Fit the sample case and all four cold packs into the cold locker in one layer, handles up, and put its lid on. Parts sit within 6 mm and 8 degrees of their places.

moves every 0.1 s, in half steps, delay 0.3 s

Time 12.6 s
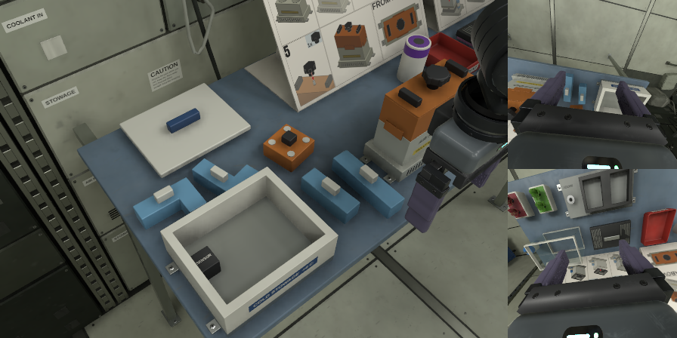C550 R666611490500600500420500440094e683547414 L556611329500600500420500440094e580547257

hold
B505498494
B517493479
B531487462
B539483452
B540483452
B532486461
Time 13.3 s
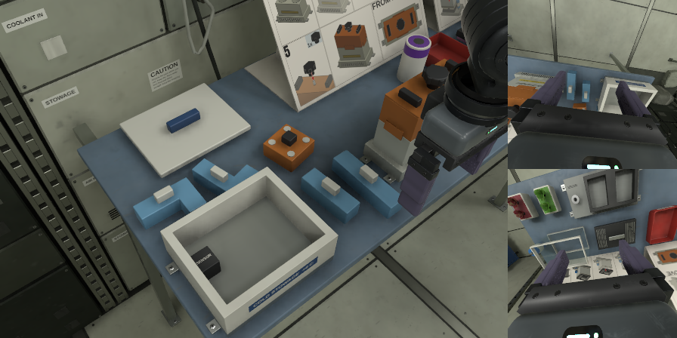C550 R672612495500600500417500444094e684547417 L555611338500600500417500444094e578547262

B517493478
hold
hold
hold
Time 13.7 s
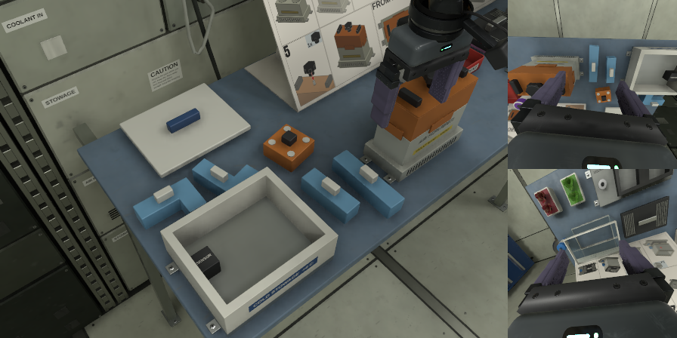C550 R691611511500600500411500455094e693547432 L555611372500600500411500455094e566546294

hold
hold
hold
hold
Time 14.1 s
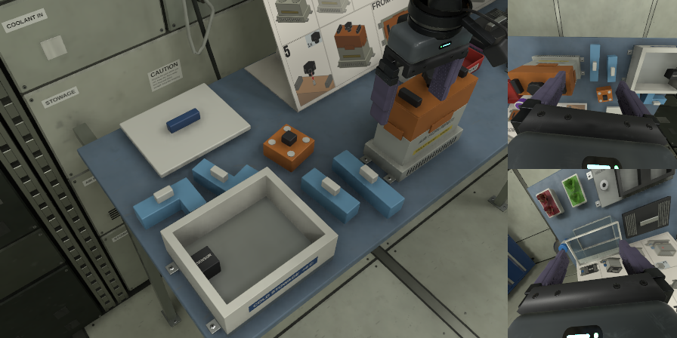C550 R691611510500600500411500455094e694547433 L555611371500600500411500455094e565547295

L496500504500504500460
L487502510500512500460e510488510
L466508522500530500460e507484524
L444518537500548500500
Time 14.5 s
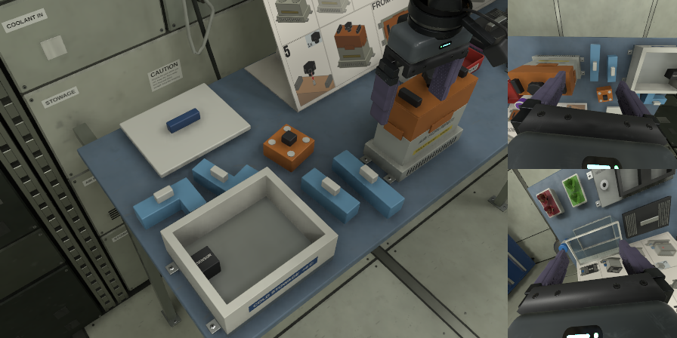C550 R691611510500600500411500455094e694547433 L555611371500600500411500455094e565547295

L423538552500566500460
L410558562501578501470e458504574
L403576566501584501500e433528578
L403586566501582501500e431538581
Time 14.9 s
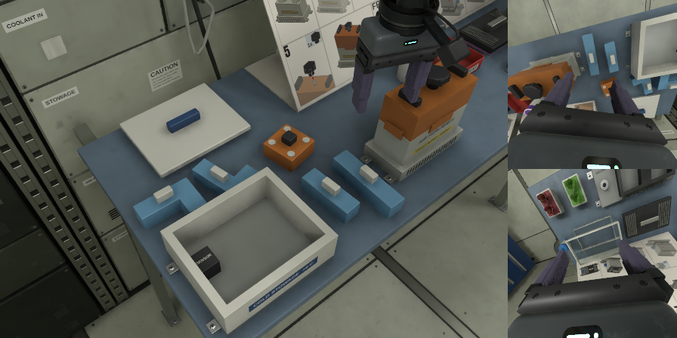C550 R691611510500600500411500455094e694547433 L545615377501600500402500482062e565544301

L413590559501574501500e436546575
L427590551501564501500e439554561
L451578533501544501500e453548540
L473560518501524501500
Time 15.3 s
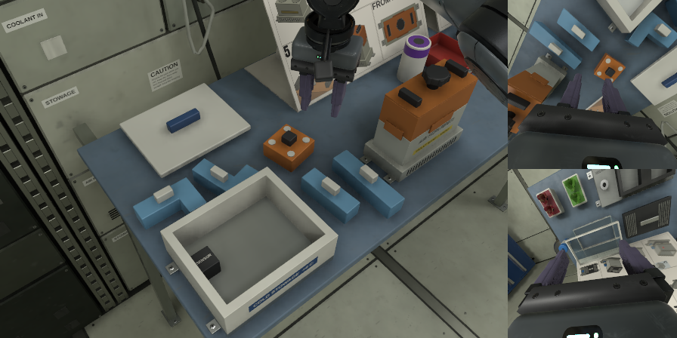C550 R691611510500600500411500455094e694547433 L524631391501600499410501543040e553548319

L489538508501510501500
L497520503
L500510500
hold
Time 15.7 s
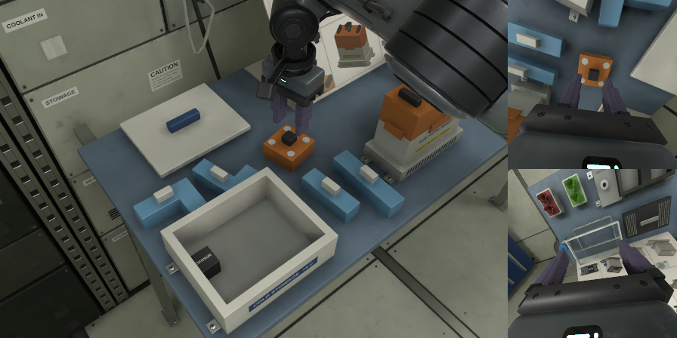C550 R691611510500600500411500455094e694547433 L515647398501600499425501567040e543557330

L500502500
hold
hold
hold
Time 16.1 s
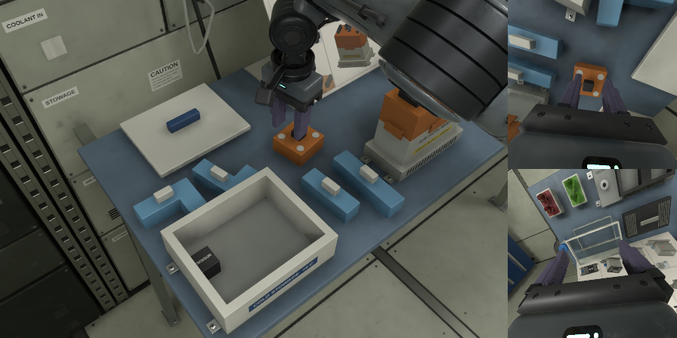C550 R691611510500600500411500455094e694547433 L515649398500600500426500567040e542558330

L504490504
L508484506
L511488509500502500500
L515498510
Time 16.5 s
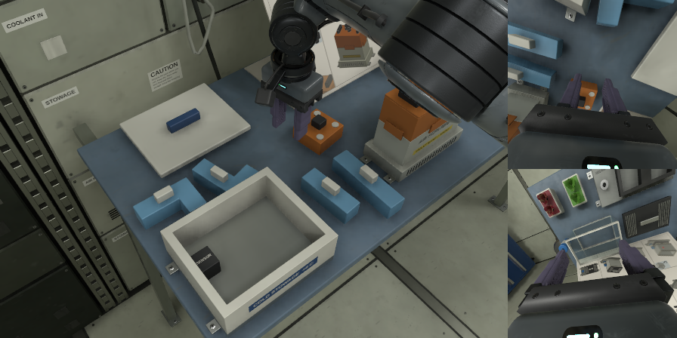C550 R691611510500600500411500455094e694547433 L515649398500600500425500567040e542559330

L510506507
L503512503
L501510501
L501506501
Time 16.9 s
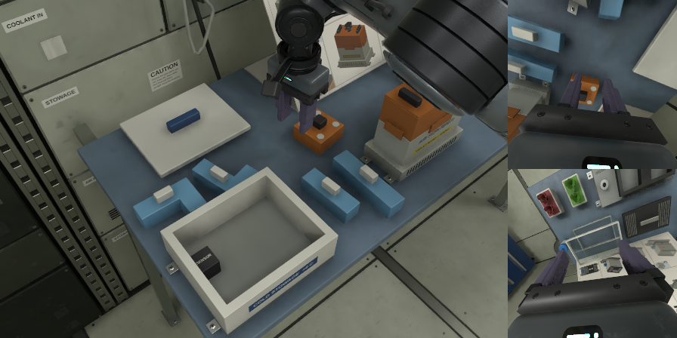C550 R691611510500600500411500455094e694547433 L518647400500600500426500567040e543557331

L500502500
hold
hold
hold
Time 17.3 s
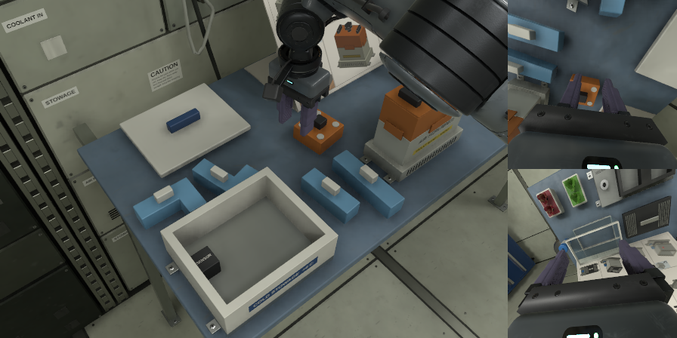C550 R691611510500600500411500455094e694547433 L518649400500600500426500567040e543558331

L507492504
L517484512501502501500
L535488525501506501500
L549496533500508500500e495506518
L549500533499506499500e493510518
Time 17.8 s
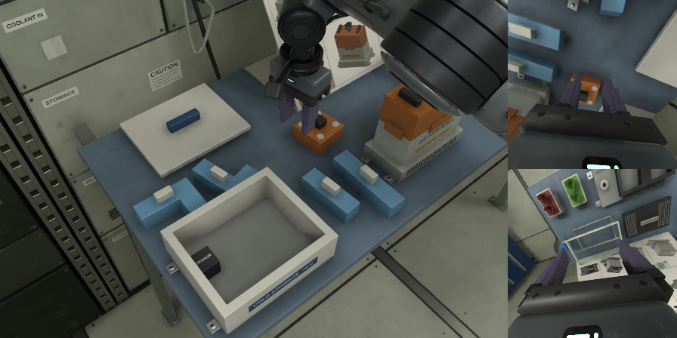C550 R691611510500600500411500455094e694547433 L519648401500600500426500567040e543558331

L538502525500504500500
L521508513
L507512504501502499500
L501510501
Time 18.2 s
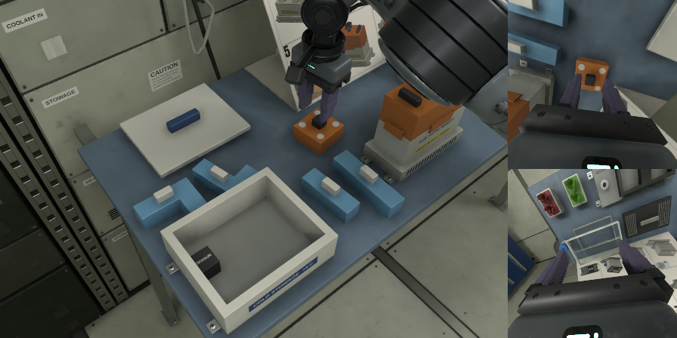C550 R691611510500600500411500455094e694547433 L529647407500600500429500571040e543558335

L500506500
L500504500
hold
hold
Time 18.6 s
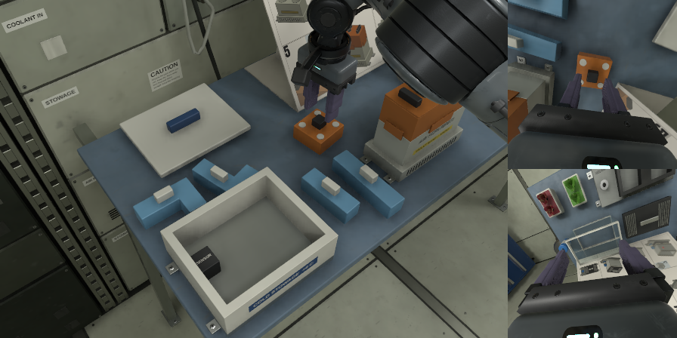C550 R691611510500600500411500455094e694547433 L530649408500600501430499572040e543558336

hold
L499508499
L499520499497498500500
L500530500
L501532501500500500460
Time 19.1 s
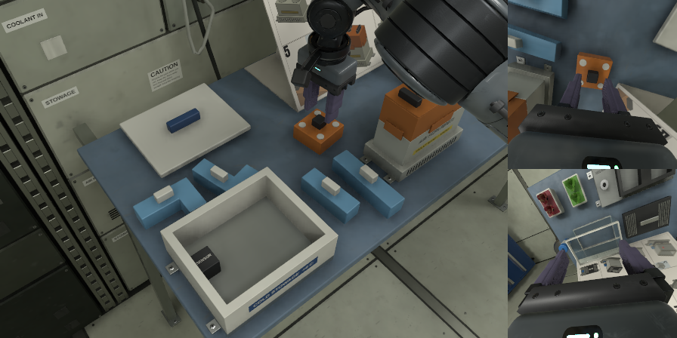C550 R691611510500600500411500455094e694547433 L530649408500600501430499572040e543559336

L500524500
L499514499
hold
hold
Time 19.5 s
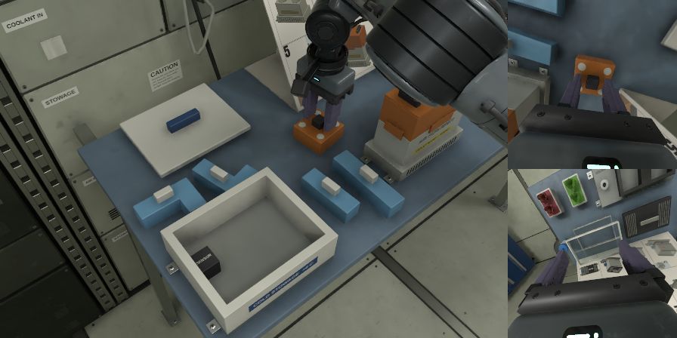C550 R691611510500600500411500455094e694547433 L530656408500600500430500571040e541561338

hold
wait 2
L501490501
L500478500
L497452497
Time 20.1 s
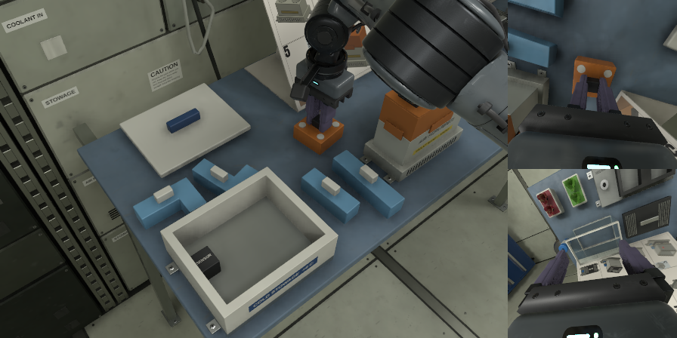C550 R691611510500600500411500455094e694547433 L530657408500600500430500571021e541562338

L493428487
L481416469500502500500
L469422444499504499500
L458442419499504499500
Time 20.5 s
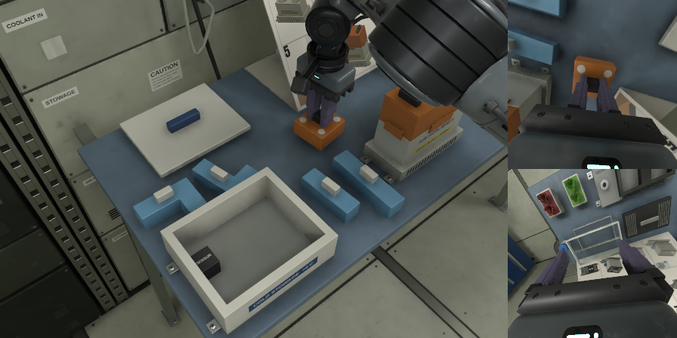C550 R691611510500600500411500455094e694547433 L530651408500600500430500571021e542559336

L448466403499506501500e517486425
L443486394499506501500e518492424
L441496390500506500500e521494430
L441500390499506499500e525492437
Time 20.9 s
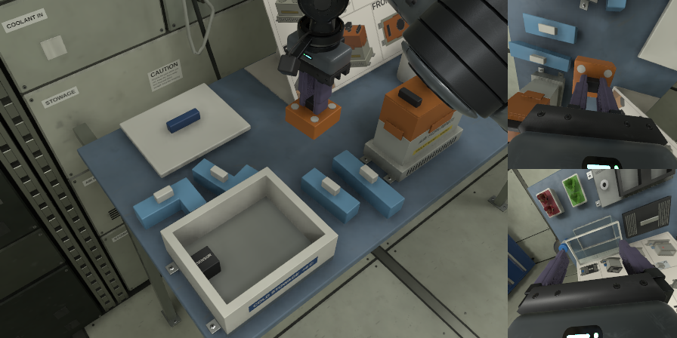C550 R691611510500600500411500455094e694547433 L524635396500600500431500573021e546554325

L441500390499506501500e522496445
L440500391499506501500
L440500391499506501500
L444500396499506501500
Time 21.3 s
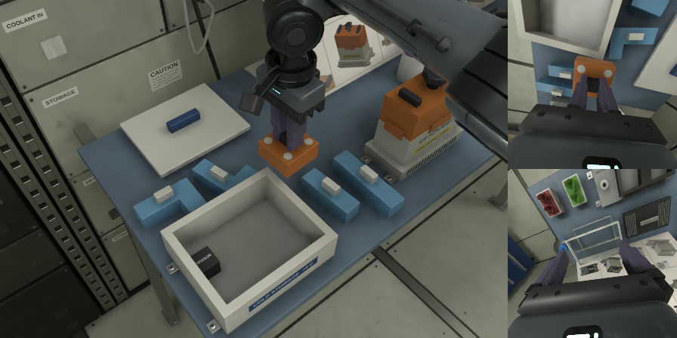C550 R691611510500600500411500455094e694547433 L511633373501600500435500576021e551553309

L451500409499504501500
L465500434499504501500
L475502460
L488508481
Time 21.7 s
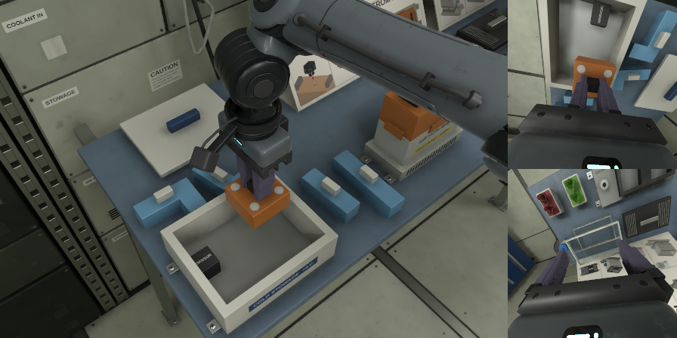C550 R691611510500600500411500455094e694547433 L498633349500600500439500579021e554554299

L497512494
L499510499
L499506499
L500502500
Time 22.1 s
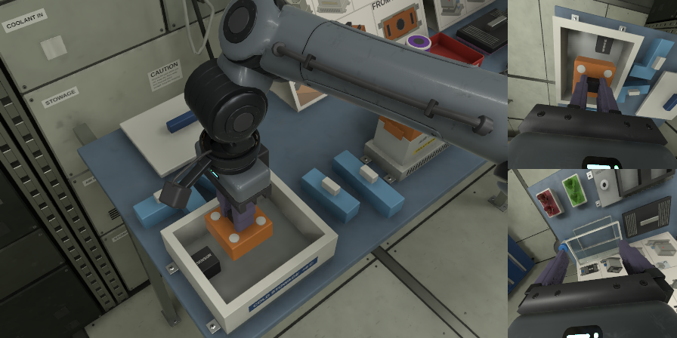C550 R691611510500600500411500455094e694547433 L493634339500600500440500580021e555554296

hold
hold
hold
L500502500
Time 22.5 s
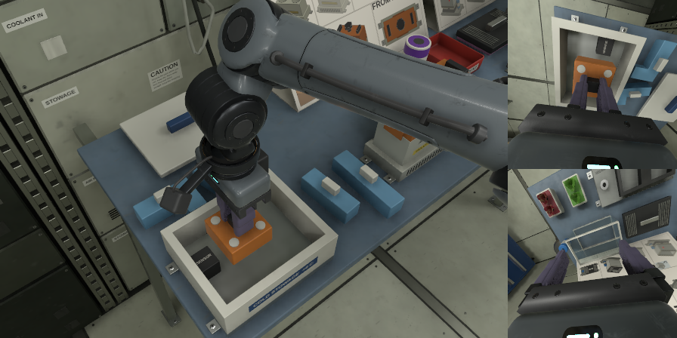C550 R691611510500600500411500455094e694547433 L493636339500600500440500580021e554555296

L500508500
L500516500
L500522500
L500528500
L500530500
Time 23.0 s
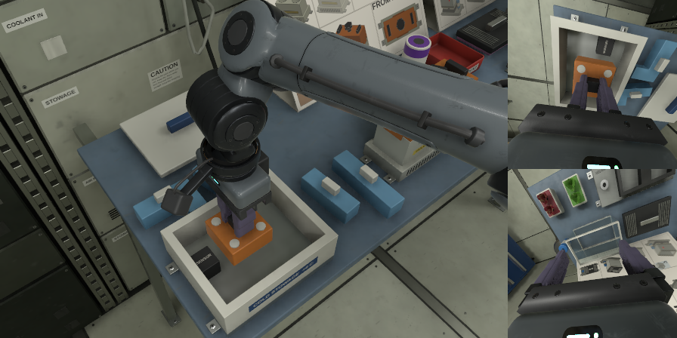C550 R691611510500600500411500455094e694547433 L493637339500600500440500580021e554556296

L500530500
L500530500
L500530500
L500528500
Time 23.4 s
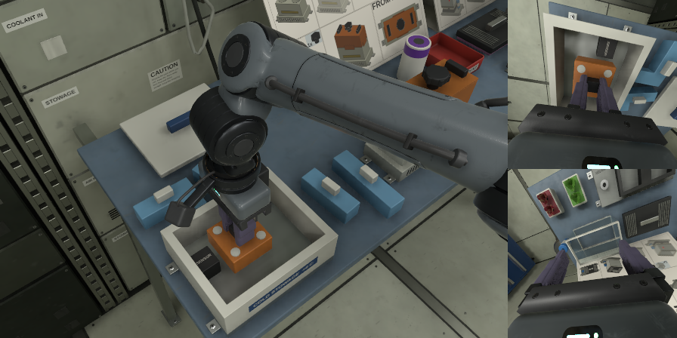C550 R691611510500600500411500455094e694547433 L493643339500600500440500580021e552559294

L499526499
L497522497
L499514499
L499510501500500500517
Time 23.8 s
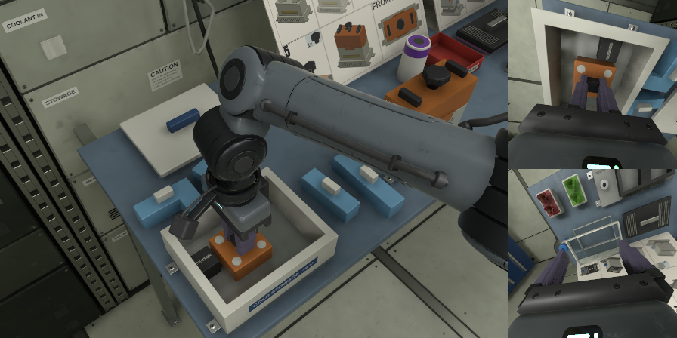C550 R691611510500600500411500455094e694547433 L493649339500600500440500580021e550562293

hold
L500500500
hold
hold
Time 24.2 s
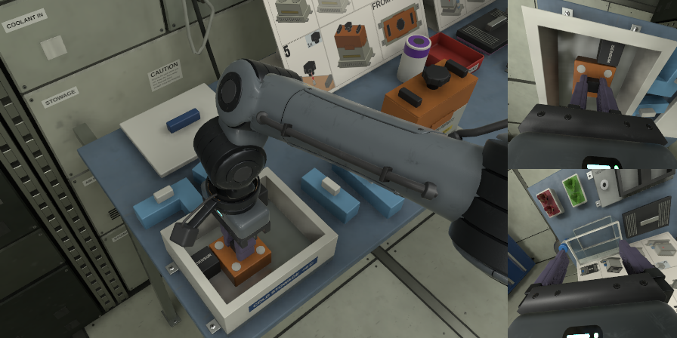C550 R691611510500600500411500455094e694547433 L492653339500600500440500580021e549564292

hold
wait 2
L500490500
L500476500
L499458499
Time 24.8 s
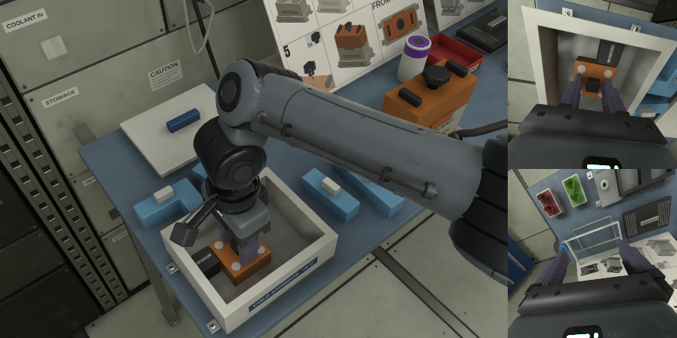C550 R691611510500600500411500455094e694547433 L493653339500600500440500580038e549564292

L499446501500500500512
L496456513500498500500
L494478528500494500500
L488492554500490500500
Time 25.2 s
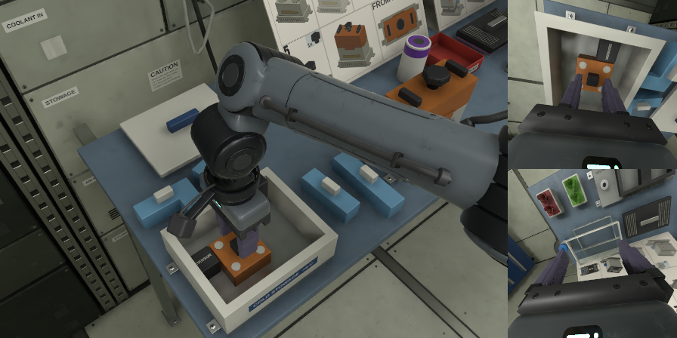C550 R691611510500600500411500455094e694547433 L492646338500600500440500580038e550561293

L481498579500486500500
L475500599500482500500e467500584
L474502608501480499500e470500596
L477504603501482499500
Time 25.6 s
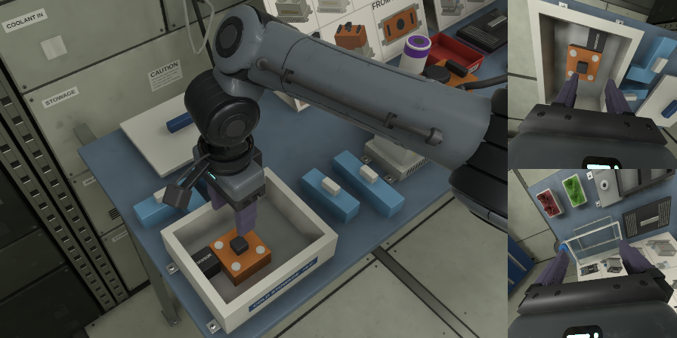C550 R691611510500600500411500455094e694547433 L490641347500600500436500576050e549559299

L478506590500484500500
L485520562501488501500
L491532537501492501500
L495530515
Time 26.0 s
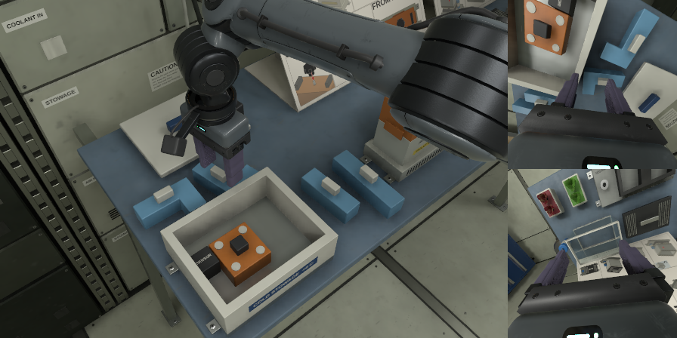C550 R691611510500600500411500455094e694547433 L485642370501600500425501567050e542559319

L497520506
L500512500
hold
L499502499
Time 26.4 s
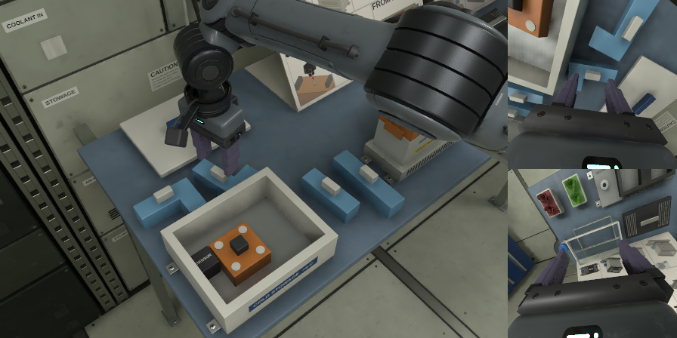C550 R691611510500600500411500455094e694547433 L483648377500600500422500563050e539563328

hold
hold
hold
hold
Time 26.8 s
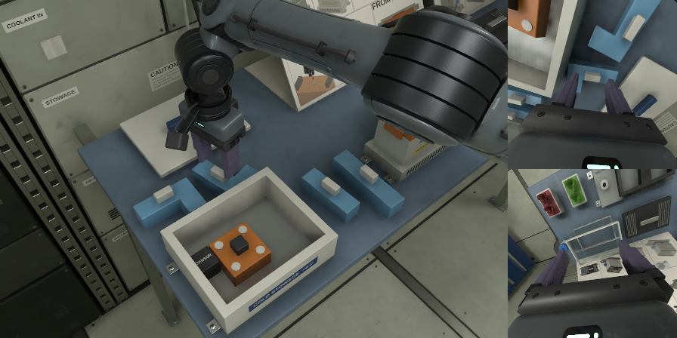C550 R691611510500600500411500455094e694547433 L483649377500600500422500563050e539563327

L501508501
L501520501
L500530500500498500500
L500532500500498500460
L500524500500500500460
L500514500500500500460
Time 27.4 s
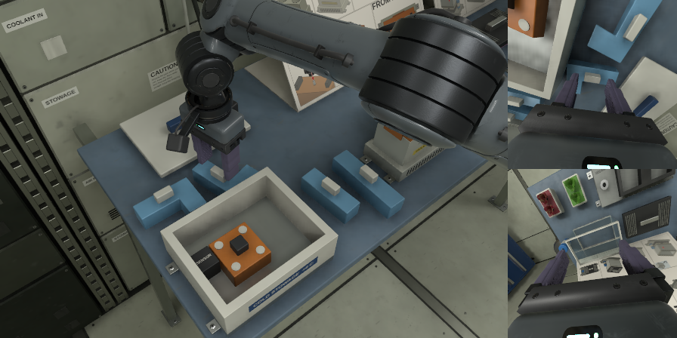C550 R691611510500600500411500455094e694547433 L483651377500600500422500563050e538564327

hold
L500500500500500500460
hold
hold
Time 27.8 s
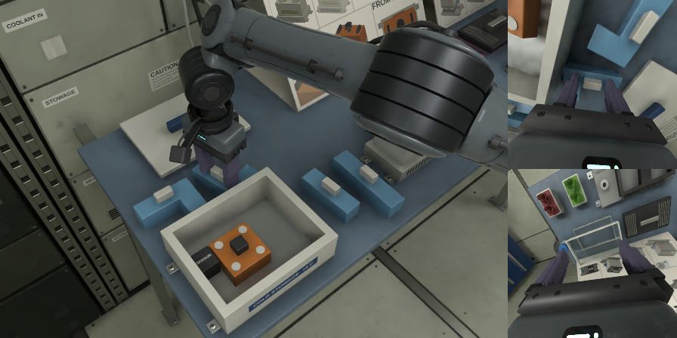C550 R691611510500600500411500455094e694547433 L483656377500600500422500562040e537567326

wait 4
L500498500
hold
hold
L500490500
L500476500
L500452500
L500428500
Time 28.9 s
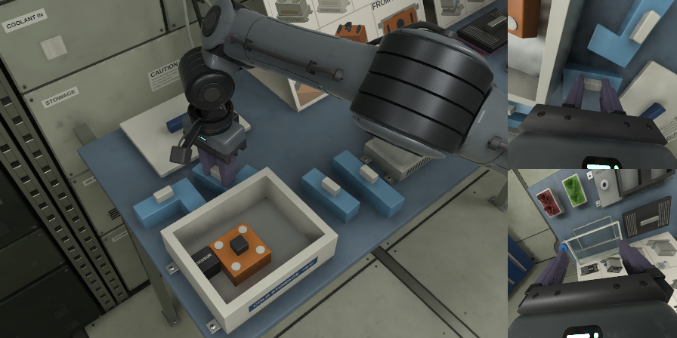C550 R691611510500600500411500455094e694547433 L483657377500600500422500562031e537567326

L500416500
L500420500
L503442494
L509466486500502500500
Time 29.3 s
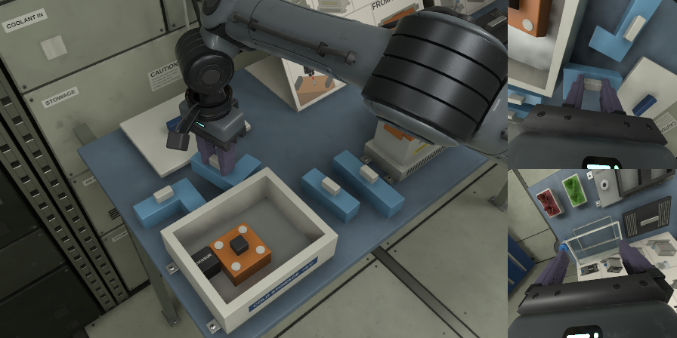C550 R691611510500600500411500455094e694547433 L483646377500600500422500562031e540562327

L522486465500508500500
L539496443500514500500
L557500418500518500500
L567500402500520500500e546482389
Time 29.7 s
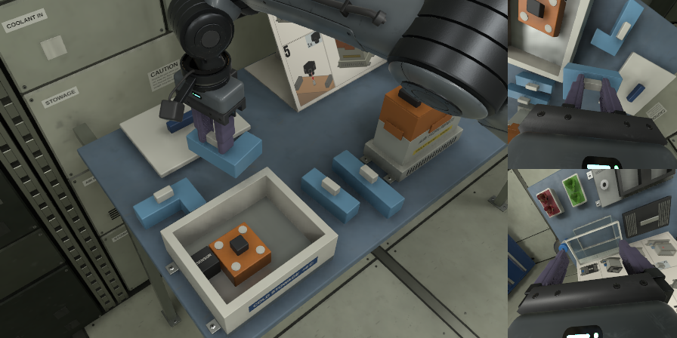C550 R691611510500600500411500455094e694547433 L484633376500600500422500563031e544556328

L567500402499522499500e559480399
L563500409499520499500e557490412
L545500434499514499500
L528500460499508499500
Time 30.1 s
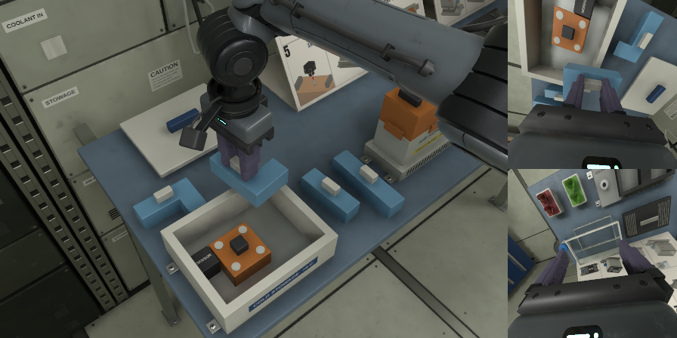C550 R691611510500600500411500455094e694547433 L495633359499600501431499572031e550554306

L512506480499504499500
L504512493
L500510500
L499504501
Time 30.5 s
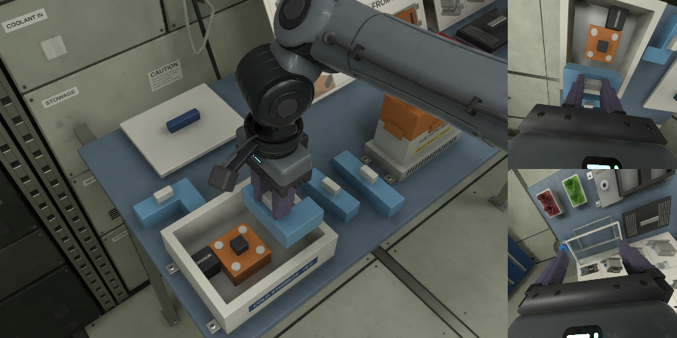C550 R691611510500600500411500455094e694547433 L506633344500600500439500580031e560553292

hold
hold
L499502501
L497508503
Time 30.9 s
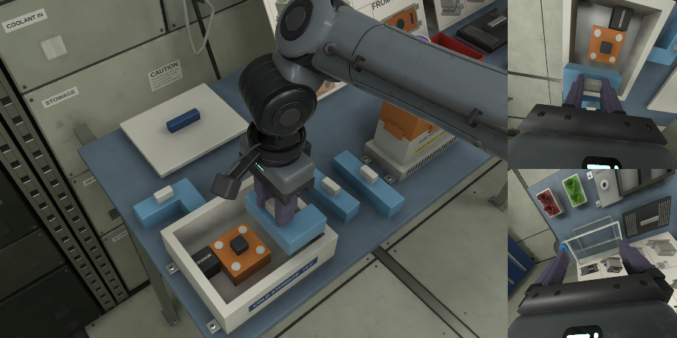C550 R691611510500600500411500455094e694547433 L506636343500600500440500580031e559554291

L499516501
L500522500
L500528500
L499530499
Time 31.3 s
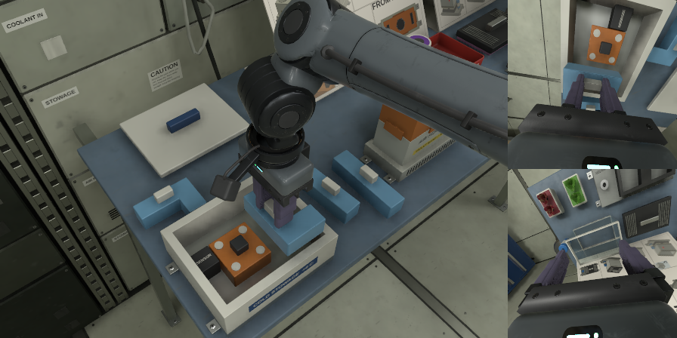C550 R691611510500600500411500455094e694547433 L506637343500600500440500580031e559554291

L500530500
L500528500
L500530500
L500528500
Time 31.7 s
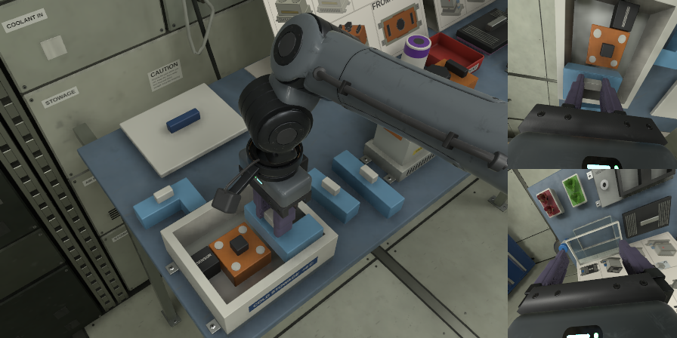C550 R691611510500600500411500455094e694547433 L506643343500600500440500580031e557557290

L501526499
L501522499
L501514499
L500508500501500501517
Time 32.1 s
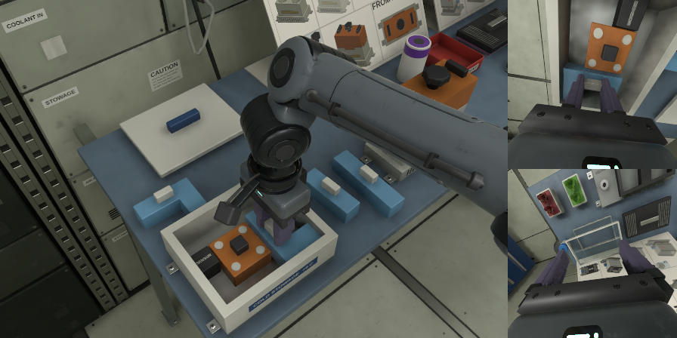C550 R691611510500600500411500455094e694547433 L506650343500600500440500580031e554560289

hold
hold
hold
hold
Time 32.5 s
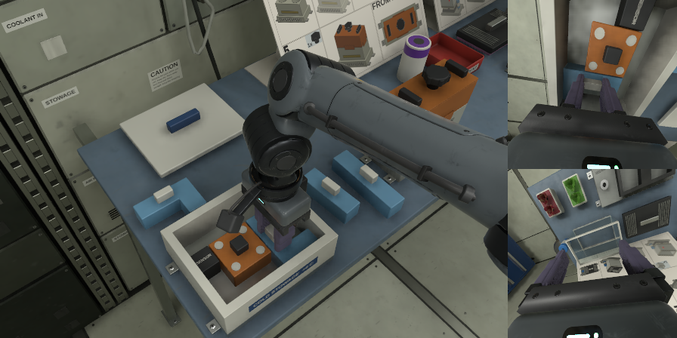C550 R691611510500600500411500455094e694547433 L506653343499600500440499580032e553562288

hold
L500490500
L500478500
L500458500
L504446504
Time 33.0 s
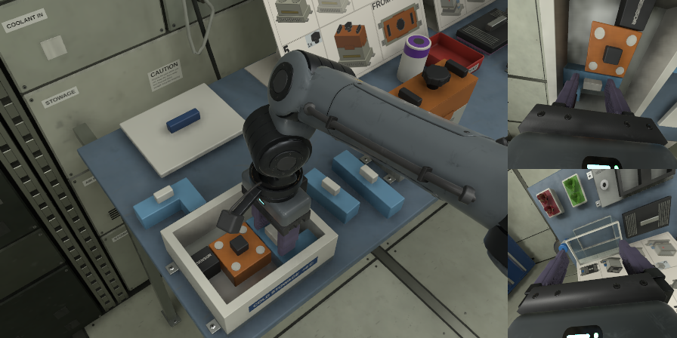C550 R691611510500600500411500455094e694547433 L506653343499600500440499580048e553562288

L519456520500498500500
L539476540499496499500
L560492562500494497500
L576498576501494499500
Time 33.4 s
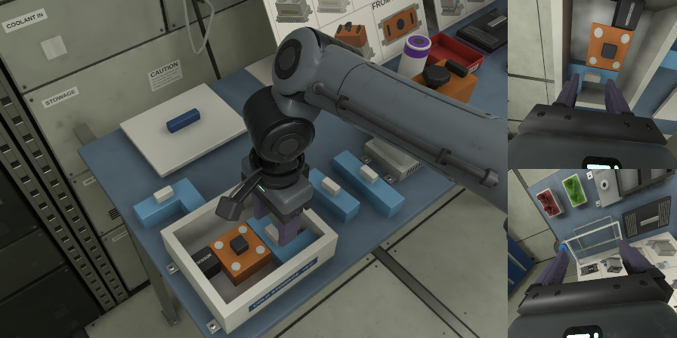C550 R691611510500600500411500455094e694547433 L507645343499600500440499580048e556559288

L579502579500494500500e484496529
L574508574499494499500e482494536
L553522555500494497500e478504529
L532534533
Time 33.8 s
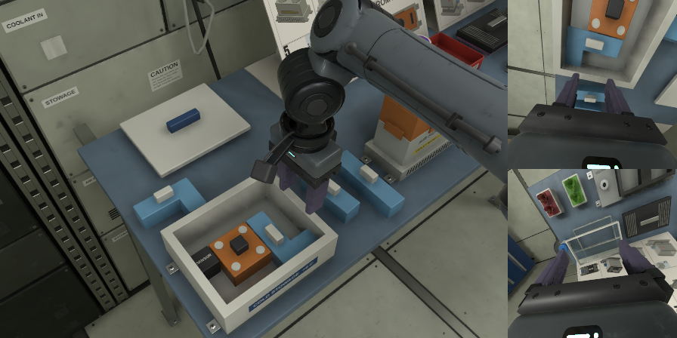C550 R691611510500600500411500455094e694547433 L519642356500600500437500577048e555558291

L514530514
L504520504
L500512500
L500506500
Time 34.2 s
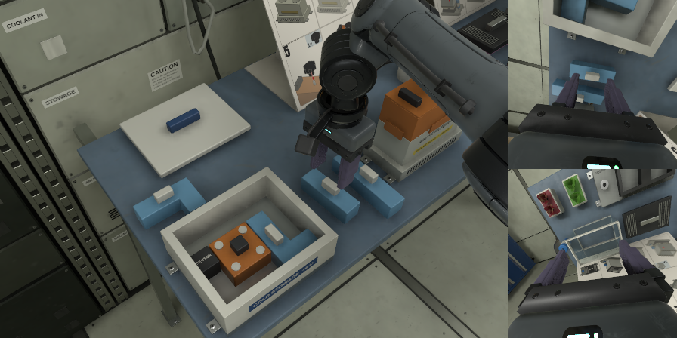C550 R691611510500600500411500455094e694547433 L530645368500600499434501575048e550558298

hold
hold
L500510500
L500520503501500501500
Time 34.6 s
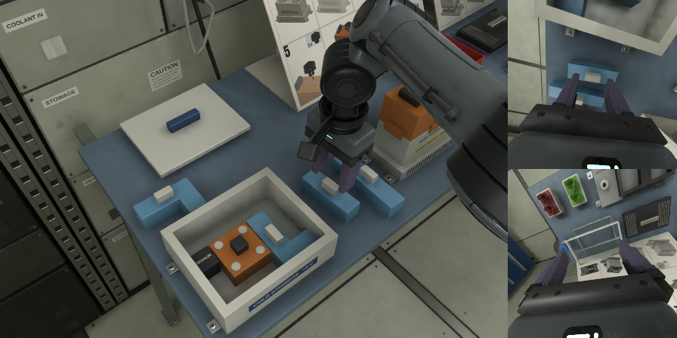C550 R691611510500600500411500455094e694547433 L531649369501600500434501575048e549559298

L501530501
L500534500499500501460
L499524499499500501460
L500512500500500500460
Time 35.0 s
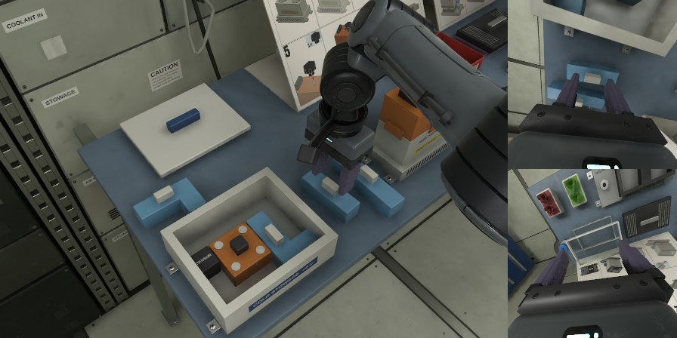C550 R691611510500600500411500455094e694547433 L531651369500600500434500575048e548560298

hold
L500502500
L500500500500500500464
hold
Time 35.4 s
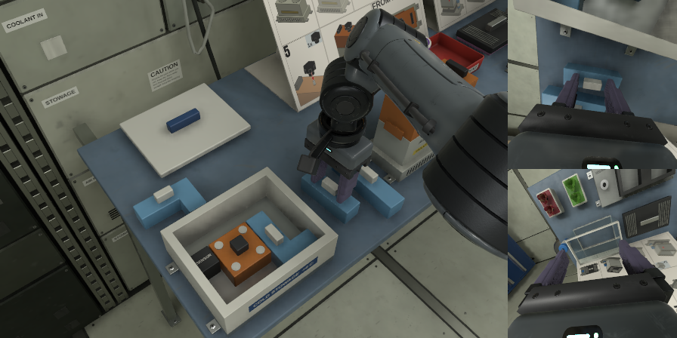C550 R691611510500600500411500455094e694547433 L531656369500600500434500575048e546563299

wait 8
L500492500
L500478500
L499452501
L497428500
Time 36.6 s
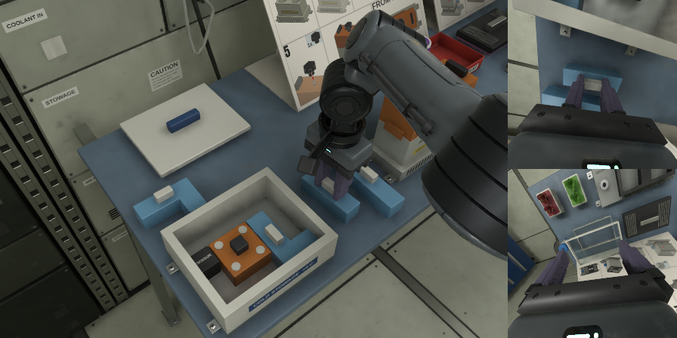C550 R691611510500600500411500455094e694547433 L531657369500600500434500575031e546563299

L494418497
L486422491
L464442479500504500500
L440464466500506500500
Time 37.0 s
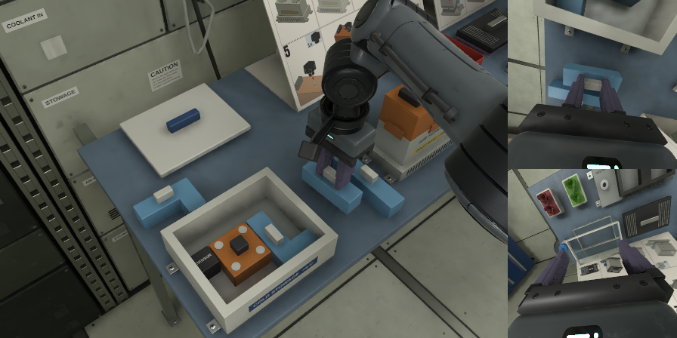C550 R691611510500600500411500455094e694547433 L531647369500600500434500575031e550559298

L422484456500508500500e511490497
L416496453500508500500e506492503
L433502462499506501500
L454504475499504501500
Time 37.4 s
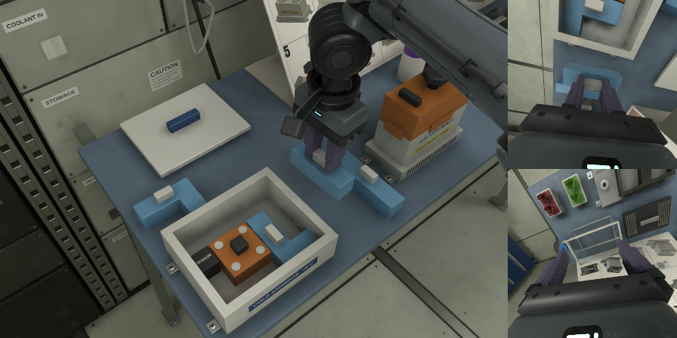C550 R691611510500600500411500455094e694547433 L524634364500600500436500577031e556554297

L478508488
L493512496
L500512500
hold
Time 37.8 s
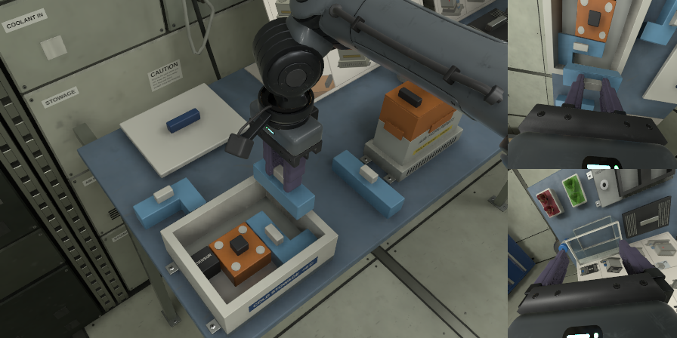C550 R691611510500600500411500455094e694547433 L509634356500600500440500580031e556553298

L500502500
hold
hold
hold
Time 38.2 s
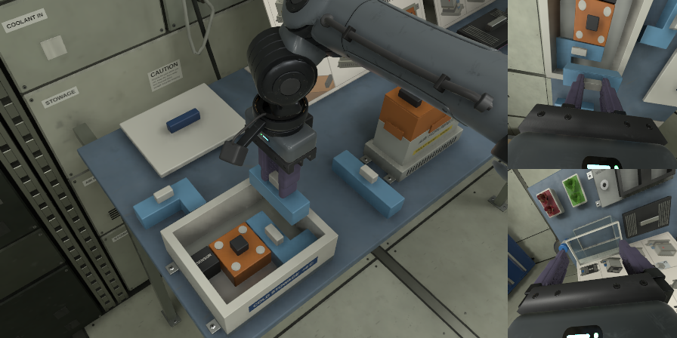C550 R691611510500600500411500455094e694547433 L508636356500600500440500580031e555554298

L499502501501502501500
L499508501
L500514500500502500500
L500520500
L499526499
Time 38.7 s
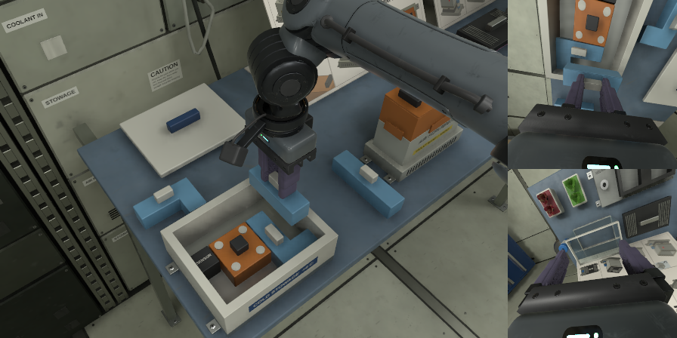C550 R691611510500600500411500455094e694547433 L508636356500600500440500580031e555554297

L500530500
L500530500
L500530500
L500528500
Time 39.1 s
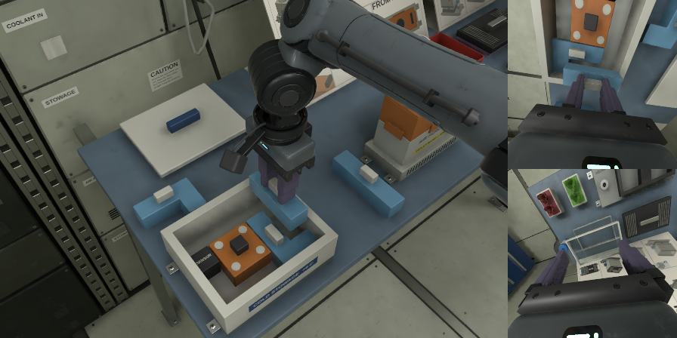C550 R691611510500600500411500455094e694547433 L508641356500600500441500581031e553556297

L500528500
L500526500
L501522501
L501516501
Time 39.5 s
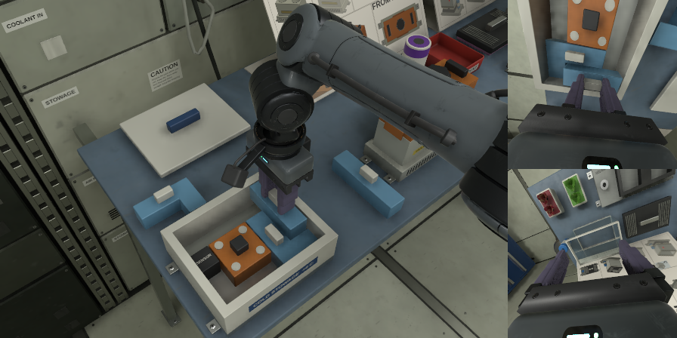C550 R691611510500600500411500455094e694547433 L508648356500600500441500581031e550559296

L500510500500500500517
hold
hold
hold
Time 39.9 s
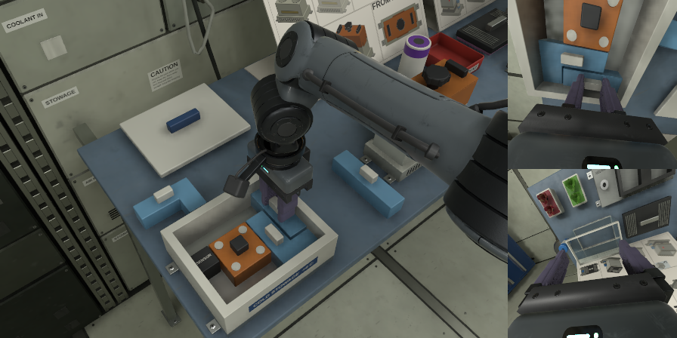C550 R691611510500600500411500455094e694547433 L508653356499600500441500581031e548562296

hold
hold
hold
hold
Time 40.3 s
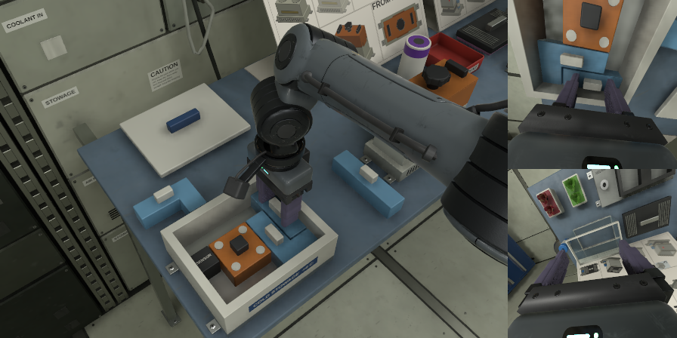C550 R691611510500600500411500455094e694547433 L508653356500600500441500581048e548562296

L500490500
L500478500
L499458501
L501446501
L513456504
L529476513
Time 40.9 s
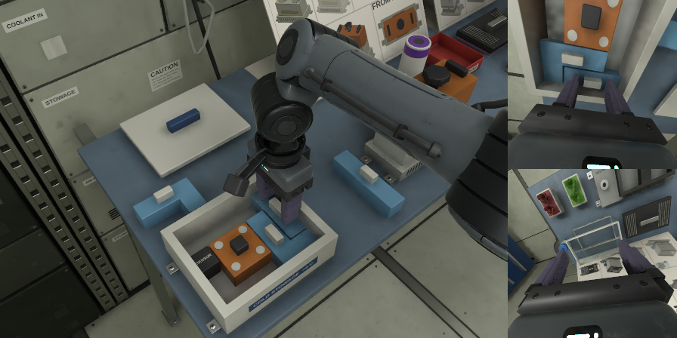C550 R691611510500600500411500455094e694547433 L508651356500600500441500581048e549561296

L557492528
L584498541e504496499
L602500549e504494504
L612502553e498494513
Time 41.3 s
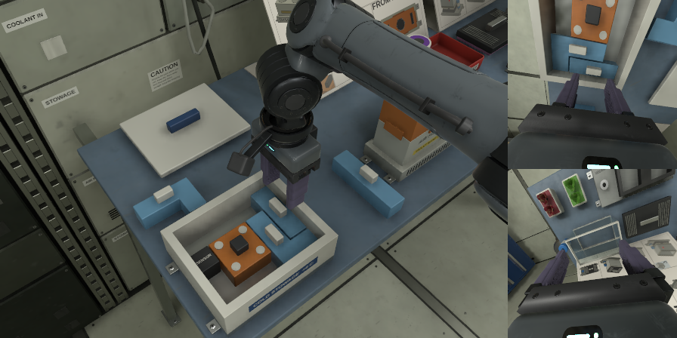C550 R691611510500600500411500455094e694547433 L511642357499600500441499581048e552557296

L608504552e494496520
L595508547500498497500e492494527
L567520532
L541532519
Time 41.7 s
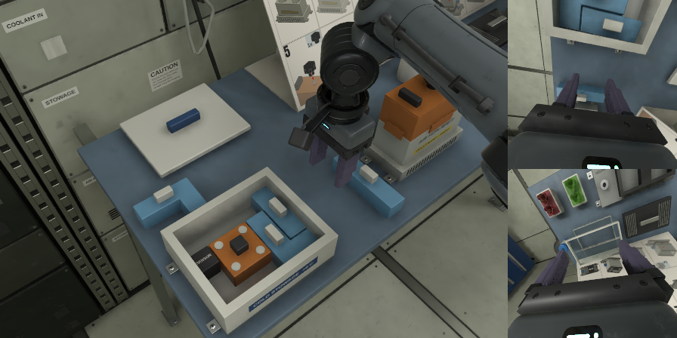C550 R691611510500600500411500455094e694547433 L532642368499600500441499581048e553556297

L520530509
L506522503
L500512503
L500506500
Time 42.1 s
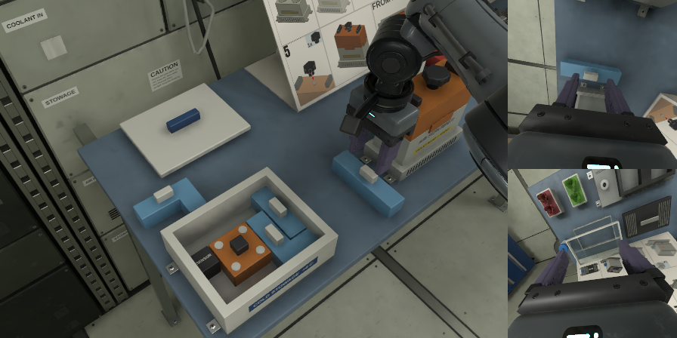C550 R691611510500600500411500455094e694547433 L548646375500600500440500580048e551555302

L500502500
hold
hold
L500510500500502500500
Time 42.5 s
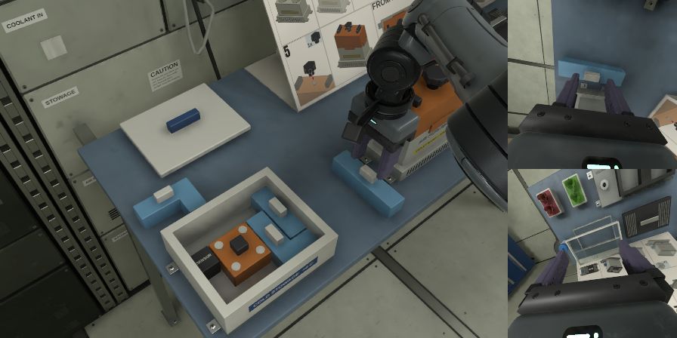C550 R691611510500600500411500455094e694547433 L548649375500600500440500580048e549557303

L501522499
L501530499500502500500
L500532500500502500460
L500524500500500500460
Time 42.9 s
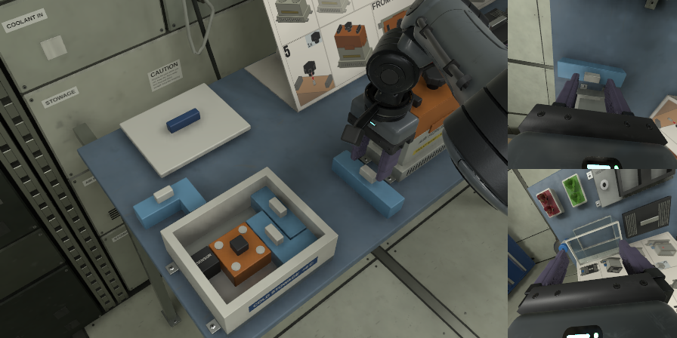C550 R691611510500600500411500455094e694547433 L548651375500600500441500581048e549557303

L500512500501500501460
L500506500501500501460
L500502500500500500500
hold
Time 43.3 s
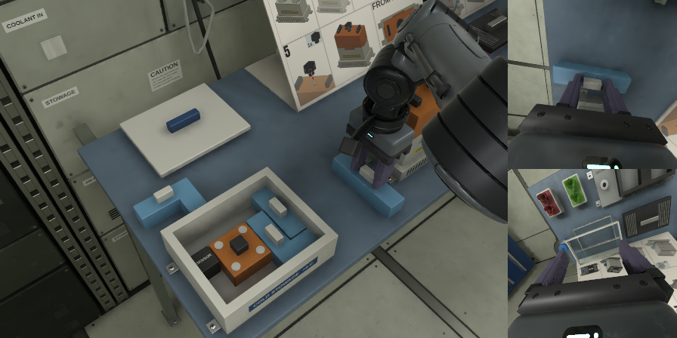C550 R691611510500600500411500455094e694547433 L549656375500600500441500581034e546559305

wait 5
L500494500
L500480500
L496452499500496500500
L487428496500490500500
L462418487500474500500
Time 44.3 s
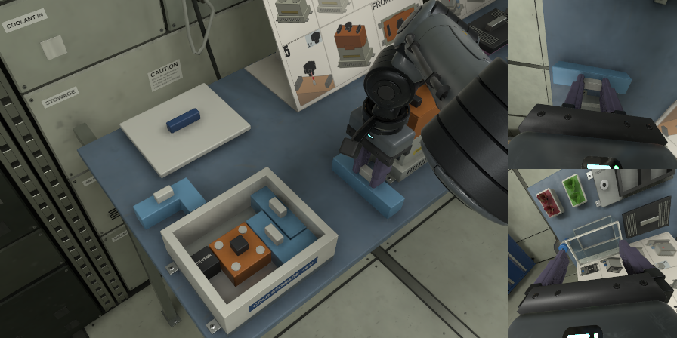C550 R691611510500600500411500455094e694547433 L549656375500600500441500581031e546559305

L437420475500456500500
L409440463500438500500
L391466455500424500500e519486493
L382486452499416501500e515482507
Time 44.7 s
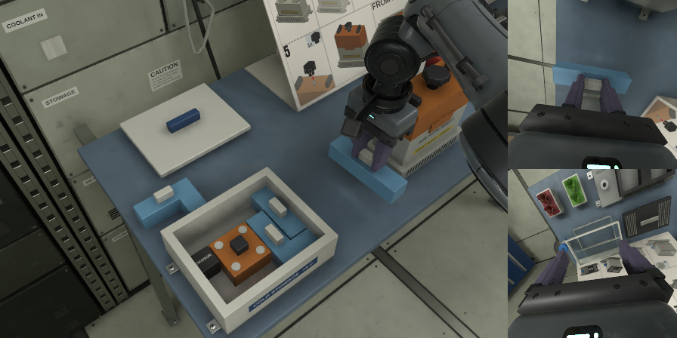C550 R691611510500600500411500455094e694547433 L546645374500600500437500577031e552556300

L378496451499412501500e497494514
L378500451499412501500e481508518
L381502451499414501500e484500532
L386502454499420501500e484498541
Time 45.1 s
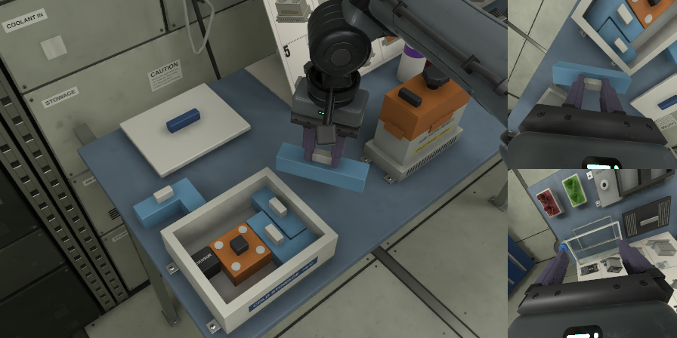C550 R691611510500600500411500455094e694547433 L522633365500600501404500529031e556553297

L396500458499428501500e475508538
L424502470499448501500
L454504481499468501500
L479510493499484501500
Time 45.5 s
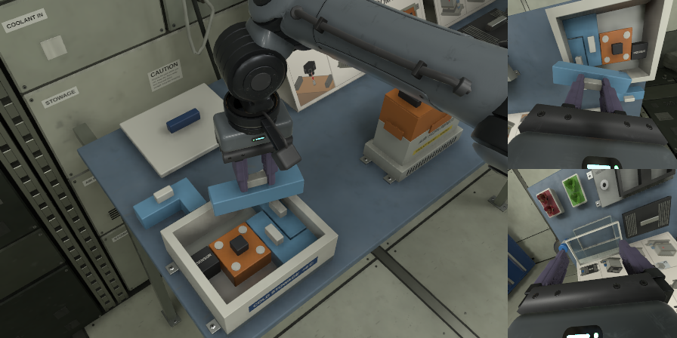C550 R691611510500600500411500455094e694547433 L496633354501600500406501465031e552554304

L493514498
L497512500
L500506500
L500502500
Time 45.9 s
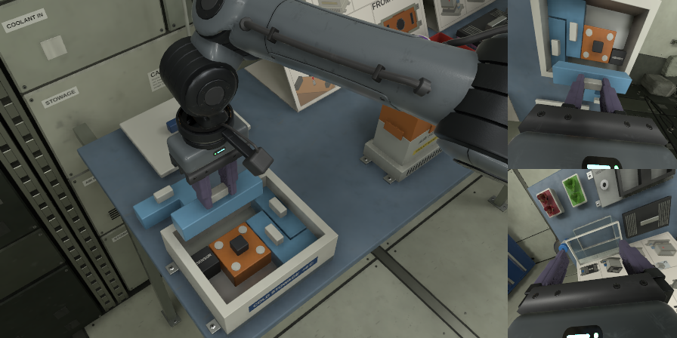C550 R691611510500600500411500455094e694547433 L485634350500600500420500440031e548556308

hold
hold
L500502500
L500508500
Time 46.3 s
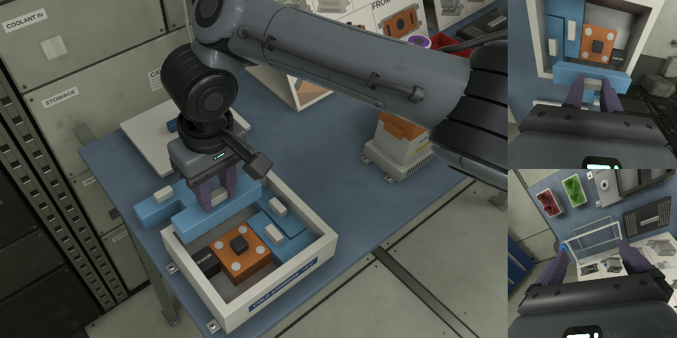C550 R691611510500600500411500455094e694547433 L485636350500600500420500440031e547557307

L500514500
L500518500
L500524500
L500528500
L500530500
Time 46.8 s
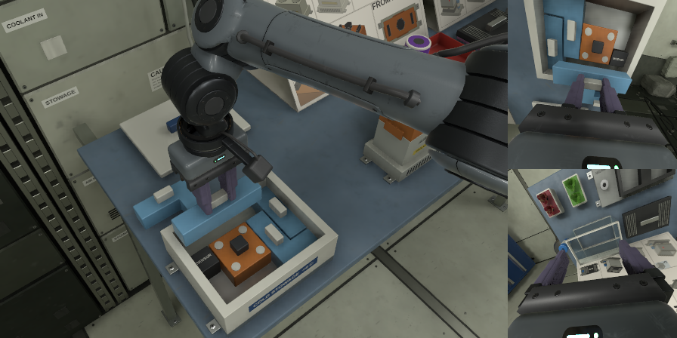C550 R691611510500600500411500455094e694547433 L485638350500600500420500440031e547558307

L500530500
L500528500
L500528500
L499526501
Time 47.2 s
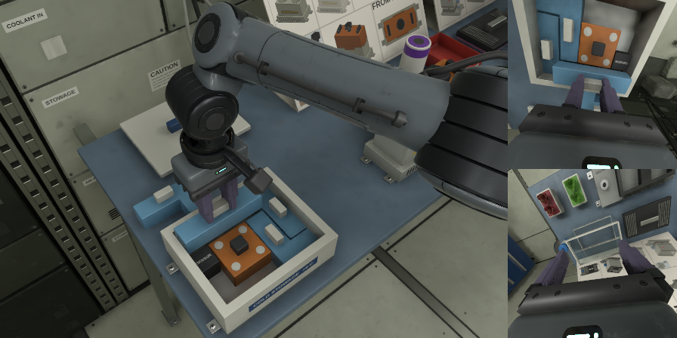C550 R691611510500600500411500455094e694547433 L485644350500600500420500440031e545561305

L499522501
L500516500
L499510499500500500517
hold
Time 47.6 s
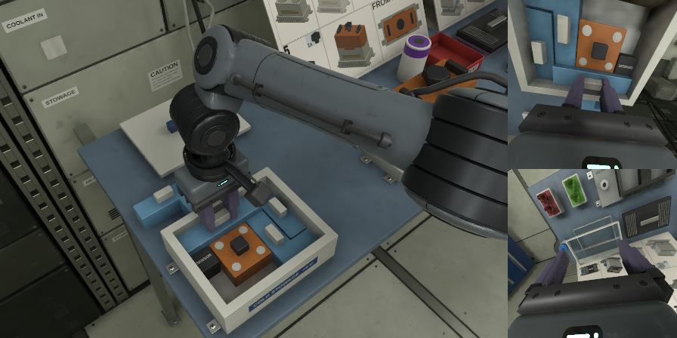C550 R691611510500600500411500455094e694547433 L485651350500600500420500440031e542564304

hold
hold
hold
hold
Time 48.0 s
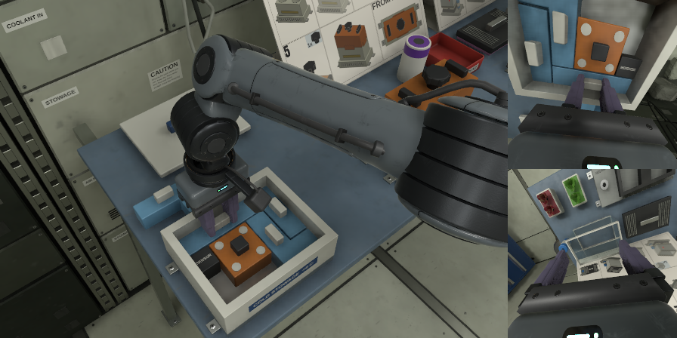C550 R691611510500600500411500455094e694547433 L484653350500600500420500440031e542566304

hold
hold
L501490499
L503476500
L500456500
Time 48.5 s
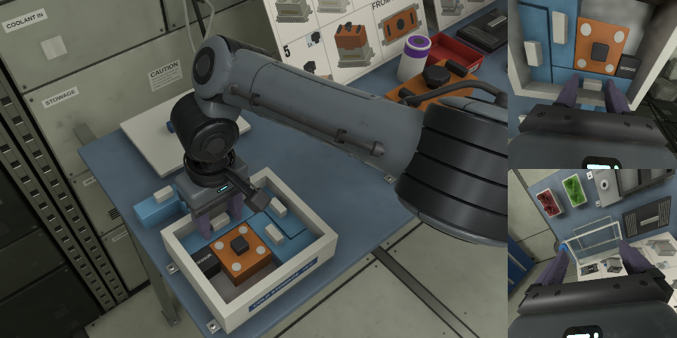C550 R691611510500600500411500455094e694547433 L485653350500600500420500440048e542566304

L497446503
L487458510
L473478518
L450490534
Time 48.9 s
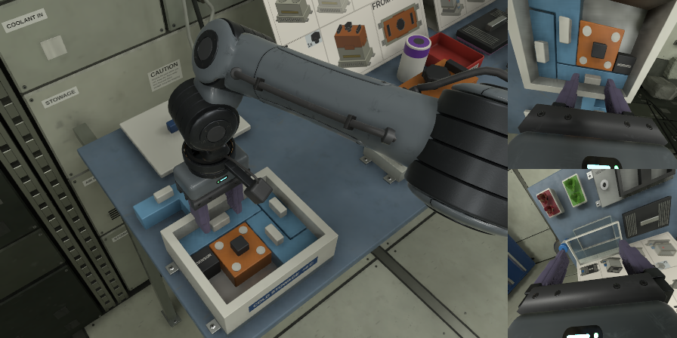C550 R691611510500600500411500455094e694547433 L485646349500600500420500440048e543563304

L425496549
L415502556
L420508555501502501500
L440522541
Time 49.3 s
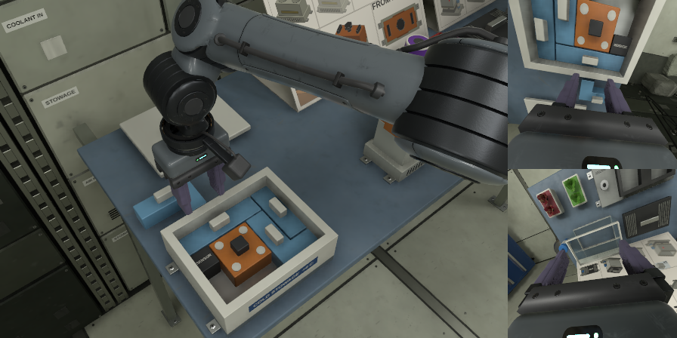C550 R691611510500600500411500455094e694547433 L476641355500600500420500440048e542561314

L463534525
L483532511
L494520503
L497510500
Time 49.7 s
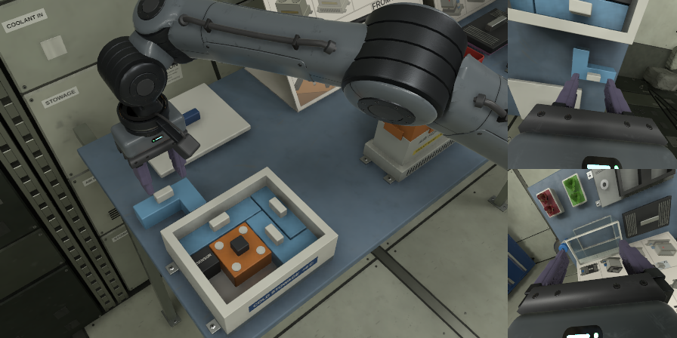C550 R691611510500600500411500455094e694547433 L461645366500600500419500441048e536568338

L499506499
hold
hold
hold
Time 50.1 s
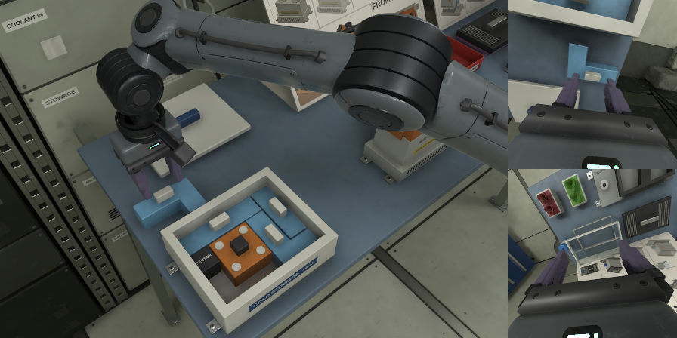C550 R691611510500600500411500455094e694547433 L460649366500600500419500441048e534572340

L500510500
L500522500500502500500
L500530500
L500532500500500500460
L500524500500500500460
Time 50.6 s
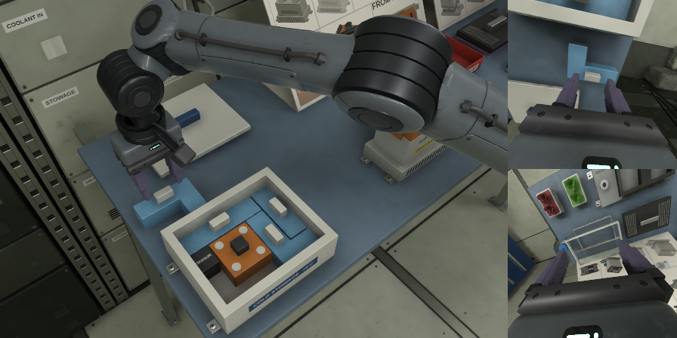C550 R691611510500600500411500455094e694547433 L460650366500600500419500441048e534572339

L500514500500500500460
hold
L500502500500500500464
hold
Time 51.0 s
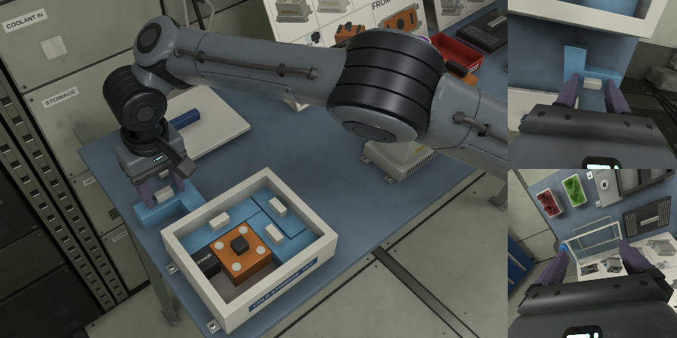C550 R691611510500600500411500455094e694547433 L460656366500600500419500442048e533575338

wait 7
L500502500
hold
hold
L500494500
L500480500
L499452501
L499428501
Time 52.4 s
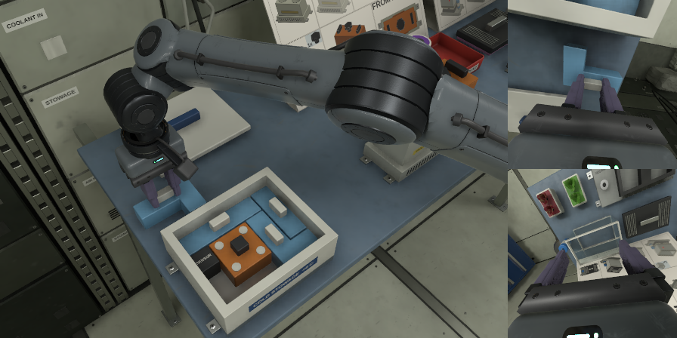C550 R691611510500600500411500455094e694547433 L460657366500600500419500442031e533575338

L499414501500502500500
L501418499500504500500
L507442493500516500500
L514466483499532499500
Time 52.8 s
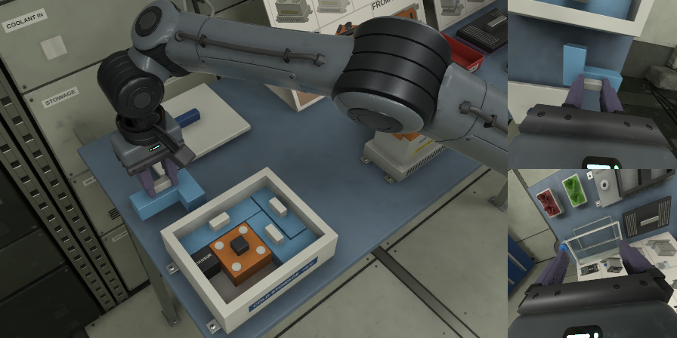C550 R691611510500600500411500455094e694547433 L460647366500600500419500442031e535572340

L525486474499554499500
L530494468500572500500
L533498462500580500500e531452445
L535500461500582500500e535454453
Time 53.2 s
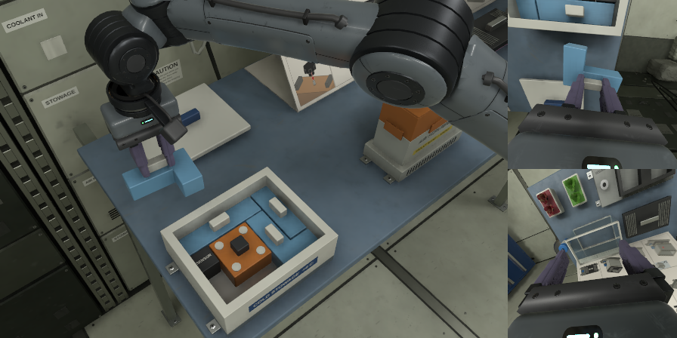C550 R691611510500600500411500455094e694547433 L461634364500600500412500453031e539565342

L535500461500584500500e531466454
L536498460501584499500e521480449
L535498461500584500500e514488445
L535498461500586500500e511494442
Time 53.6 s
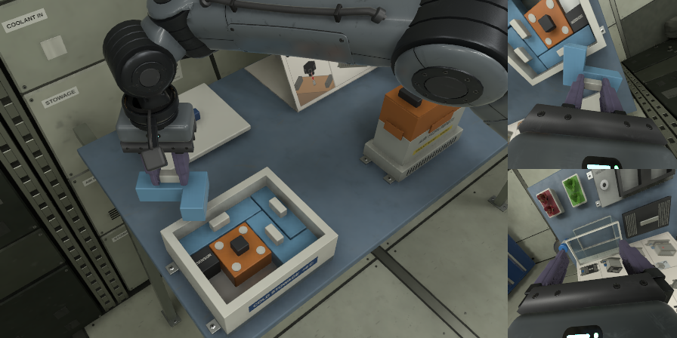C550 R691611510500600500411500455094e694547433 L468634357500600500401500510031e545555331

L536500463499586499500e508500442
L536498463499586499500e511502442
L536498463499586499500e515502444
L536498460500586500500e522498451
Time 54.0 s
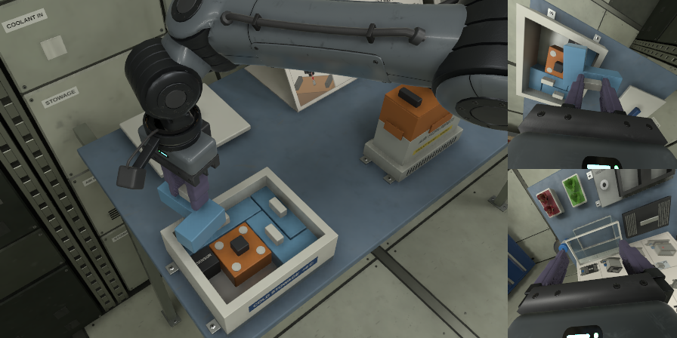C550 R691611510500600500411500455094e694547433 L476634348500600501427499569031e549552318

L536500460500584500500e525496454
L535500461500584500500e525498454
L535498461500586500500e526496458
L535498461499586499500e529496461
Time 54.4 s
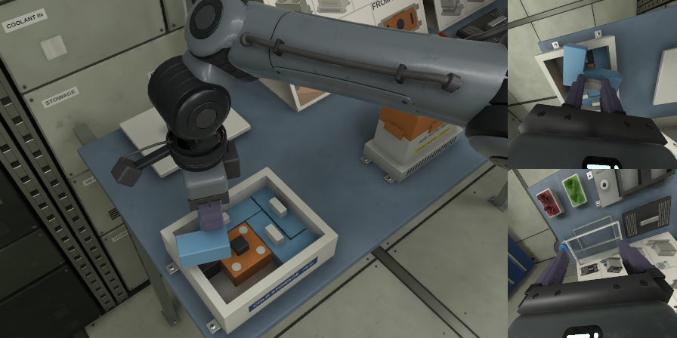C550 R691611510500600500411500455094e694547433 L484634339500600500485500599031e553552305

L532498464499580499500e526498464
L529500469500570500500
L522500476500552500500e520498478
L513500485500532500500e506508480
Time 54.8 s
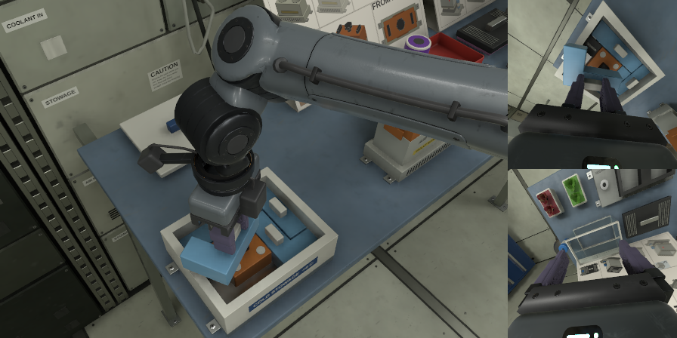C550 R691611510500600500411500455094e694547433 L492634331500600500548500588031e559552295

L504506493500516500500e497512486
L501512499
L500510500
L500506500
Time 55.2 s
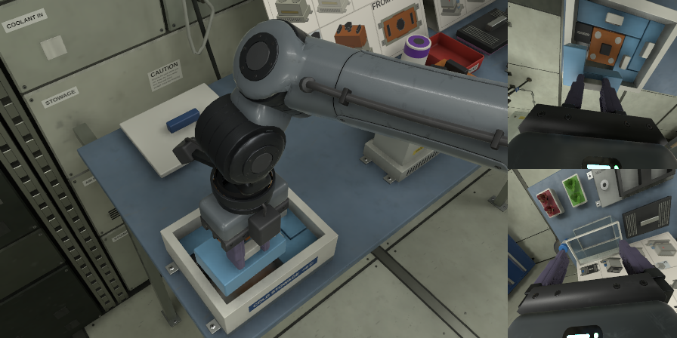C550 R691611510500600500411500455094e694547433 L497634325500600500579500561031e563552289

hold
hold
hold
hold
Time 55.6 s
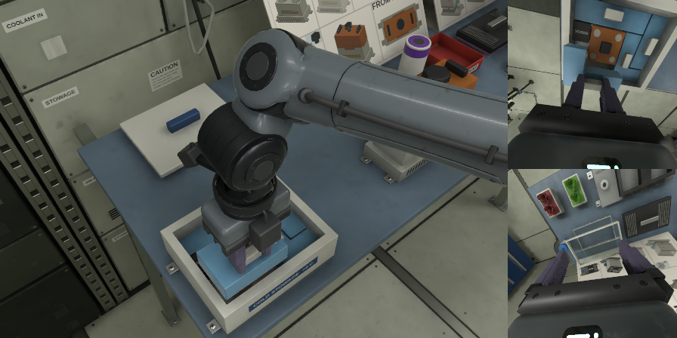C550 R691611510500600500411500455094e694547433 L497636325500600500580500560031e562553288

hold
L499496501
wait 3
L500504500
L500508500
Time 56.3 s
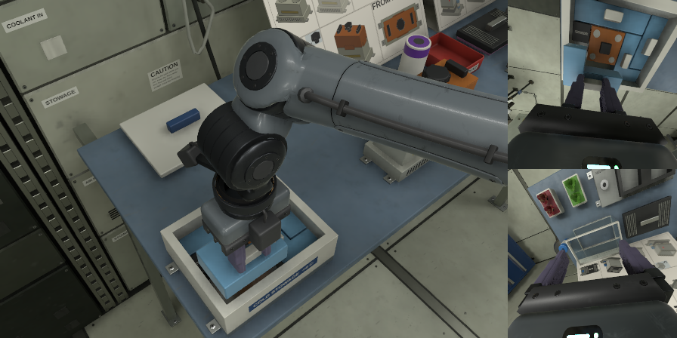C550 R691611510500600500411500455094e694547433 L497636325500600500580500560031e562553288

L500516500
L500522500
L500526500
L500528500
L500530500
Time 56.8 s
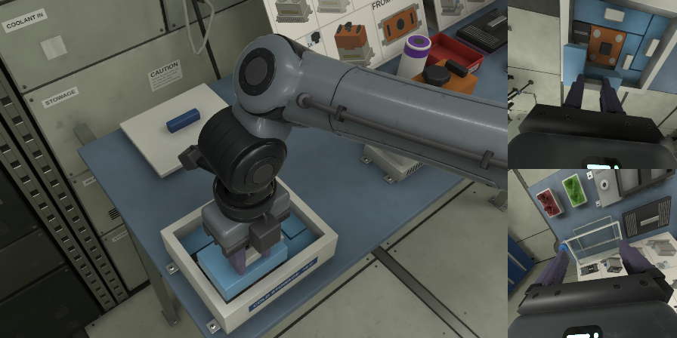C550 R691611510500600500411500455094e694547433 L497638325500600500580500560031e562554287

L500528500
L501528499
L501530499
L500526500
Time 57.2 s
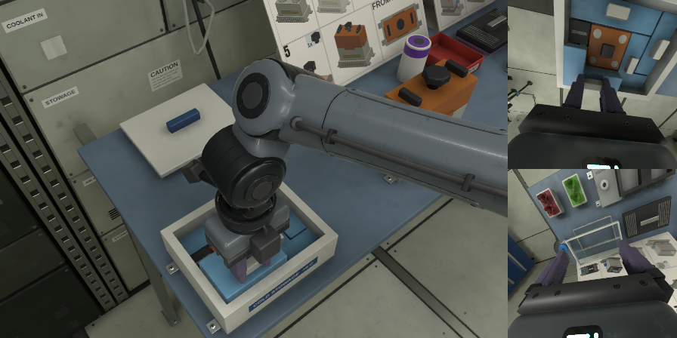C550 R691611510500600500411500455094e694547433 L497644325500600500580500560031e560557286

L497520500
L500514500
L500510500499500499517
hold
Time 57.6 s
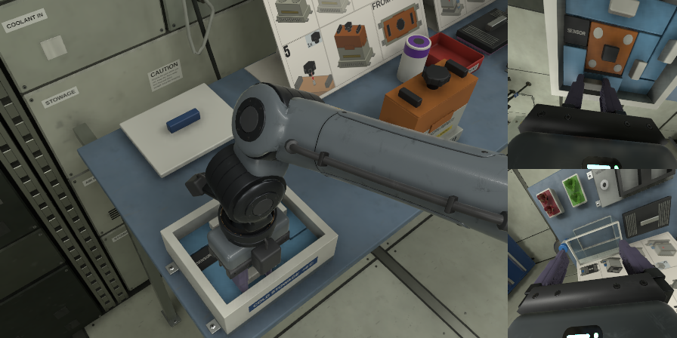C550 R691611510500600500411500455094e694547433 L497651325500600500580500560031e558560285

hold
hold
hold
hold
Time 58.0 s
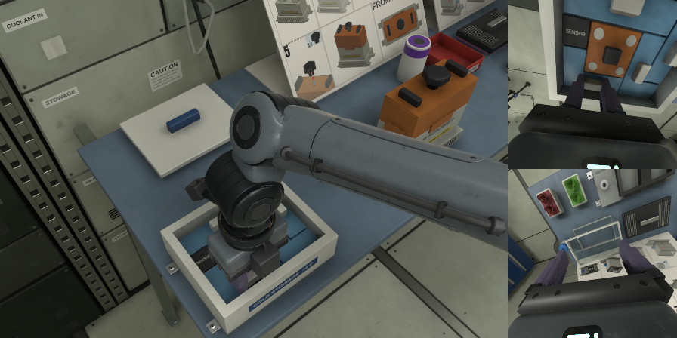C550 R691611510500600500411500455094e694547433 L497653325500600499580500560037e557561285

L500488500
L500476500
L499460501
L498450507500496500492
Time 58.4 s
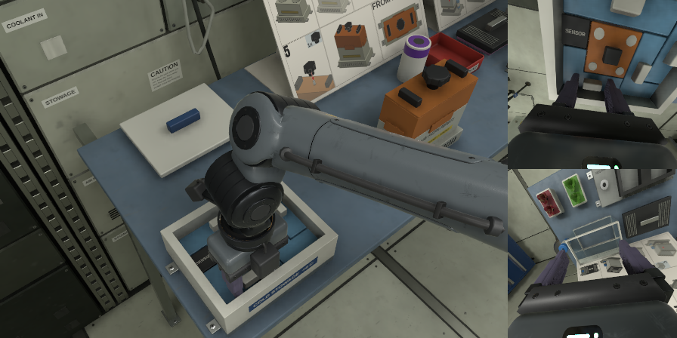C550 R691611510500600500411500455094e694547433 L497653325501600499580500560048e556561285

L492462527500484500500
L485482551500470500500
L477494580501452499500
L468498603501436501500e452504571
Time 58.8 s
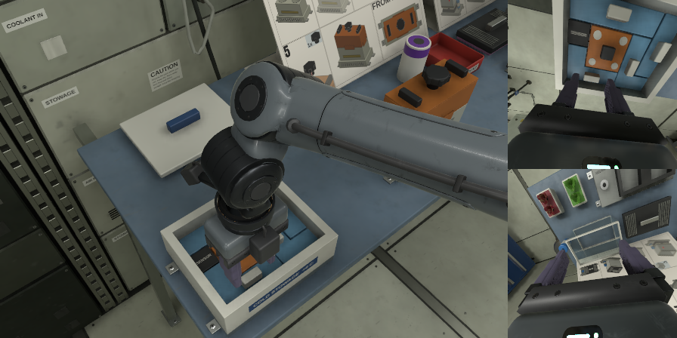C550 R691611510500600500411500455094e694547433 L497644326500600499578500562048e559557286

L464502615500428500500e452502588
L464500621500428500500e450510595
L464500621501426501500e456516601
L462500619501424501500
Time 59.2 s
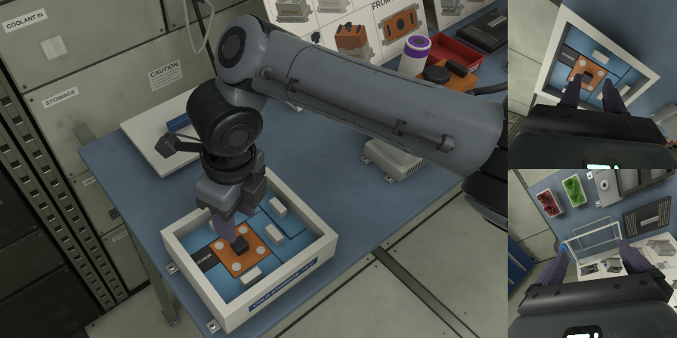C550 R691611510500600500411500455094e694547433 L491642345500600500547500588040e551558297

L462500619501426501500
L462498619500428503500
L465500611499432501500
L471506597500440500500
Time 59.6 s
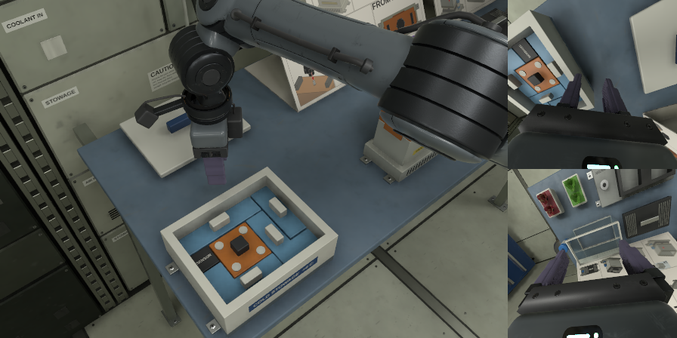C550 R691611510500600500411500455094e694547433 L484643369501600500499500600040e541561320

L479520570501458501500
L486532541501476501500
L494530517501488501500
L497520506
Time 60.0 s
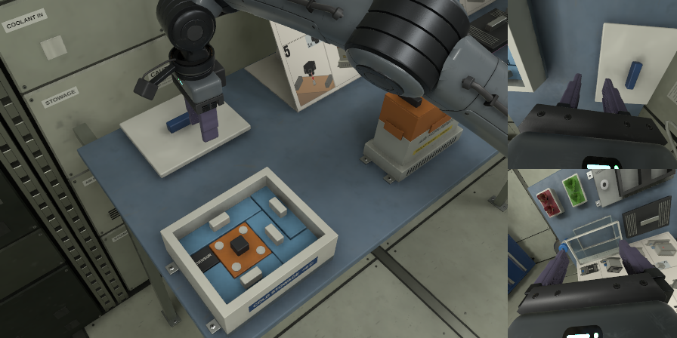C550 R691611510500600500411500455094e694547433 L476644395501600500447500585040e539568348

L497510500
L499504499
L500502500
hold
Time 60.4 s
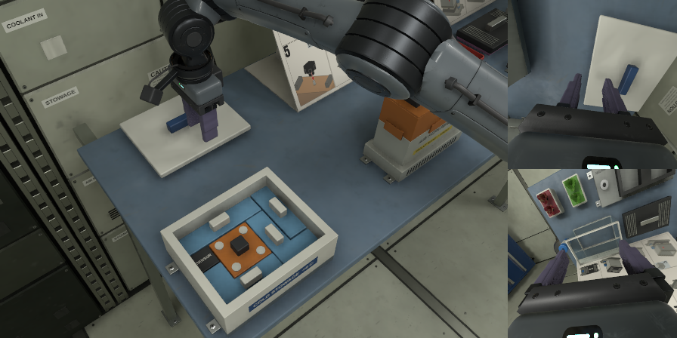C550 R691611510500600500411500455094e694547433 L475650399500600500440500580040e537573353

hold
R500496500 L500494500
R500482500e500482500 L500482500e499484501
R500466500e500464500 L500466500e499466501
R499454501e503456500 L499454501e501456501
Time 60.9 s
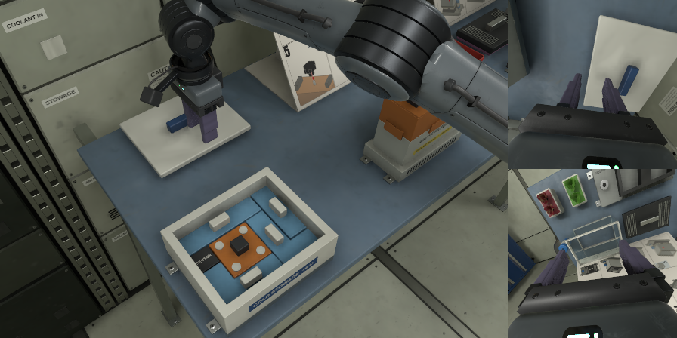C550 R691611510500600500411500455094e694547433 L475650399500600500440500580040e537573353

R500452500e507458502 L500450500e503456503
R500454500e504460501 L500454500e501458501
R500464500e497462500 L500464500e500462500
R500478500e489466500 L500478500e496470499
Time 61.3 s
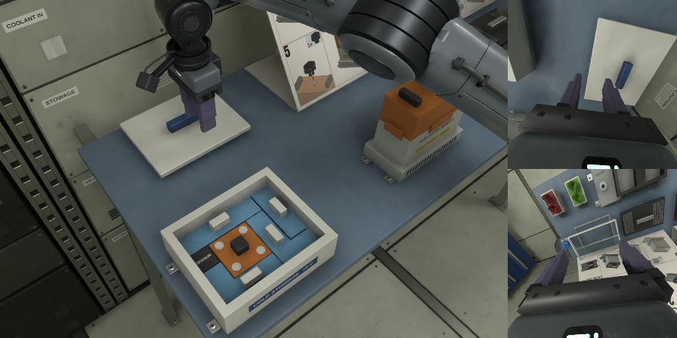C550 R691604510500600500411500455094e695541433 L475643399500600500440500580040e537567353

hold
hold
hold
hold
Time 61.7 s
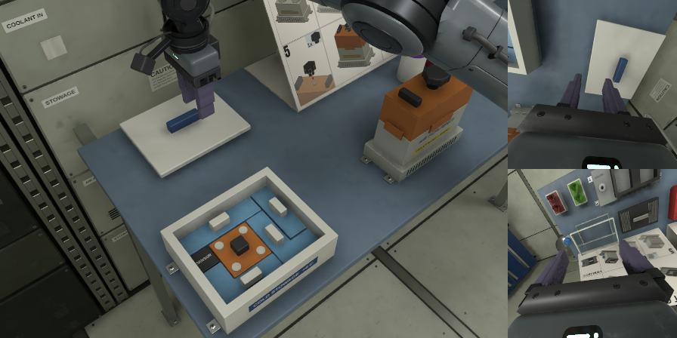C550 R691596510500600500411500455094e694532433 L475635399500600500440500580040e537558353

hold
B503501500
B515503500
B530505500
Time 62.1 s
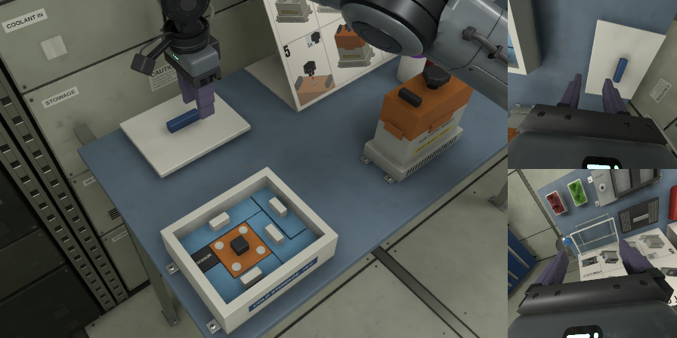C550 R691596510500600500411500455094e694532433 L475635399500600500440500580040e537558353

B540506500
B541506500
B532505500
B516503500
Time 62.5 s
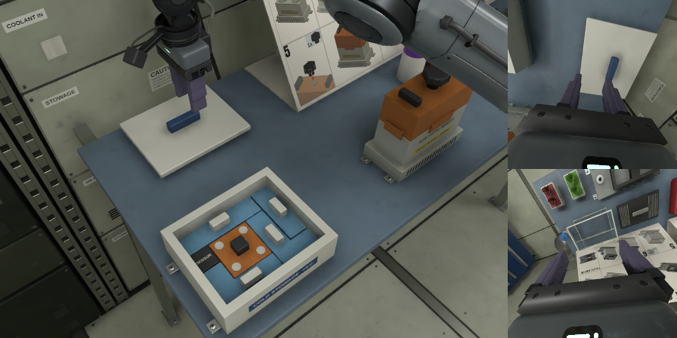C550 R685596517500600500411500455094e690532438 L469635406500600501440499580040e533558358

hold
hold
hold
hold
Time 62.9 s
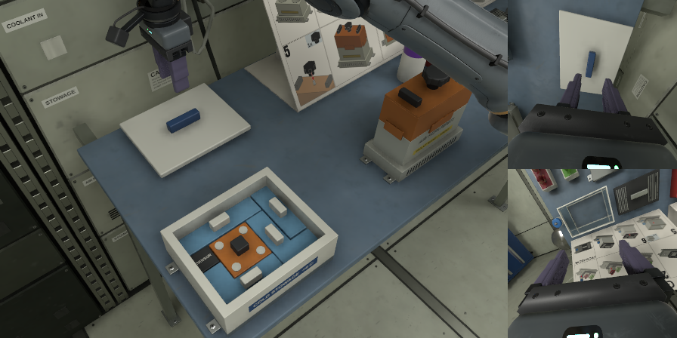C550 R678596527500600500411500455094e682532449 L462635416500600500440500580040e525558370

hold
hold
L500506500
L500516500
L500536500
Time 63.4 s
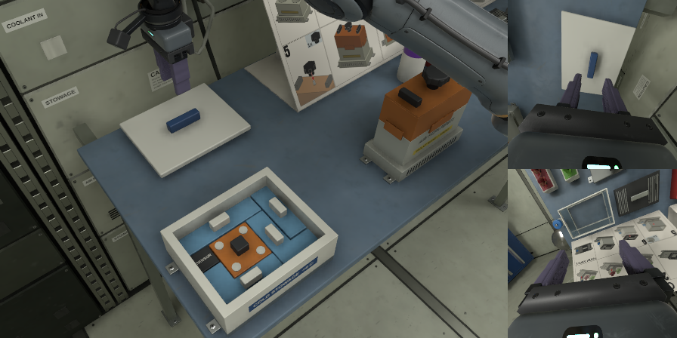C550 R679596526500600500411500455094e682532449 L463635415500600500440500580040e525558369

L500552500
L500560500
L500556500
L500538500
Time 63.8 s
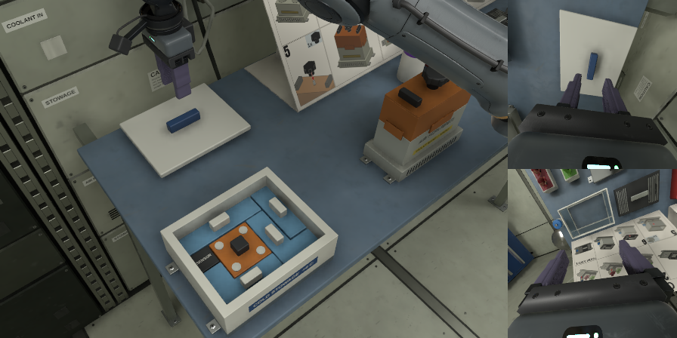C550 R679596526500600500411500455094e682532449 L463639415500600500440500580040e524560368

L499520501500500500500
L499510501
L500504500
hold
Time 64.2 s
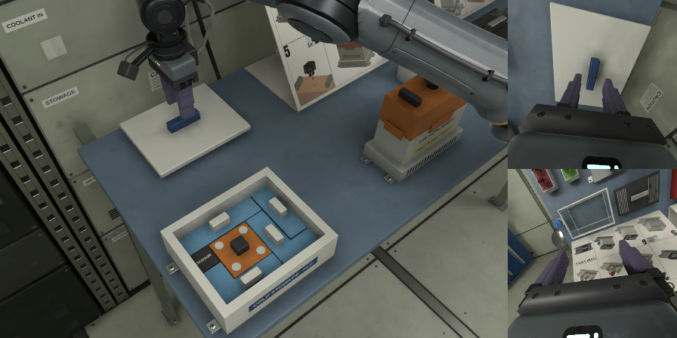C550 R679596526500600500411500455094e682532449 L463650415500600500440500580040e521565367

L500500500
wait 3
L501512499
L501524499
L501534499
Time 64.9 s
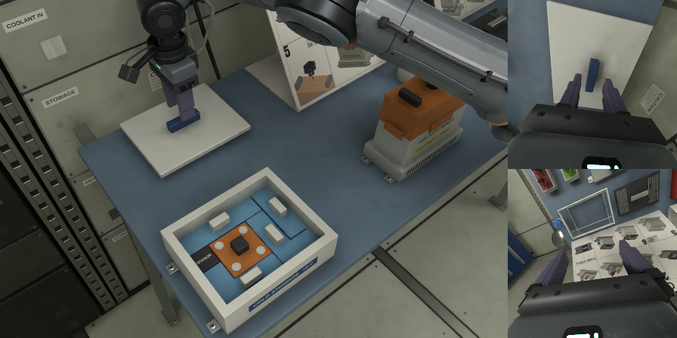C550 R679596526500600500411500455094e682532449 L463652415500600500440500580040e521565367

L500536500500500500460
L500526500
L501514501
hold
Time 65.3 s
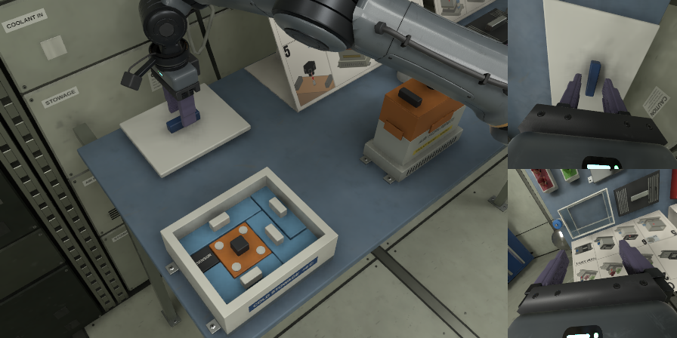C550 R679596526500600500411500455094e682532449 L463656415500600500440500580040e520567367

hold
hold
hold
hold
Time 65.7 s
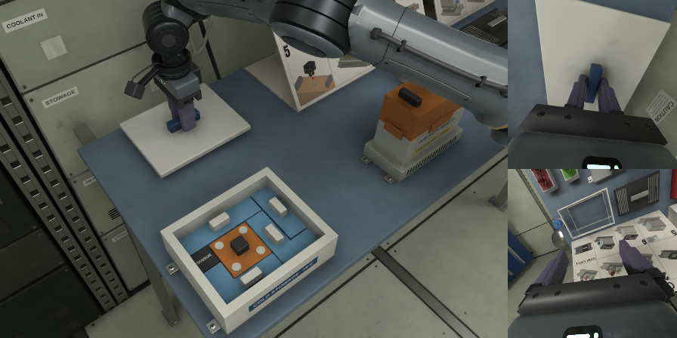C550 R679596526500600500411500455094e682532449 L463660415500600500440500580019e519569367

L499490499
L499478499
L501452496
L506428489
L516416468
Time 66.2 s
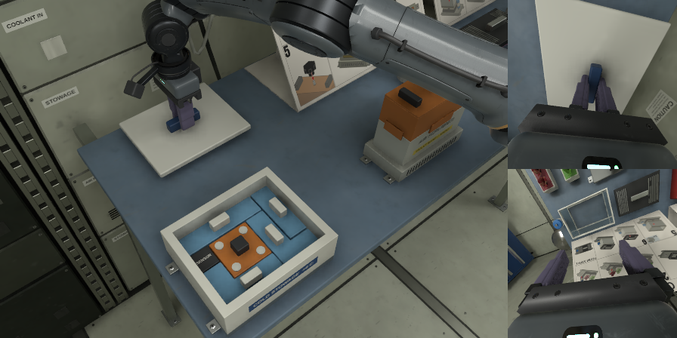C550 R679596526500600500411500455094e682532449 L463659415500600500440500580017e520569366

L527420441
L537440412
L544466396499498499500e501486371
L547486396
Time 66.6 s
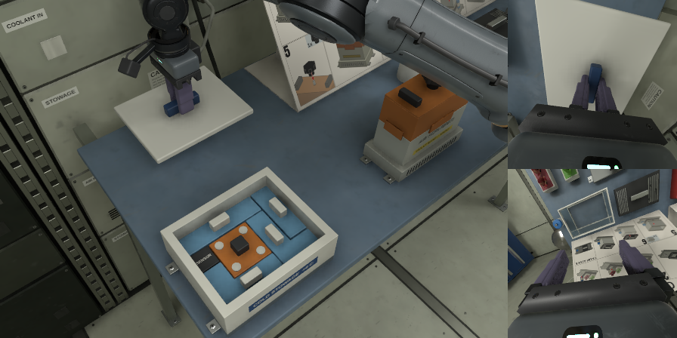C550 R679596526500600500411500455094e682532449 L466644410499600500440499580017e522561361

L544496408
L543500412e515512400
L540500412e531492409
L540500412e547472419
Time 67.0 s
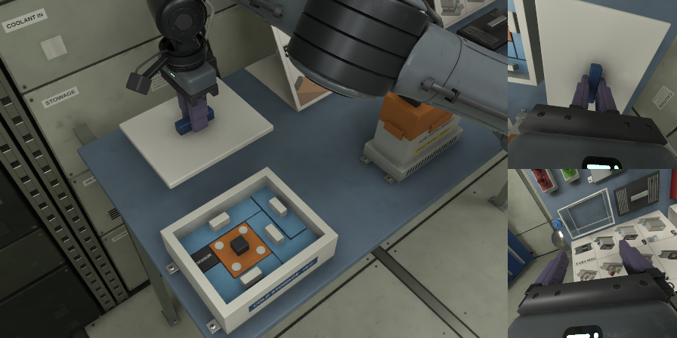C550 R679596526500600500411500455094e682532449 L475637388499600500440499580017e522557335

L544500402e567450425
L550500391e583440428
L550500391e582456429
L546500400
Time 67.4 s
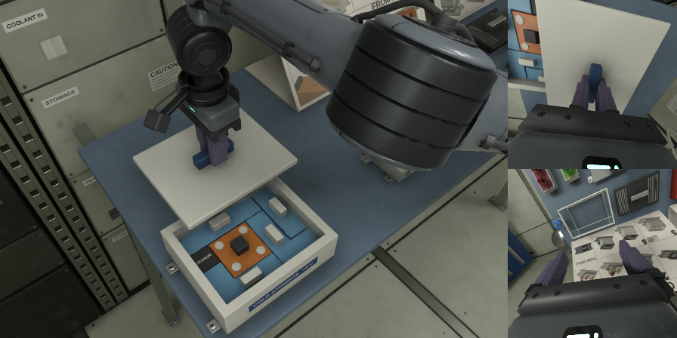C550 R679596526500600500411500455094e682532449 L484637369500600500440500580017e529556314

L534500426e551498446
L521500452e529506464
L510506476
L503510492
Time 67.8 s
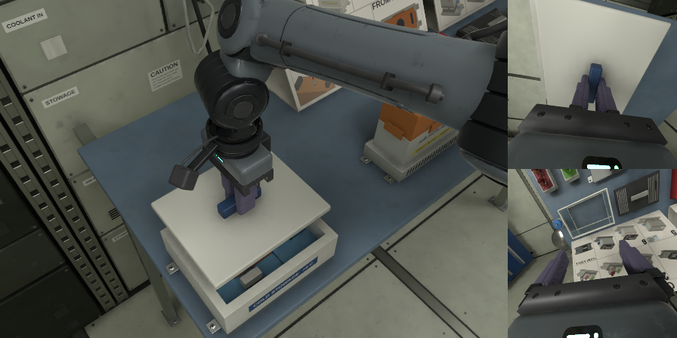C550 R679596526500600500411500455094e682532449 L495637346500600500439500580017e546547298

L499510499
L497506500
hold
hold
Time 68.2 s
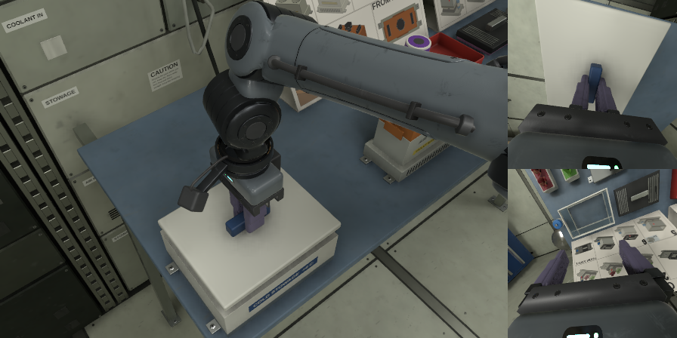C550 R679596526500600500411500455094e682532449 L497639341500600500440500580017e550548293

L500502500500502500500
L500508500
L500514500
L499516501
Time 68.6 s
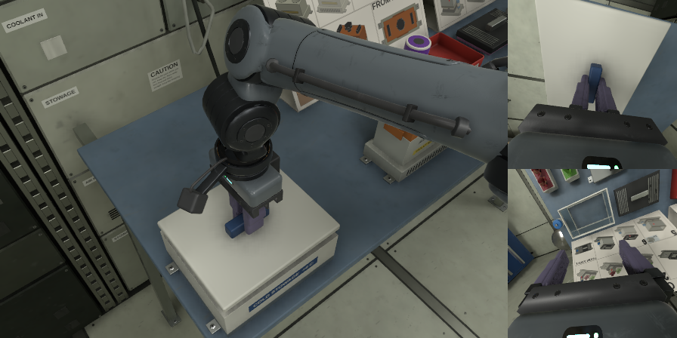C550 R679596526500600500411500455094e682532449 L497640341500600500440500580017e550548293

L499514501
L499512499500500500521
hold
hold
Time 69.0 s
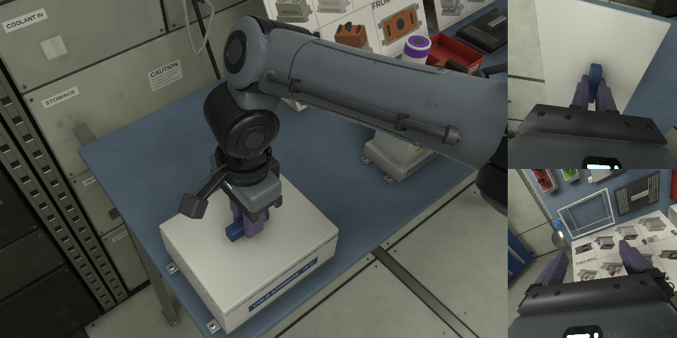C550 R679596526500600500411500455094e682532449 L496643342500600500440500580017e548549293

hold
hold
hold
hold
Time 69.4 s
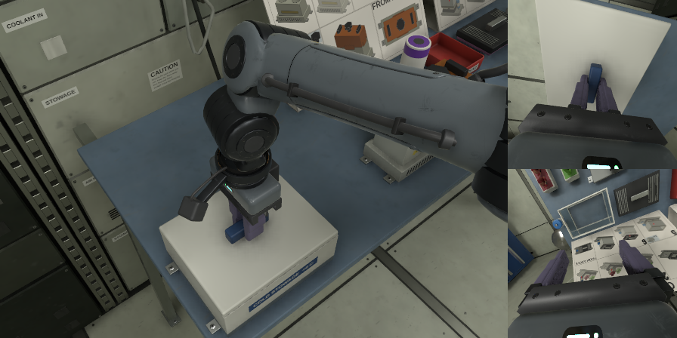C550 R679596526500600500411500455094e682532449 L496644342500600500440500580019e548550293

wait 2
L500490500
L500476500
L500452500
L500430500
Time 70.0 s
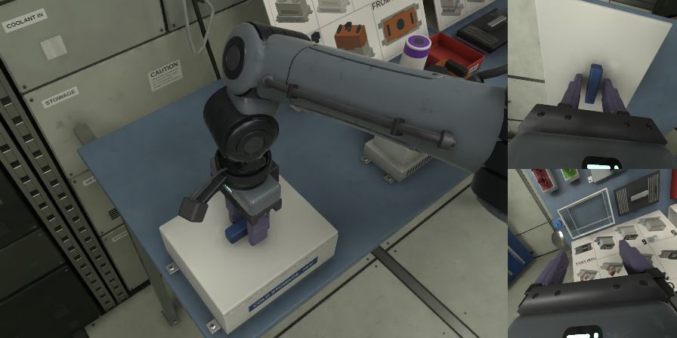C550 R679596526500600500411500455094e682532449 L496644341500600500440500580038e548550293

L500418500
L500414500
L500420500500500500500
L500432500
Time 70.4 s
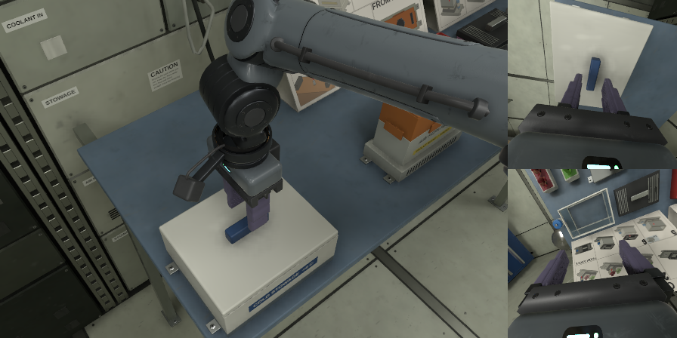C550 R679596526500600500411500455094e682532449 L496632341500600500440500580038e551546294

L501456501500500500500
L501480501
hold
L499500499
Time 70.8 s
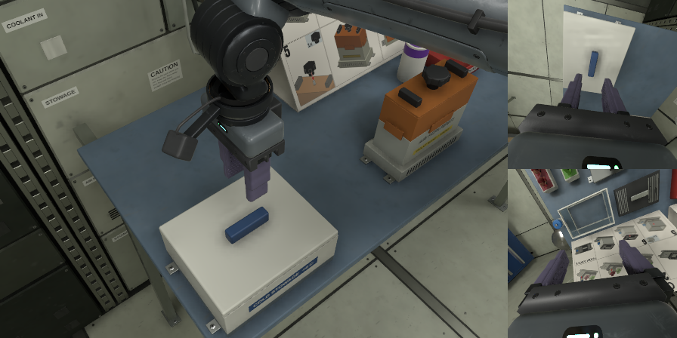C550 R679596526500600500411500455094e682532449 L496615341500600500440500580038e557539297

hold
L500500500
hold
hold
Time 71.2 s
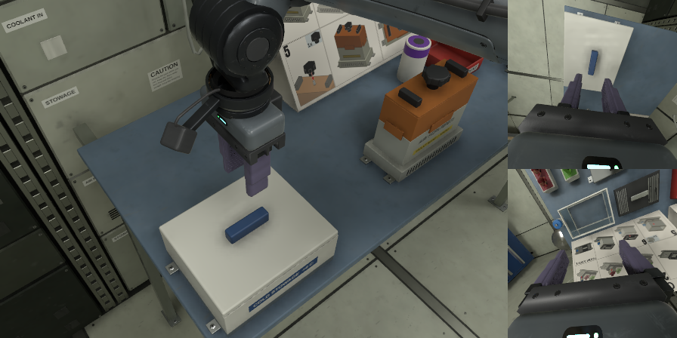C550 R679596526500600500411500455094e682532449 L497614341500600500440500580038e558537298

hold
hold
hold
hold
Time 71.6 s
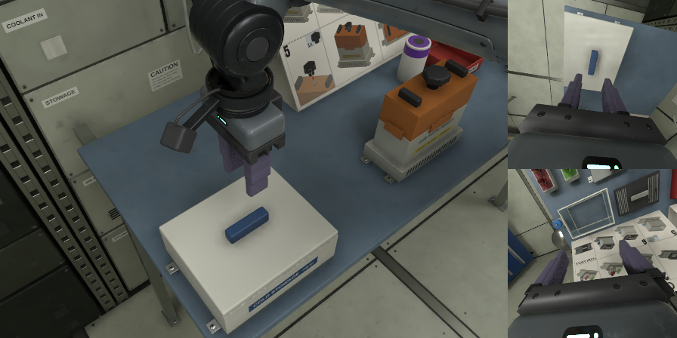C550 R679596526500600500411500455094e682532449 L497614341500600500440500580038e558537298

hold
hold
hold
hold
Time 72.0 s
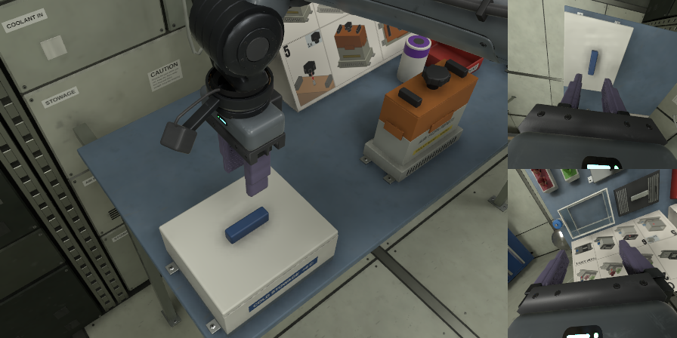C550 R679596526500600500411500455094e682532449 L497614341500600500440500580038e558537298

done
